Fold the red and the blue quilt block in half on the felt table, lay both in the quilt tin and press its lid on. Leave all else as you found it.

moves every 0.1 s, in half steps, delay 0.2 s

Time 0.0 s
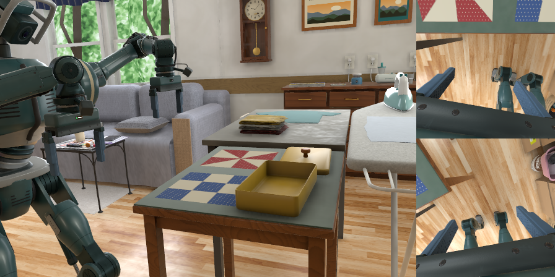C512 R424552449500600500442500419110e361515411 L464542555500600500442500419110e433479623

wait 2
L500500502
L501502504498502500500
L500502508e494510511
L500504510496504501500e490510514
L500504512494506501500e491514516
L500506512494506501500e491520518
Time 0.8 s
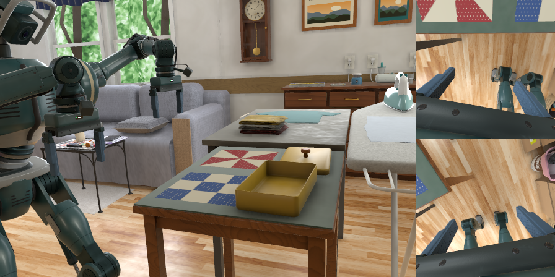C512 R424552449500600500442500419110e361515411 L464542556500600499441499419110e432481625

L498508513493508503500e490524520
L496510511493510503500
L496512509490512502500
L493516505490516502500
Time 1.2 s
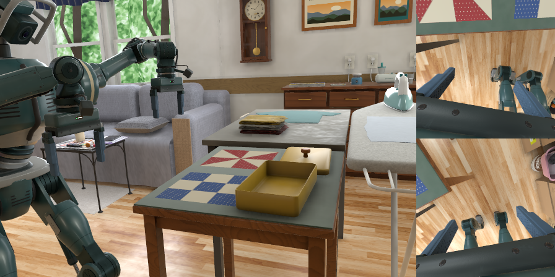C512 R424552449500600500442500419110e361515411 L464544559497600493436493423110e430486629

L492518500489518504500e497540517
L491518494489520504500e501544514
L490518488486524503500e504548509
L486518480486528501500e507548505
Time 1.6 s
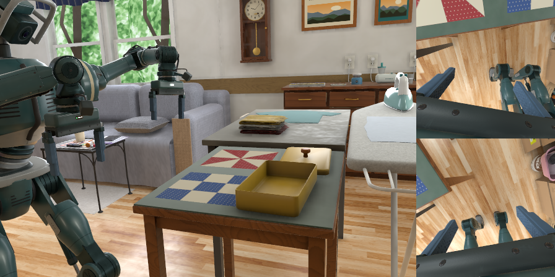C512 R424552449500600500442500419110e361515411 L463547559494599486428486433110e429495633

L485518472488532500500e514546499
L484518468488534500500e521546492
L483516465487536498500e524544489
L480510461487538496500
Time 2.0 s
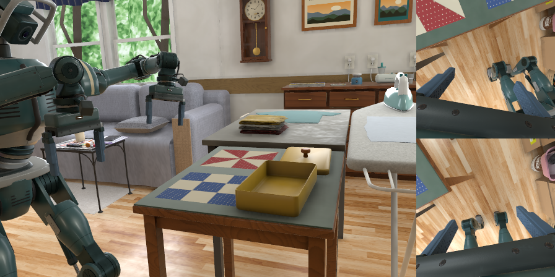C512 R424552449500600500442500419110e361515411 L460551554489597478415479452110e432505633

L480508457489540496500
L479508455491542496500
L482504457493542493500e537530469
L482500459494542491500
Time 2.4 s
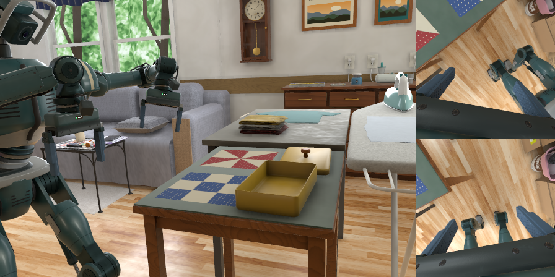C512 R424552449500600500442500419110e361515411 L455553545484595473404478481110e438514628

L482498461496542489500e534506467
L481500467498540488500e529482472
Re500500498 L484496468500540488500e527472470
L487496474502536487500e527480470
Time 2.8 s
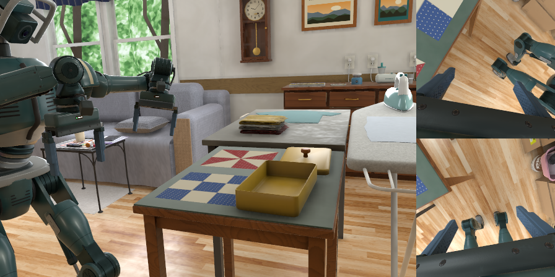C512 R424553449500600500442500419110e361515411 L452554537482595475402485513110e445515621

Re502502500 L490496478502532487500e523484471
L490494481502530489500e517482472
L493494485502528489500e514478477
L496496489504524489500e514482477
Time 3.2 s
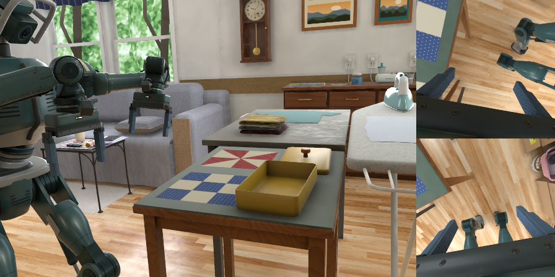C512 R424553449500600500442500419110e361515411 L449553531485597481408494539110e450511615

L497498493504518491500e511486482
L499498494503514493500e507486484
L499496496503512495500
L500498498501508496500
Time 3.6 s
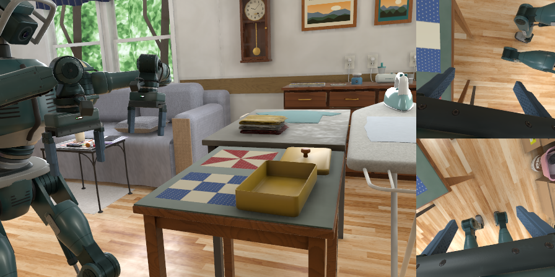C512 R424552449500600500442500419110e361515411 L448552529489598486415499553110e452508611

L500500498502506498500
L500500500
L500500500500500500500
hold
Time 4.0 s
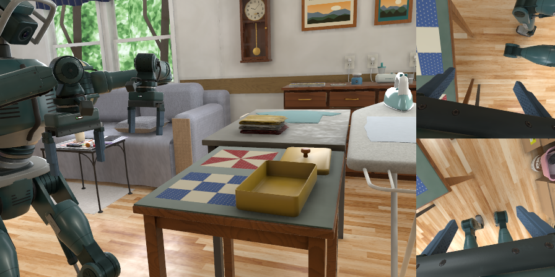C512 R424552449500600500442500419110e361515411 L448552528491599488419500559110e453507610

hold
B501501501
B504505503
B509510505
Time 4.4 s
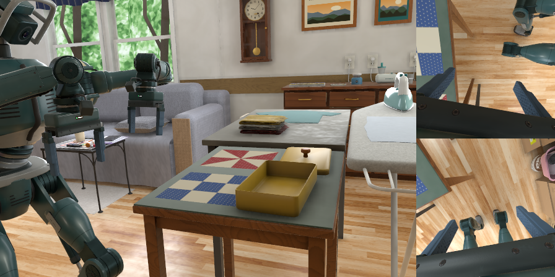C512 R424552449500600500442500419110e361515411 L448552529491599487419500558110e453507610

B514515508
B519520511
B523524514
B526528516
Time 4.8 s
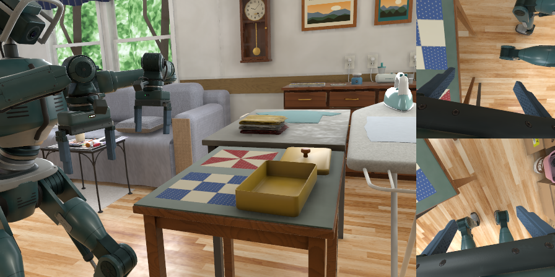C512 R434552453500600500444500417110e372515413 L456551533492599487417500556110e459507614

B528531518
B530534519
B532536520
L500500500 B533537520
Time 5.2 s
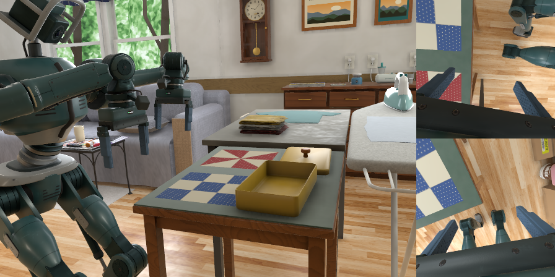C512 R455552462500600500448500414110e396515419 L473552543492599487414500552110e472507624

B534537521
B534537521
B532536520
B530534519
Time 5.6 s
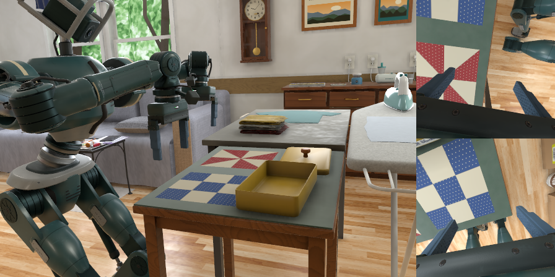C512 R481552474500600500454500411110e424515427 L494552556493599486411500546110e488507637

B528531517
B526527516
B522524514
B518520511
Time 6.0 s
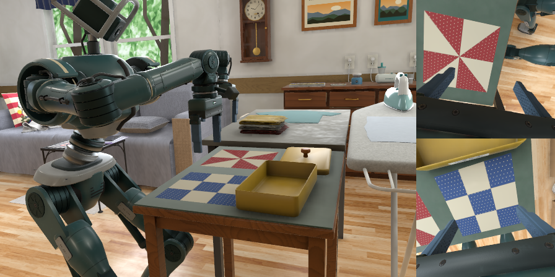C512 R502552485500600500459500409110e448515436 L510552568494599486409500541110e500507649

B513515508
B509509505
B504504503
hold
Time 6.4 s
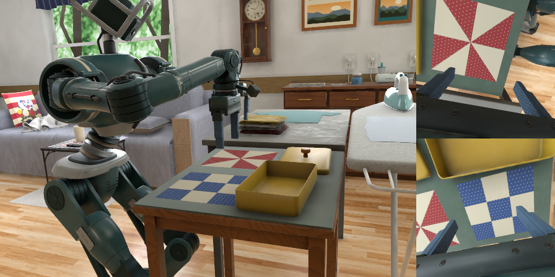C512 R512552492500600500461500408110e459515441 L518552575494599486408500539110e506507655

hold
hold
hold
hold
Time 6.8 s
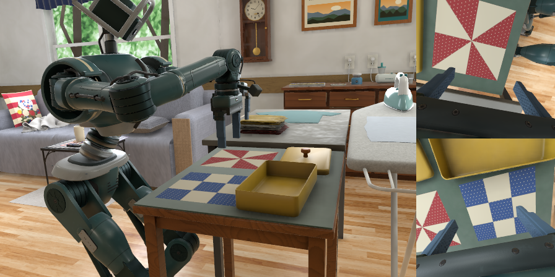C512 R512552492500600500461500408110e460515441 L518552575494599486408500539110e506507655

E488499
E462497
E432495
E413494
E416495
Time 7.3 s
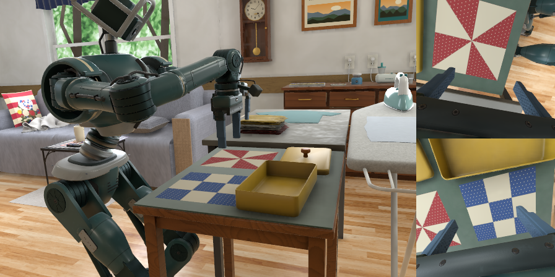C512 R513552492500600500461500408110e460515441 L518552575494599486408500539110e506507655

E440496
hold
hold
hold
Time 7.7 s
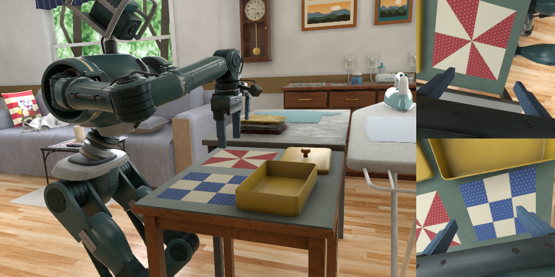C512 R513552492500600500461500408110e460515441 L518552575494599486408500539110e506507655

hold
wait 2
R497502508500508500489 L498504501500500500489
R493506518503516501478e503492503 L497508503500500500478
R486512534503528501500 L494512507
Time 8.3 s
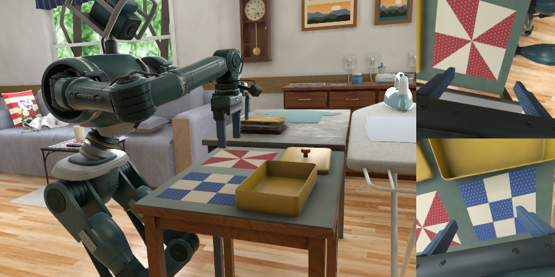C512 R513552492500600500461500408110e460515441 L518552575494599486408500539110e506507656

R480516545503540501478 L491516508500500500478
R477522558505548502500 L489522511
R475524563508554503485 L489524511500500500485
R474524566508558503500 L489526511
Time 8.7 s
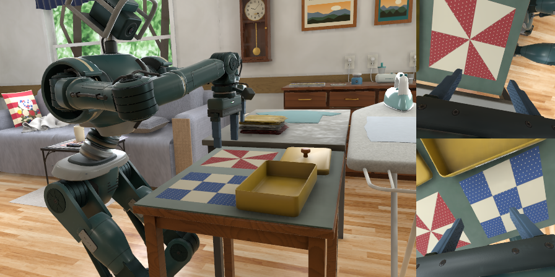C512 R509555500500600502439501420078e462516443 L517555576494599486408500539077e504509658

R473524568505558502486 L490526513500500500487
R474524567505558502500 L488526514
R474522566508560503486 L488524512500500500487
R474522566508560503500 L488524512
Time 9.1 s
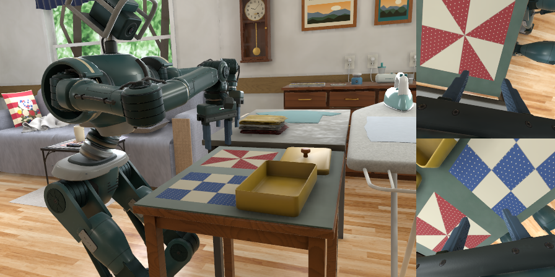C512 R503561515500600507412503453055e466520448 L514560579494599486408500539055e501510660

R474524566506558504487 L488526512500500500487
R476524567505558502500 L488526512
R476524565505558502497 L488524512500500500497
R477522558505552502500 L489522511
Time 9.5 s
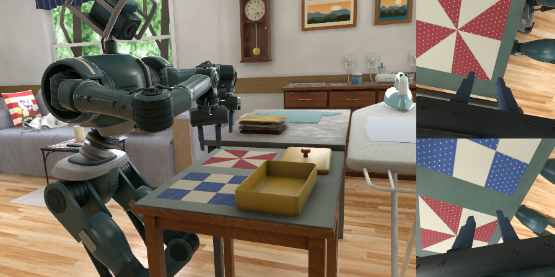C512 R498566529502599511400502496033e470524455 L512566582494599486408500539033e498512663

R478518551505544502500 L491520510
R485512537504534500500 L494514507
R491508524503522501500 L497508503
R497504512503510501500 L498504501
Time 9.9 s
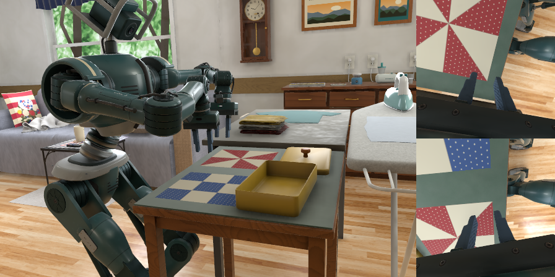C512 R493570541505599513405501532032e473528462 L509570584494599486408500539032e495513665

R500502504
hold
R499500498500500500500
R500502500 L500502500
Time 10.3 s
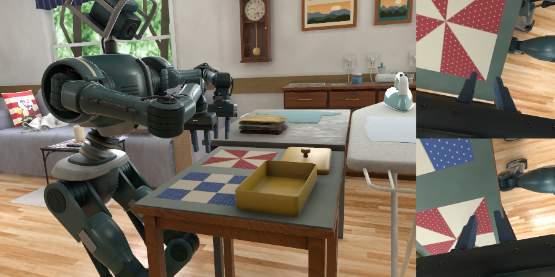C512 R492571543506599514408500538032e474529463 L509571584494599486408500539032e495513665

R500512500 L500512500500498500500
R503524501 L498524501
R503536501 L501538502
R503546501 L501546502
R503542501 L500540500
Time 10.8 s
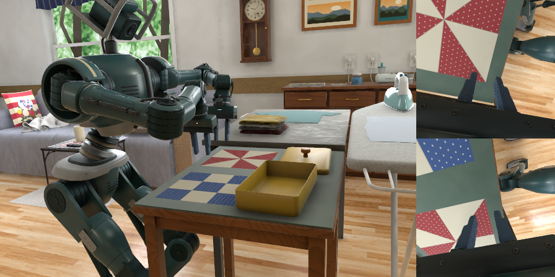C512 R492575544506599514408500538032e473531463 L509575584494599485407500538032e495514665

R500528500 L497528499
R498516501 L497516499
L500508500
R498510501 L500508500
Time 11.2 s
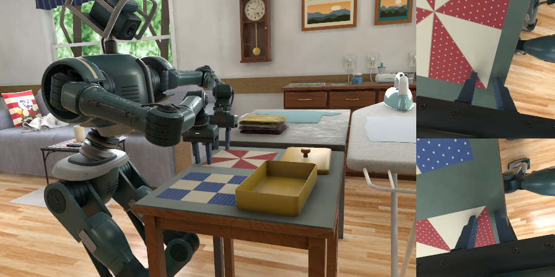C512 R493581544507599514408501538032e472534463 L509582584494599486408500538032e496515664

R498508501499500503468 L500506500501500502468
R498506501
L498504501501500502500
hold
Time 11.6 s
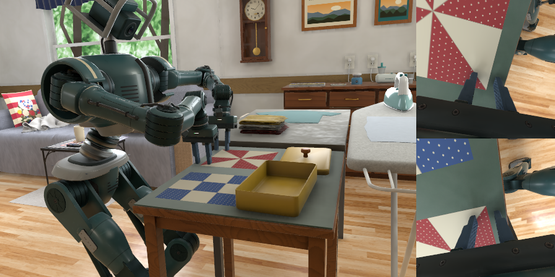C512 R493581543507599513408502539027e472534463 L509582584495599485407501538023e496516664

R496504500
hold
R498506501
R498506501501500502500
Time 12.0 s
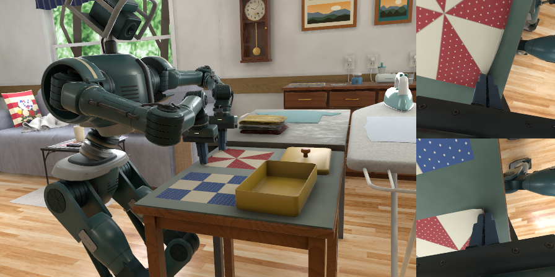C512 R493581543507599514408501539001e472534463 L509582584495599486407501538002e496516664

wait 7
R499496498 L500494500
R505482496501500502500 L506480498
R518460490 L520458491501502502500
R532444484501500502500 L532444488
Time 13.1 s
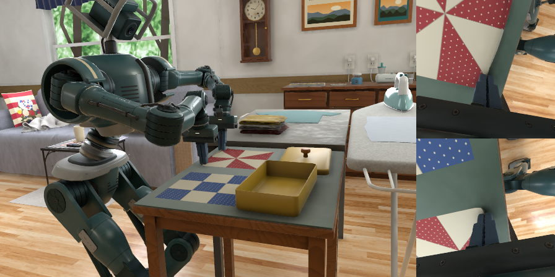C512 R493581543506599514408500539001e472533463 L509581584494599486407500538002e496515664

R552442478 L552442480
R568450471 L568450471
R579470466 L578470464
R585492464 L585492464
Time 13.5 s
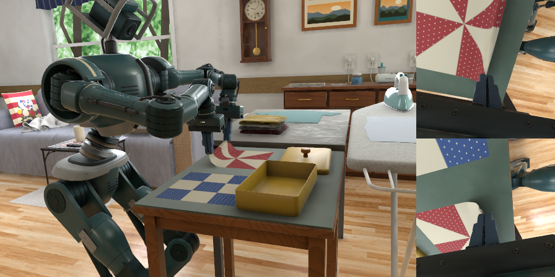C512 R502569540505599515408499539001e474526462 L518570580493599486408499539002e502513659

R583516465 L583516465e543498453
R579532466 L577532467
R570544470 L570542470
R561548474 L561546476
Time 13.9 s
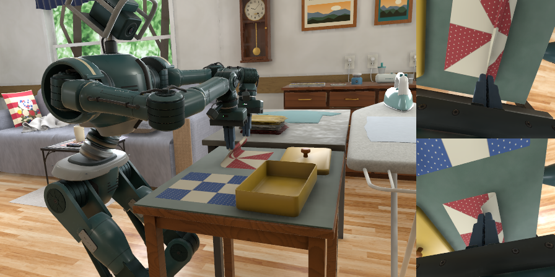C512 R520569532505599515408499539001e474525463 L536570573493599487408499539002e512513648

R550544479 L550542481
R539534485 L540536483
R526522489 L528524488
R515512494499500498514 L515514494500500500514
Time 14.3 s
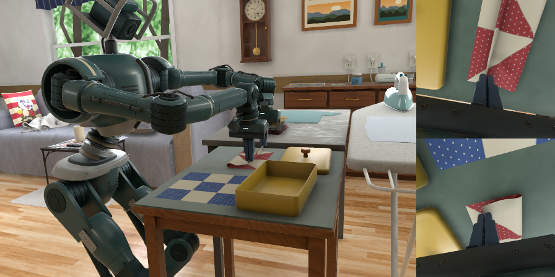C512 R532578527504599515408498538001e476528467 L548579568493599487408499539002e517517640

R507506497 L506504499
L502502499
hold
L500500500
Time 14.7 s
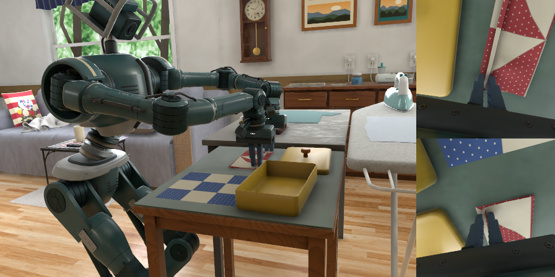C512 R535580525505599514408499538015e476528468 L551581566493599487408499539016e518518639

hold
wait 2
R497492499 L497492499
R491484495500500500504 L491484495500500500504
R476478484 L478478483
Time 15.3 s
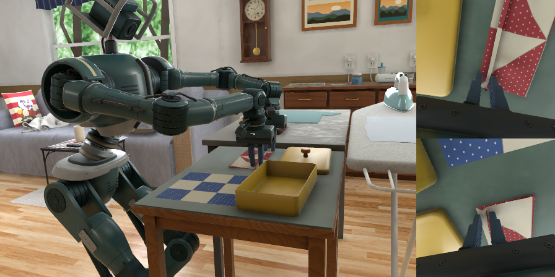C512 R535580525505599514408499538015e476528468 L551581566493599487408499539016e518517639

R460476473 L462478473
R443480459 L441480460
R429486450500500500504 L426486449500500500504e509488485
R417490444 L417492444
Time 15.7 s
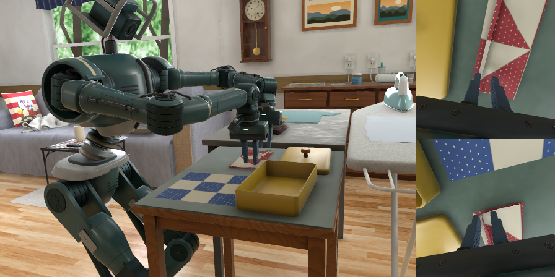C512 R527575520506599514408500538019e471527458 L543576561493599486408499539020e519516638

R415492443 L415494443500500500500
R414494441 L414494441
R414496441501500502504 L414494441498500501504
R414496441 L416494440
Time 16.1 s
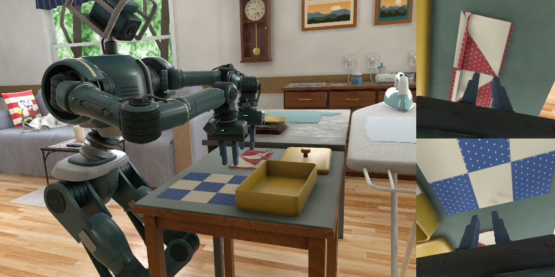C512 R509573507507599514408501539023e458527441 L525574548494599486408500539024e522515630

R414494441 L414494441500500500500
R414494441 L414494441
R414494441501500502504 L416494440500500500504e515496422
R414494441 L416494440e510494411
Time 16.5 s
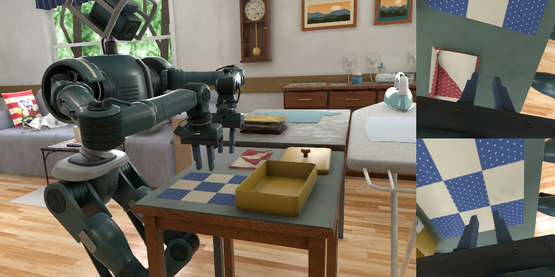C512 R490572494506599515408500539027e440526428 L506573535494599486408500538028e526516616

R415496443 L415496443e504494407
R421496447 L422496449
R433492455 L435494454
R451498467 L454498468
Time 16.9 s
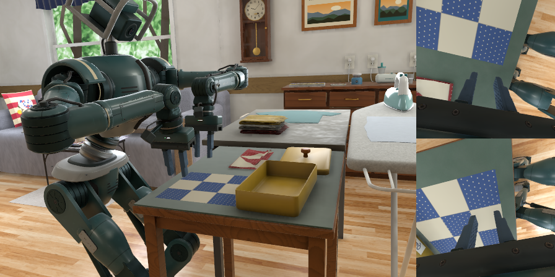C512 R472571482506599515408500539031e416523420 L488572523494599486408500538032e527514596

R471500478 L469498478
R487498490498500501500 L485498489
hold
R500500500
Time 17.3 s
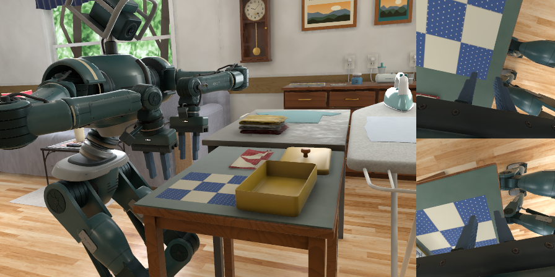C512 R465570477506599515408500539031e405521419 L481571517494599486408500538032e526514587

hold
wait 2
R502506499 L500506500499500498500
R503518501 L500518500
R501532502 L500532500
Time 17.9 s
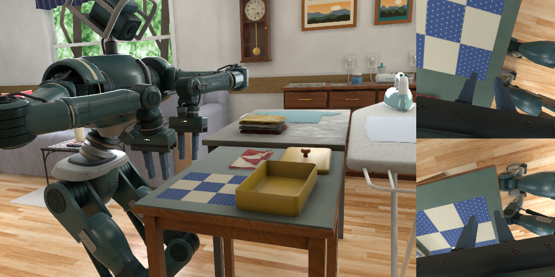C512 R465570477506599514408500539031e405521419 L481571517494599486408500538032e526515587

R501544502 L502544499
R501544502 L502546499
R501534502 L502536499
R500522500 L500522500
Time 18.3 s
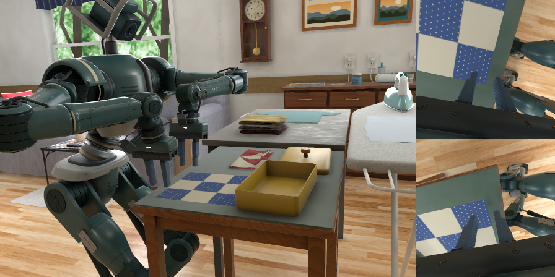C512 R465578477506599514408500539031e406524419 L481579517495599486408501539032e526520587

R500512500 L500512500
R500508500 L500508500
hold
R500506500500500500469 L500506500501500502468
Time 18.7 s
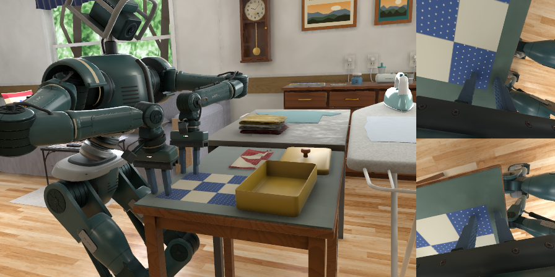C512 R465581477506599514408500539031e405525420 L481582517495599485408501539032e526521587

hold
R498504501
L494504502
hold
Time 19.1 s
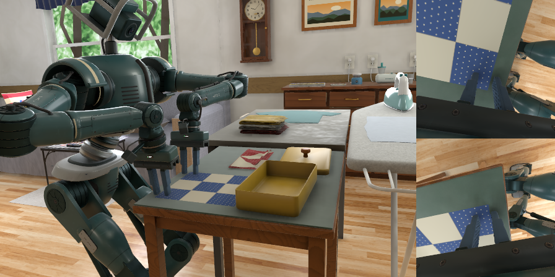C512 R466581477507599513408502539013e406525420 L482582517495599485408502538018e526521588

hold
hold
hold
hold
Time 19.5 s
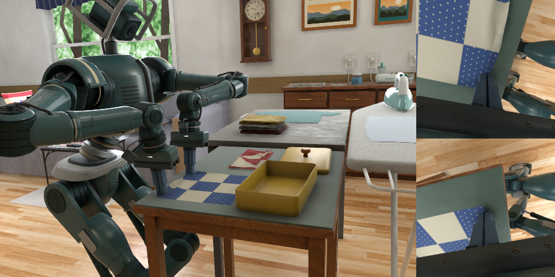C512 R466581477507599514408501539002e405525420 L481582517495599485408501538002e526521587

hold
R497494499502500504500 L500494500
R503482497 L504480500
R518460490 L519460494501500502500
R530444485501500502500 L532444488
R549444477 L552442480
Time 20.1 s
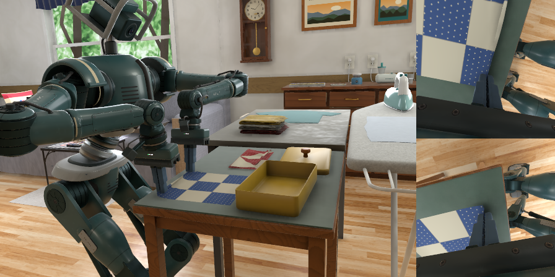C512 R467577476506599514408500539001e407524419 L483578517494599486408500538002e526519588

R567452469 L567450474
R581470465 L580470468
R585492464e556498509 L585490464e502494495
R583516465 L583514465500500500500e498504490
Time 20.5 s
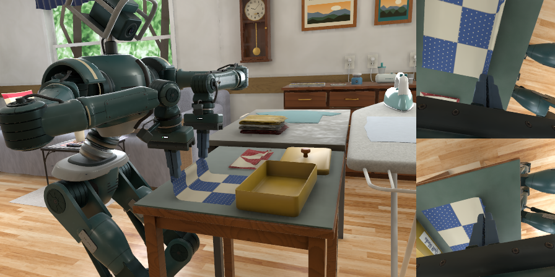C512 R481567470505599515408498539001e416522420 L497568511494599486408499538002e526514589

R579534466 L577532467e497516488
R570546470 L570544470e496524485
R561548474 L561546474e495524483
R549544477 L550542479e495518483
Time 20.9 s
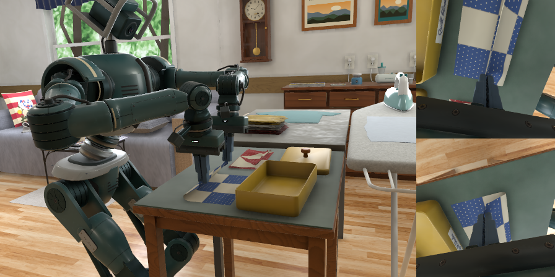C512 R498572463504599515408498539001e427524423 L514573504493599486408499538002e526516586

R538538482 L538536482
R526524489 L527524486
R515512494499500498514 L515514494500500500514
R507506497
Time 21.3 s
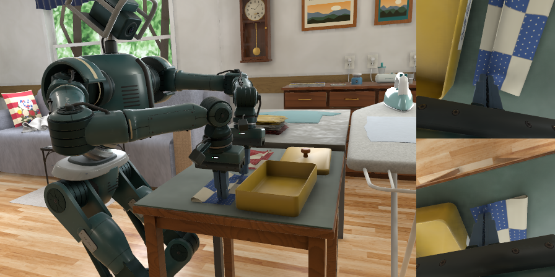C512 R506580459504599515408498539001e433527425 L523581500493599486408499539002e525520583

R502502499 L502502499
hold
L500500500
hold
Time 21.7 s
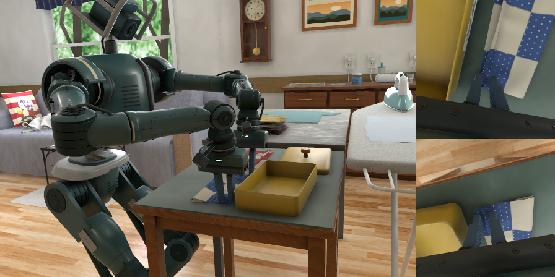C512 R507581459505599515408499539015e434528426 L524581500493599486408499538016e524520582

hold
hold
R498492501500500500503 L498492501500500500503
R496484502500500500508 L494484502500500500508
R485478506 L485478506
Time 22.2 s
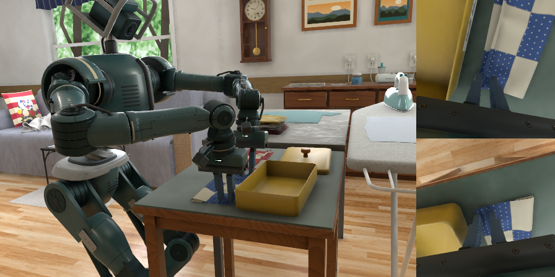C512 R507580459505599515408499539019e433527426 L523581500493599486408499538018e524520582

R471474513500500500504 L472474512500500500504
R454470520 L454472520
R441472525 L441472525499500498500
R439478526 L439478526e505486522
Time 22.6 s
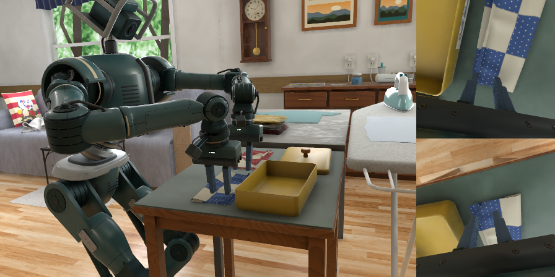C512 R501574461506599515408499539027e429525424 L517575502493599486408499538028e525518585

R445484524 L445486524e504484514
R460490517500500500500 L460492517
R472494512 L472496512
R487496505 L487496505
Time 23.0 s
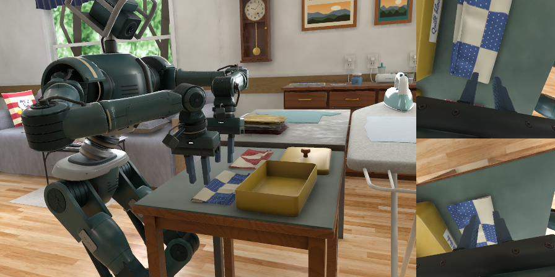C512 R490571466506599514408500539027e421524421 L506572507494599486408500538028e526515588

R496500502
hold
hold
R500506500 L500506500
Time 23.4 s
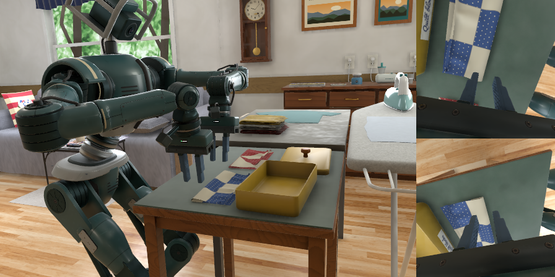C512 R488570467506599514408500539027e420524421 L504571508494599486408500538028e526515589

R501518502 L502518499
R501532502500498500500 L502534499
R501544502 L504546498
R501546502 L502546499
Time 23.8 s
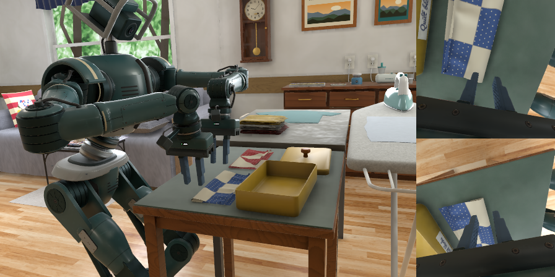C512 R488574467506599514408500538027e420525421 L504575508494599486408500538028e526517589

R501536502 L500536500
R499524503 L500524500
R501512502 L502514499
R500510500
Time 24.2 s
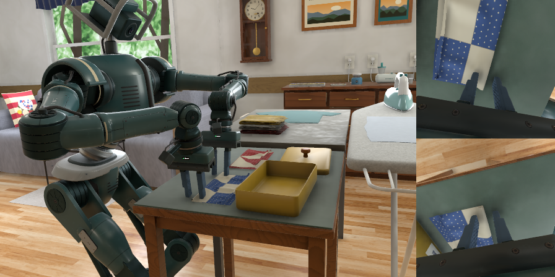C512 R488581468506599514407500538027e420528422 L505582508494599486408500539028e526521588

hold
R500508500501500502473 L500508500501500502473
R500506500
L500506500
hold
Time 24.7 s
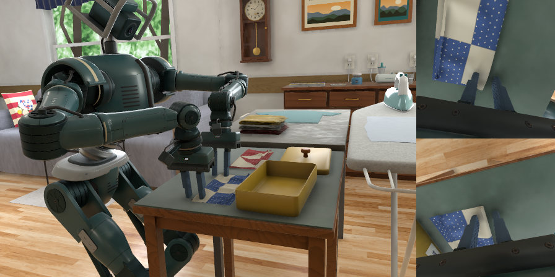C512 R489581467507599514408501538017e420528422 L505583508495599485408501538018e526521588

R494506502
hold
hold
hold
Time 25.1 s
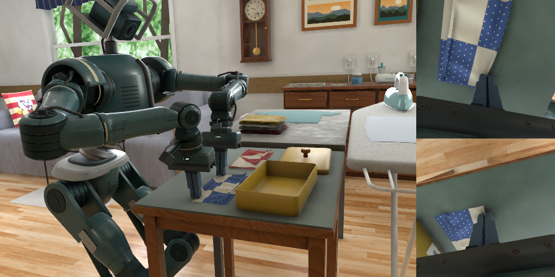C512 R489581467507599514407501538002e420528422 L505582508494599485408500538002e526521588

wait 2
R500496500 L501498502
R504486498 L504486500
R513468494 L513468494500500500500
R518452492 L518452492
R528438488499500498500 L529438487499502498500
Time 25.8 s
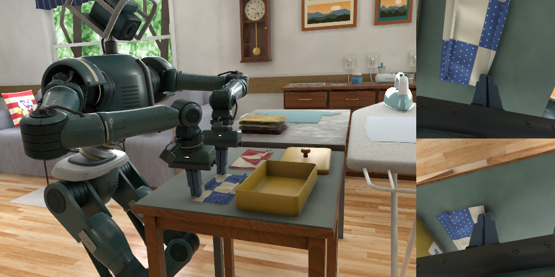C512 R490578467506599514408500538002e421527422 L506579507494599486408500538002e526520588

R538428482499502498500 L539428483498502496500
R543424479498504496500 L547422478498504496500
R548426480498506494500 L552424474498506494500e496456485
R545434479497506493500e531472506 L550434474497506493500e496456485
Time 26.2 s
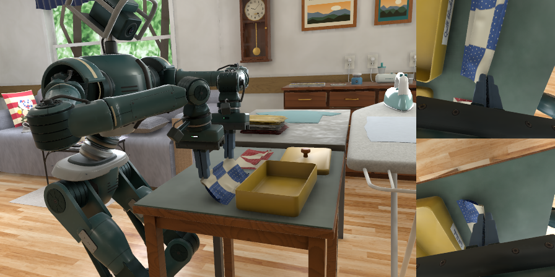C512 R497563464508599514408502539002e427522422 L514564504496599485408502540002e526512587

R540446481498506494500 L544446477497504493500e494468481
R529462487498504494500 L534460483498504494500
R518478492498504496500 L522478491
R509488496 L511488495
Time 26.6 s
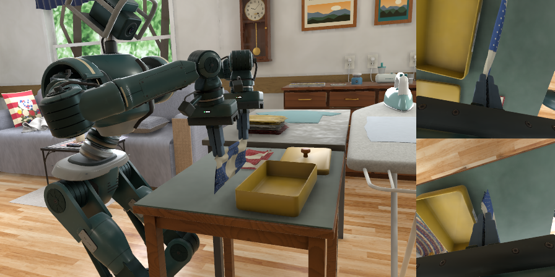C512 R505551460512599512410506543002e433517424 L524552499499599483410507544002e525505583

hold
hold
hold
hold
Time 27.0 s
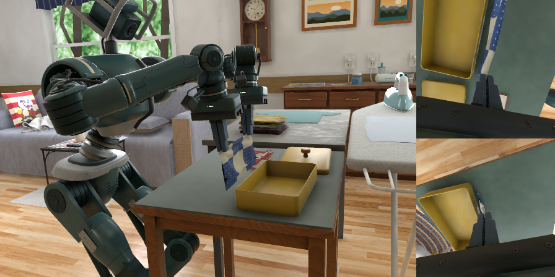C512 R507549459513598511410507544002e433517424 L525551498500599483410507544002e524505582

hold
hold
R512506493 L512506493
R527514486497500499500 L527512486499500498500
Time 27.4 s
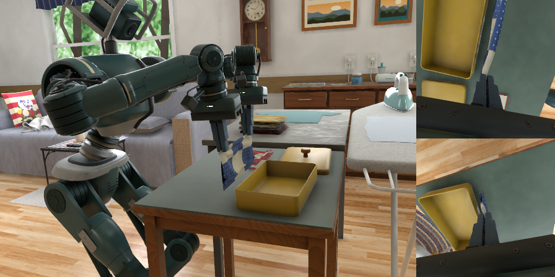C512 R507549459513598511410507544002e433517424 L525551498500599483410507544002e524505582

R547524478497500497500 L546524476498500496500
R562532471498500494500 L560532468498500494500
R569540464498500494500 L569540464498500494500
R573546462495500493500 L573544462495500493500
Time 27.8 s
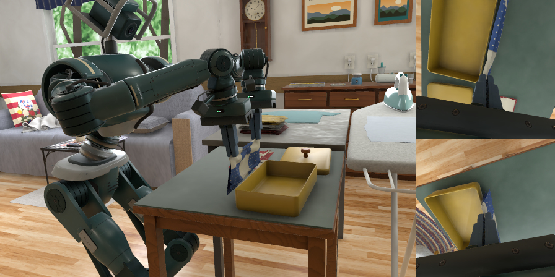C512 R516554455515598510410509544002e439518426 L535555494502598482411509544002e523507577

R570550466494500492500 L570548466494500492500
R563552469495500489500 L565552468496500491500
R554554473495500489500 L555554472495500489500
R546554476495500489500 L546554476495500489500
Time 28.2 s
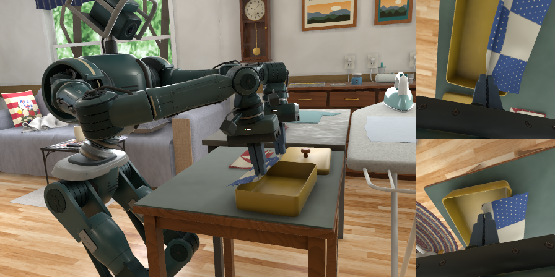C512 R531564448520598507411515543002e447522431 L550566486506598480411514544002e519513568

R535548485493500490500 L536548482493498490500
R524540490493500490500 L525540487493498490500e494516492
R515528494496500491500 L517528493496500491500
R508518494497500493514 L509518496497500493514
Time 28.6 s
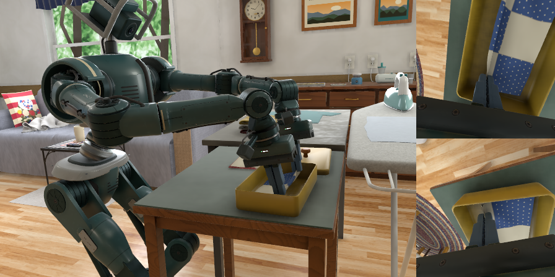C512 R539575444527596504412523542002e449526434 L558576482513596476412523542002e516518562

R503508497 L504510498
hold
R500500500
hold
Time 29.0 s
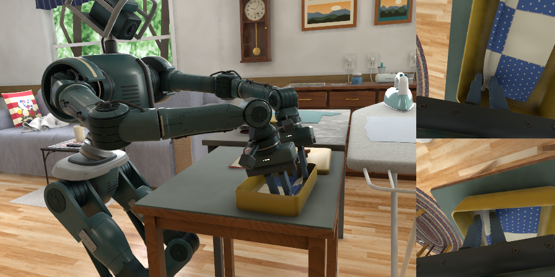C512 R540577443530595502413526542016e449527434 L559579482516595475413526542016e516520563

hold
R500490500 L500488500
R500478500 L500476500
R499460503 L499460503
R499448509 L497450508
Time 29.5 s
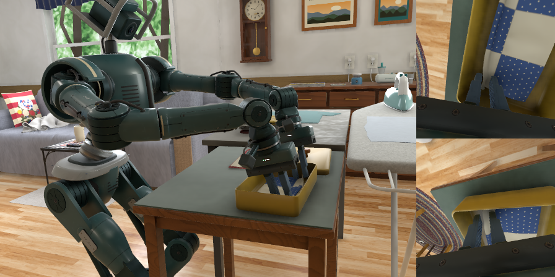C512 R540576443530595502413526542016e449526434 L559577482516595475413526542016e517518563

R495448524501500502500 L493448525501500502500
R489456541502500504500 L488456544502500504500
R484472565502498506500 L483472566502500506500e535480576
R480486585505498507500e506494504 L477488584503500507500e533486592
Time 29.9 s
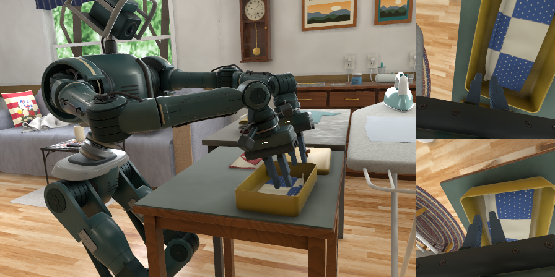C512 R539566447529596503413525542016e449522433 L558567486516596475413525542016e521513570

R475496595505498507500e512498508 L474498596504498509500e528492601
R474500596504498509500e520506516 L472500601504498509500
R474500598504498509500e523504518 L472500601506498508500
R474500598503498507500 L472502601506498508500
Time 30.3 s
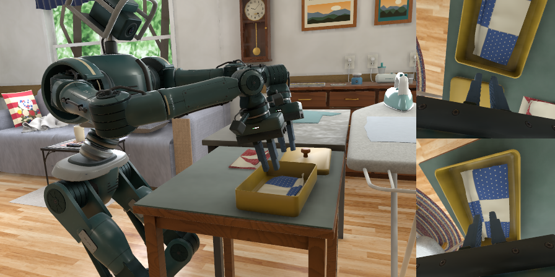C512 R534563465525597505411520541016e452522435 L552564504511597477411520541016e527511592

R474500598503498507500 L472502601504498509500
R474500598506498508505 L472502601504500509505
R474504598506498508500 L472506601504500509500
R474508598503498507506 L472510601504498509504
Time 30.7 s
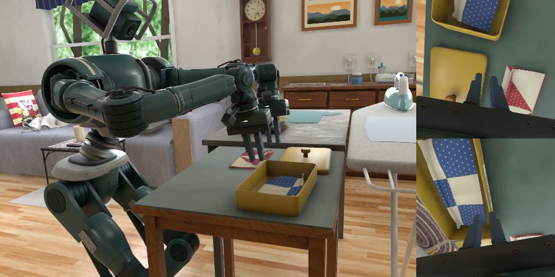C512 R528563486519598508410514541016e458522440 L546564526506598480410514541016e527512613

R474512598503498507500 L472514601504498509500e475502589
R476514597503498507504 L473518599504498509504e470500587
R475518595505500507500 L473520599506498508500
R475518595505498507500 L473520599506498508500
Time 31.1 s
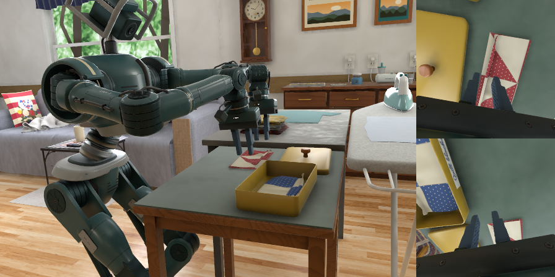C512 R523565508513599511409508540028e466524449 L540566548501598482409508540028e521512633

R479516587503498507500 L475516589503500507500
R480514576503498507500 L478514577502500506500
R486510554 L484512555502500506500
R490506533503500501500 L491508534
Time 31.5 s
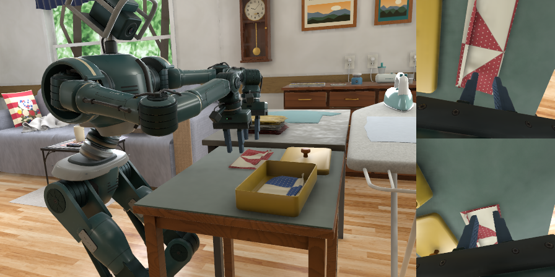C512 R518568528507599513408502539028e472527460 L534570568496599485408502539028e511514649

R496502515 L496504517
hold
L500500500
hold
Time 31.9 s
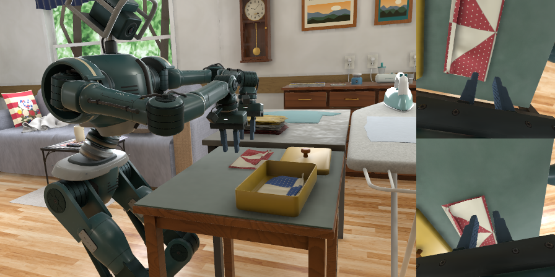C512 R516570534506599515408500539028e474527462 L532571575494599485408500539028e508514653

R500502500 L500502500
R501514502 L498512501502498499500
R499526503498498501500 L496524502
R497540503 L496538502
R497548503 L496548502500498500500
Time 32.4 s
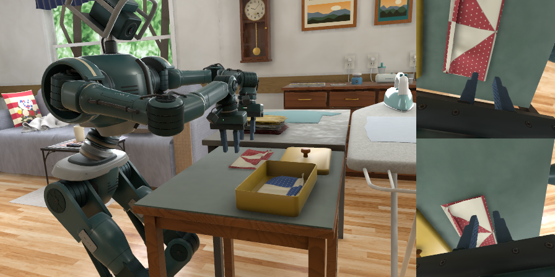C512 R516572534506599515408500539028e474528463 L532573575494599486408500538028e509515653

R498544501 L498544501
R500532500 L500528500
R500518500 L500510500
R500510500 L498502501
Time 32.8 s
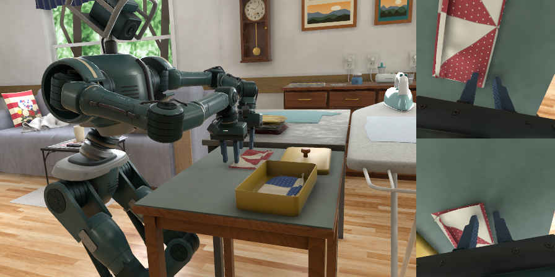C512 R515581535506599514407500538028e473533463 L531582575494599486407500538028e509518652

L500504500
R500508500501500502472 L500506500501500502472
R500506500 L500506500
hold
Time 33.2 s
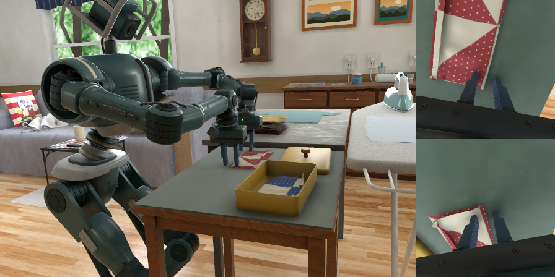C512 R516581535507599514408501538028e473533463 L531582575495599486407500538027e509518652

R496506502
hold
hold
hold
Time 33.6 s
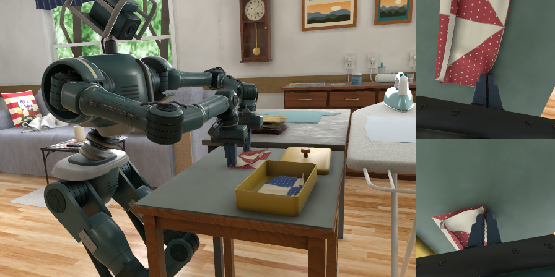C512 R516581534507599514408501538002e473533463 L531582575495599486407500538002e509518652

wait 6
R496504502
R500498500 L500498500
R504488498 L504488498
R511468495 L511470495
R515454489 L516454491
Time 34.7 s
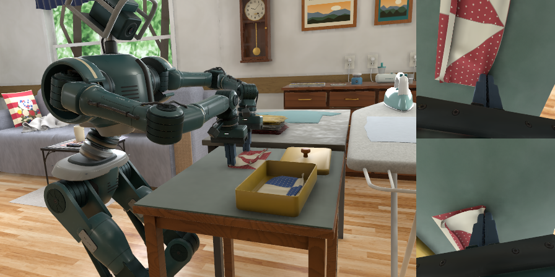C512 R516580534506599514407500538002e473532463 L532582575494599487407499538002e509518652

R517442480 L518442481
R519434468 L517434469
R513432455 L511430454
R507434440 L505434441
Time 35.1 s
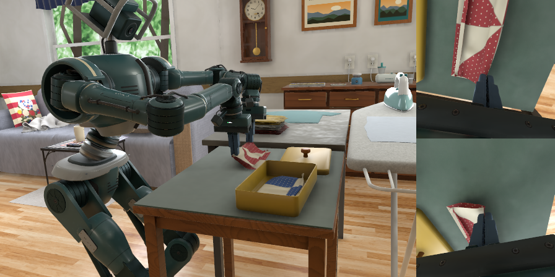C512 R520568530506599514408500538002e474526462 L535570571494599487407499538002e512515648

R499442426e492480477 L499442426e537474439
R492452416e469478448 L494450415499502498500e537474430
R485464409499502498500 L489462407e535480420
R481472404 L484472402497502497500e531486415
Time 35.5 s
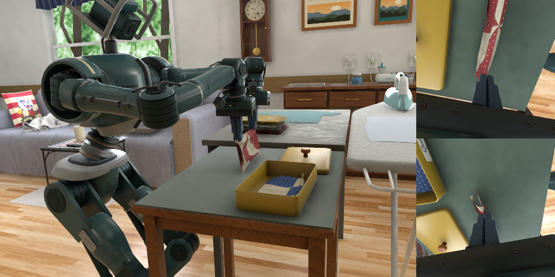C512 R520555515506599514407500538002e469520452 L536557555494599487408500538002e520509635

R478482403497502499500 L483484399497502497500e526488413
R476490399497504497500 L479492396497504497500e521488406
R476494397498504496500 L479494394498504496500
R473496396498504496500 L479494394498504494500
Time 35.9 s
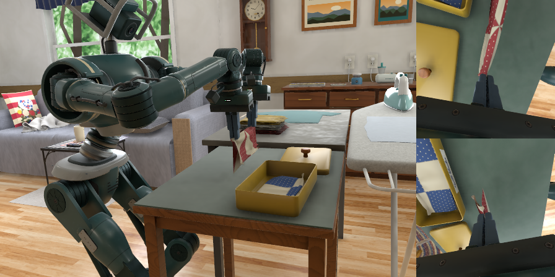C512 R515551494508599513408503540002e457518439 L532552533495599485408502540002e526506615

R472496399497504497500 L479494396496504495500
R474496404497504497500 L481496399496504495500
R478496418 L483498414
R482498432499502498500 L485498430497502497500e489490433
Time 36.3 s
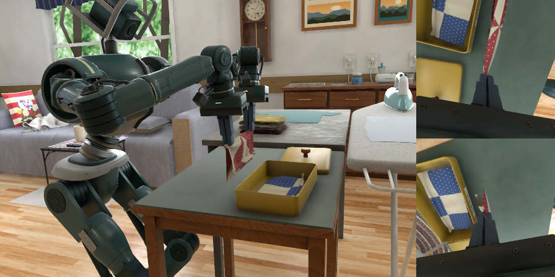C512 R510550471512599511410506542002e442518428 L528551510498599484410505543002e527505594

R488498451 L492498451
R493498468 L494498470
L496500486
R498500496 L499500494
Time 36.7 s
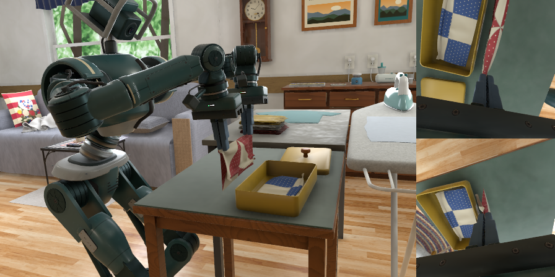C512 R507549460512599511410507543002e435518425 L525551499499598483410507543002e525504583

hold
R500500500
hold
L501500502
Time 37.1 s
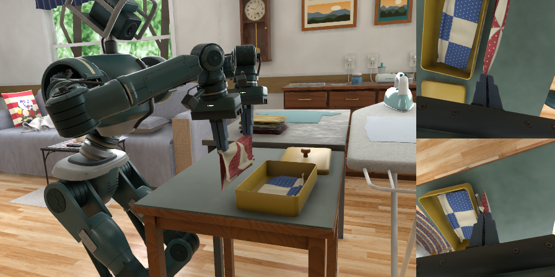C512 R507549459512599511410507543002e434518424 L525551498499598482410507543002e524504582

hold
hold
R513504495499502498500 L511504495499502498500
R527512486 L525510487
R545522479498500496500 L546520476501500497500
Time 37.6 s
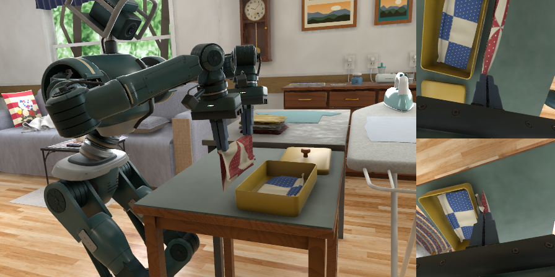C512 R507549459513599511410507543002e435518425 L526551498500598482410507543002e524504582

R563528469498500494500 L562528467500500496500
R572536465497500493500 L571534463498500494500
R574542464496500491500 L574540464495500493500
R569546464496502491500 L570546466494500492500
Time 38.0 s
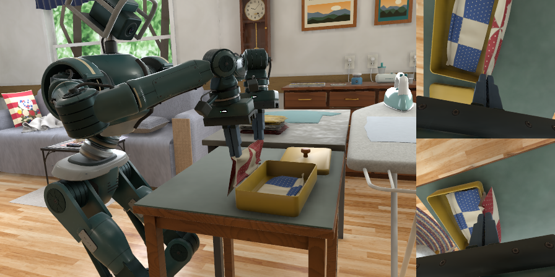C512 R518554454515598510411509544002e441520428 L537555492502598483411509544002e522508575

R564548466494502492500 L565548468495500489500
R555550472493500490500 L555550472495500489500
R545550479495500489500 L546552476495500489500
R532548484496500491500 L534548483495500489500
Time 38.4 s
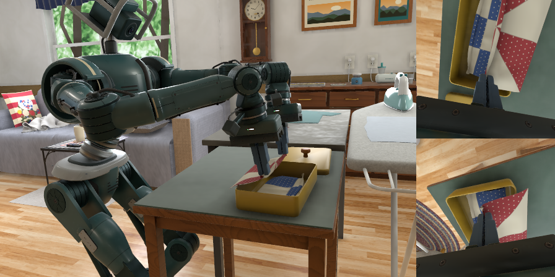C512 R533564447521598507411516544002e448523433 L551565486507598480411515544002e518514565

R523540488496500491500 L525540487496500491500e490514487
R514528492497500493500 L517528493495500493500
R508516494498500496514 L508516494497500497514
R504508498499500498500 L504508498499500498500
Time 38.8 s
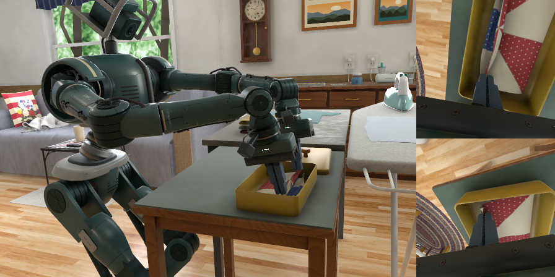C512 R539574444527596504413523543002e450527434 L558575482513596477413523544002e516517562

hold
hold
hold
hold
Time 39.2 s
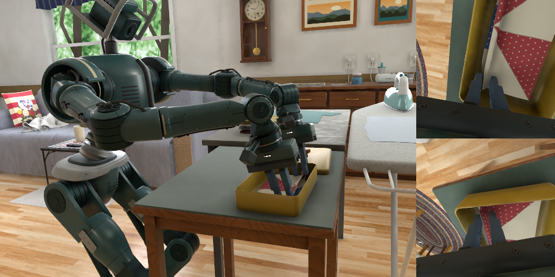C512 R540575443528596503413524543016e450528434 L559577482515596476413524543016e516518562

R500490500 L500490500
R500478500500500500505 L498478501500500500508
R496462502 L499462503500498500500
R490450502501500502513 L501452508499494503524
R475446507502500504500 L507450525497486503500
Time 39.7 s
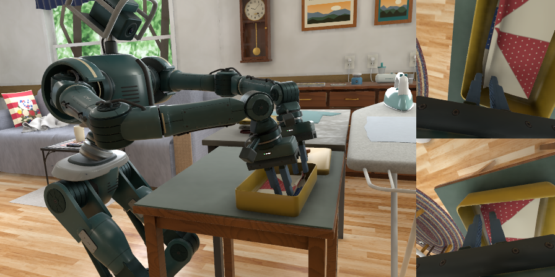C512 R540572443528596503413524543020e450526434 L558573482515596476413524543021e516516562

R457450512502498506509 L511456541495476504523
R435462517503498507500 L518466562492464508500
R419472519505498511509 L521478576491454510511e532488586
R407478522505496513500 L524490586489448511500e529492594
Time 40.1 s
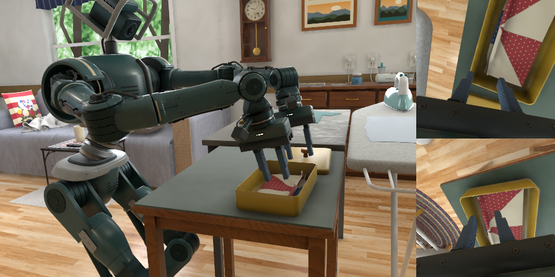C512 R533561445526596505412521543038e444522430 L560563488516596475407523530054e522511573

R404480524505496513509 L523496590489446511500e523496595
R402484525505496513500 L524502592490446513500e515500591
R404484524505496513505 L525506589490446513500
R405484523505496513500 L525512589490446513500
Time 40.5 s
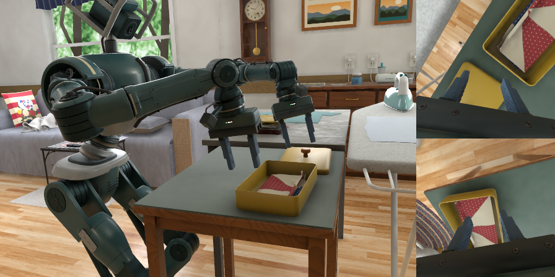C512 R513556450518598508410513541055e431520424 L565561507518595474402516490060e527510594

R409482521505498513500 L524516587489446511500
R425486517505498511500 L522516582491452510500
R443490514506498508500 L518514568493460509500
R465494509 L514510548494470507500
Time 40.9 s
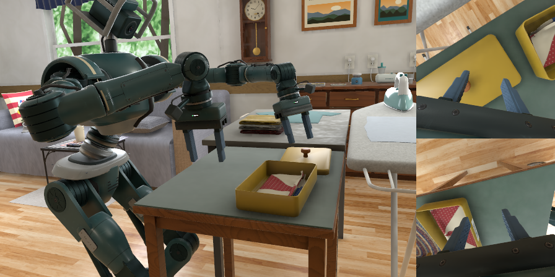C512 R493552454509599512408504539060e420518420 L570564527521594474413506451060e527513611

R485498504502498504500 L509506531495480504500e498496525
R494500502 L504504515
hold
hold
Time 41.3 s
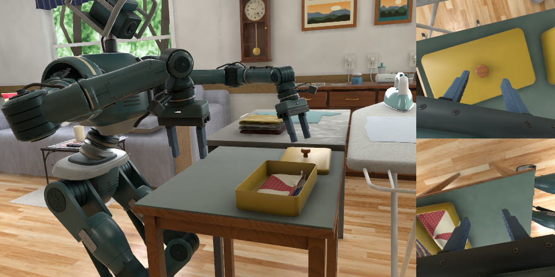C512 R486551456506599514408500538060e417519420 L573566536522594474424500435060e526513617

hold
hold
hold
L501506497500500500493
L503512497500500500486
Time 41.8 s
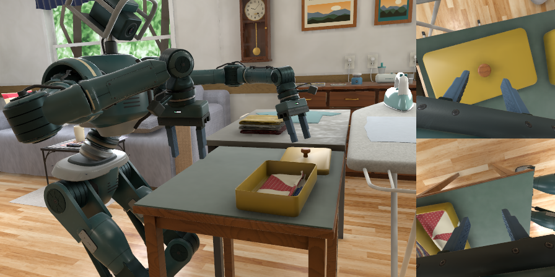C512 R486551456506599514408500538060e417519420 L573566537522594474424500435060e526513617

L507522495
L510532493
L511538491
L509534492502498499500
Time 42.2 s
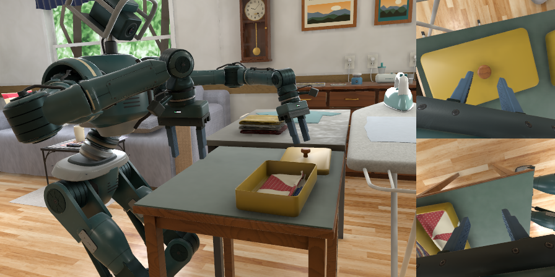C512 R486551456506599514408500538060e417519420 L574569536522594474424500435046e526515615

L506526493
L505518496500500500497
L503508497500502500497
L501502497500500500500
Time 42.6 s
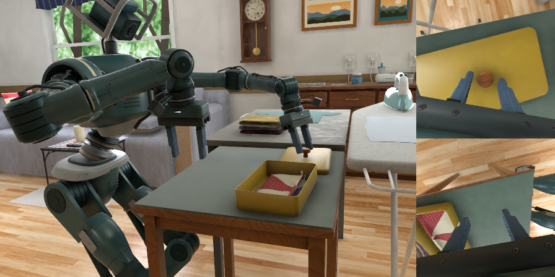C512 R486551456506599514408500538060e417519420 L576576534522594475425500434046e526518613

L500500500
L501500502500500500460
L500500500500500500460
L500500500500500500466
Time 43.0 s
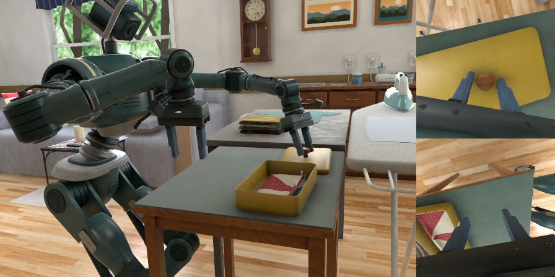C512 R486551456506599514408500538060e417519420 L576576534522594475425500434039e526518612

hold
hold
hold
L500488500
L498474501
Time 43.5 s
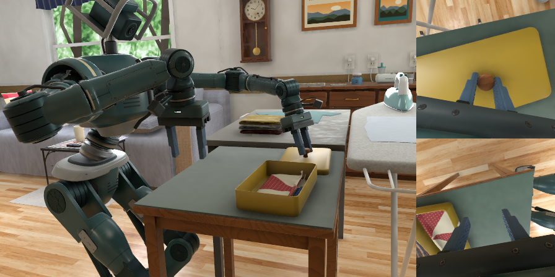C512 R486551456506599514408500538060e417519420 L576576534522594475425500434029e527518612

L499452498
L498438494
L490436482
L481446467500502500500e502472480
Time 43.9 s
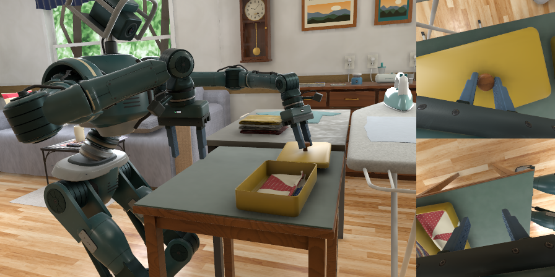C512 R486551456506599514408500538060e417519420 L576567533522594475425500434029e527515612

L469464444500504500500e503476462
L460480426500504500500e502484449
L452494414500504500500e501496436
L450496408500504500500e498496425
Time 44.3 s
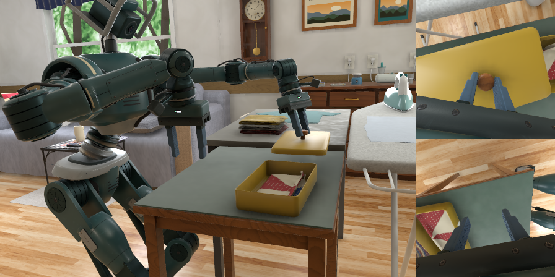C512 R486551456506599514408500538060e417518420 L570559522521594475423500436029e527510605

L448498405500506500500e493494423
L448500405
L447500405499504498500
L447500405500506500500
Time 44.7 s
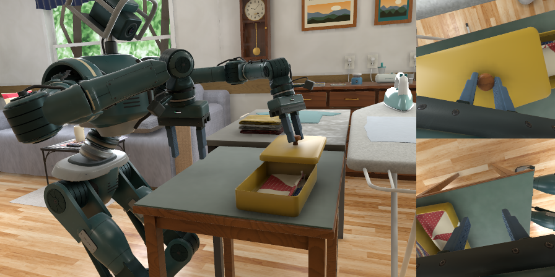C512 R486551456506599514408500538060e417518420 L559559501520595474421500438029e526509588

L448500405
L449502406498504501500e465500413
L453504416e462494421
L460504426499502498500
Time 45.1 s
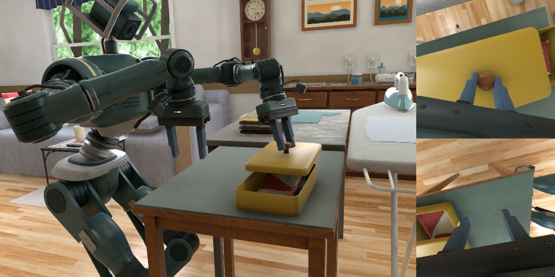C512 R486551456506599514408500538060e417518420 L547559481519595474419500441029e520510568

L470504445
L481502467
L492500486
L496500495
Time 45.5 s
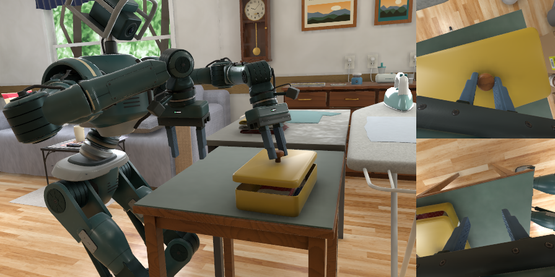C512 R486551456506599514408500538060e417518420 L541560468520594474419501442029e512509556

hold
hold
L503502501497500497500
L503504501493500494500
L501508502491500493500
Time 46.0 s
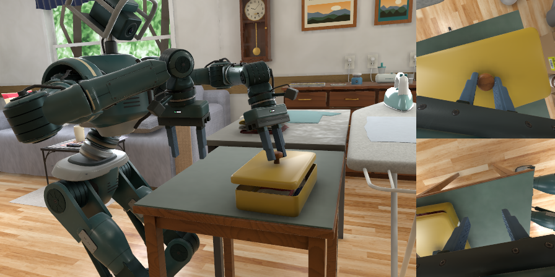C512 R486551456506599514408500538060e417518420 L540560468520594473419500442029e513510556

L498510501492500492500
L500512500496500495500
L498510496
L499506494
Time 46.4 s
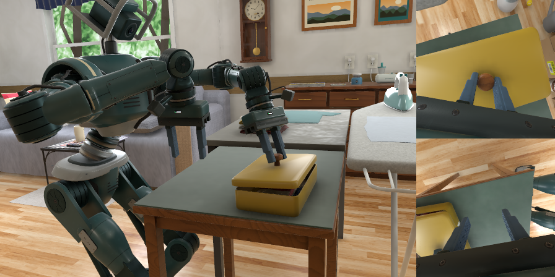C512 R486551456506599514408500538060e417518420 L540562468525591468419501442029e515511560

L498502490502500499500
L501502491504500498500
L503502492
L506502493
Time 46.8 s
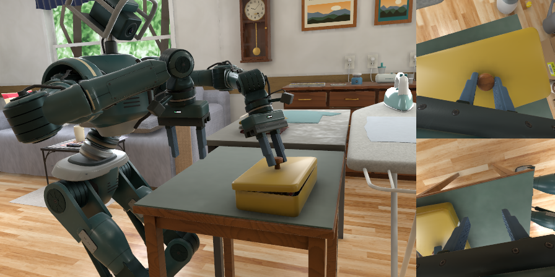C512 R486551456506599514408500538060e417518420 L540564466525592468419502442029e513512557

L507504495502500504500
L505508496502500506500
L504512498503500507500
L502510499502500506500
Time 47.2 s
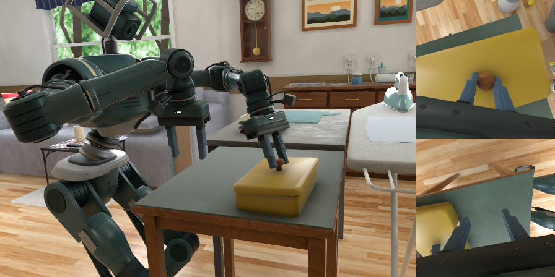C512 R486551456506599514408500538060e417518420 L541564465523593470419502442029e511513555

L500506500502500506500
L500504500
hold
hold
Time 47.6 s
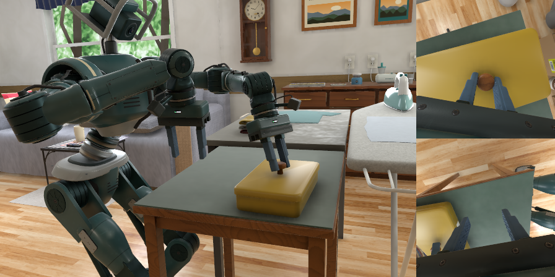C512 R486551456506599514408500538060e417518420 L542566465520594472419500442029e510514553

L500506500
L500510500
L500516500
L500522500
L498526501
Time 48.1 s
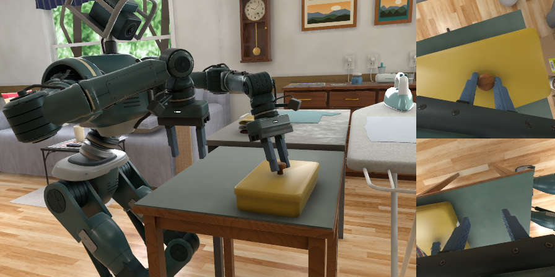C512 R486551456506599514408500538060e417518420 L542566465520594472419500442029e510514552

hold
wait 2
L500522500
L500518500
L500510500
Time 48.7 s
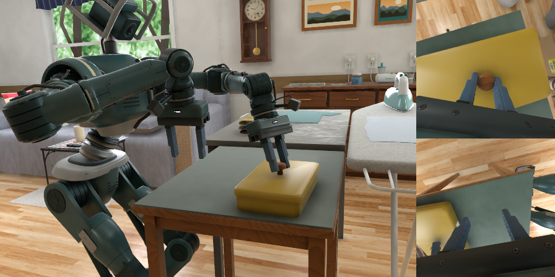C512 R486551456506599514408500538060e417518420 L542567465520594471419500442029e510514553

L498502501
L498496501
L498490501
L500490500
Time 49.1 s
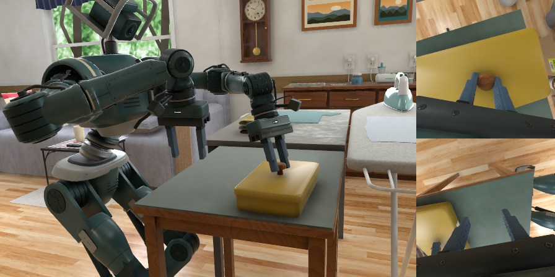C512 R486551456506599514408500538060e417519420 L542567465520594472419500442029e510514553

hold
hold
R500500500
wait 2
L500500500
L500504500500500500527
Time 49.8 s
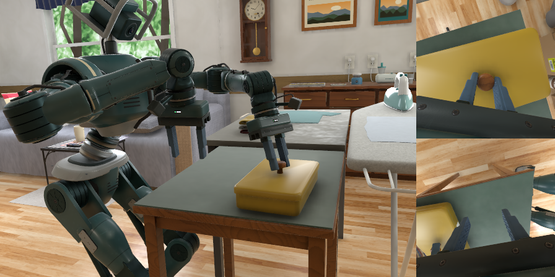C512 R486551456506599514408500538060e417518420 L542566465519594472419500442029e510513553

hold
hold
hold
hold
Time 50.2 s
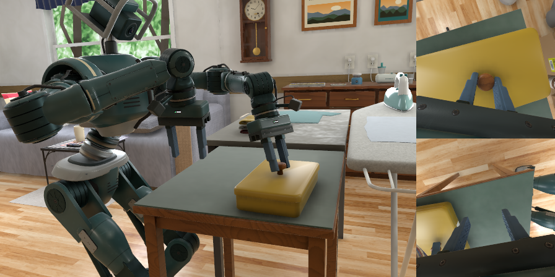C512 R486551456506599514408500538060e417518420 L542566465519594472419500442029e510514552

hold
hold
hold
L501500502
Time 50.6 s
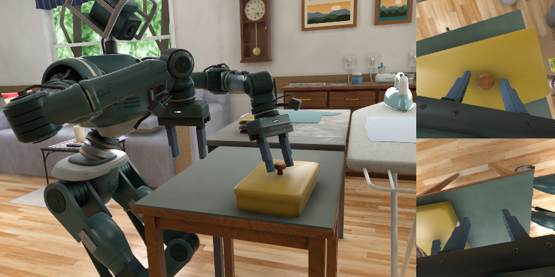C512 R486551456506599514408500538060e417518420 L542566465519594472419500442056e510514552

L499494503
L496484506
L493470509
L490460517e518472521
L483458531
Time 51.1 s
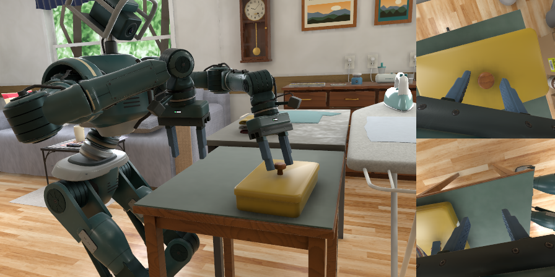C512 R486551456506599514408500538060e417518420 L541564466519594472419500442056e511512554

L476460545
L469466561
L466474573
L463482581502502499500
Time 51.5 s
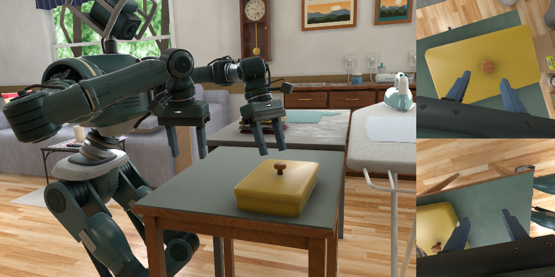C512 R486551456506599514408500538060e417518420 L537555474520594472419500442056e518506566

L460484585e528482581
L459484587e522484577
L461486586e516486574
L465488576
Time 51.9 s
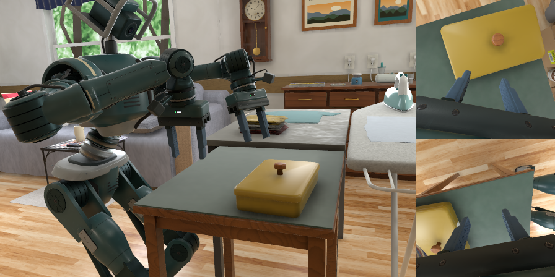C512 R486551456506599514408500538060e417518420 L528550491520594472418500443056e525503584

L469490565
L477492547
L487494530
L493498514
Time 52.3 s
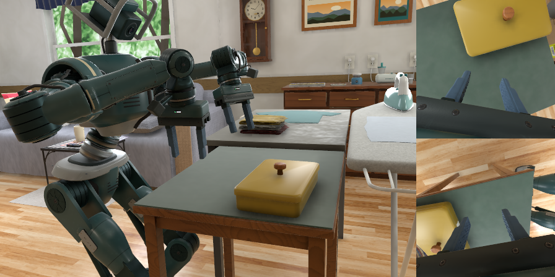C512 R486551456506599514408500538060e417518420 L521548507520594472418500443056e526501596

hold
hold
hold
hold
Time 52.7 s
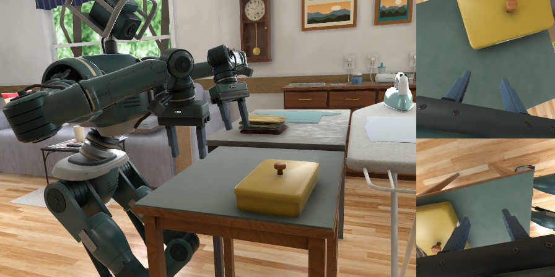C512 R486551456506599514408500538060e417518420 L520547510519594472418500442056e526501598

hold
hold
hold
hold
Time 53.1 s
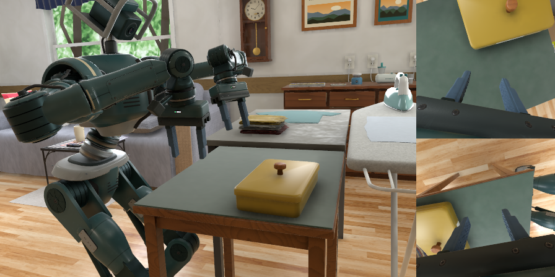C512 R486551456506599514408500538060e417518420 L520547510519594472418500443056e526501598

hold
hold
hold
hold
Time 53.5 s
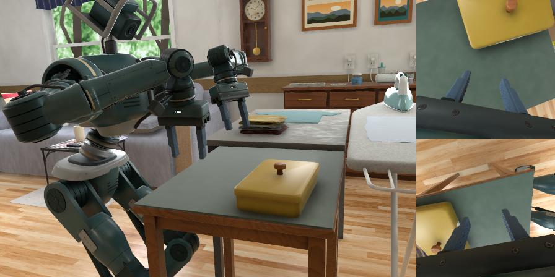C512 R486551456506599514408500538060e417518420 L520547510519594472418500443056e526501598

done
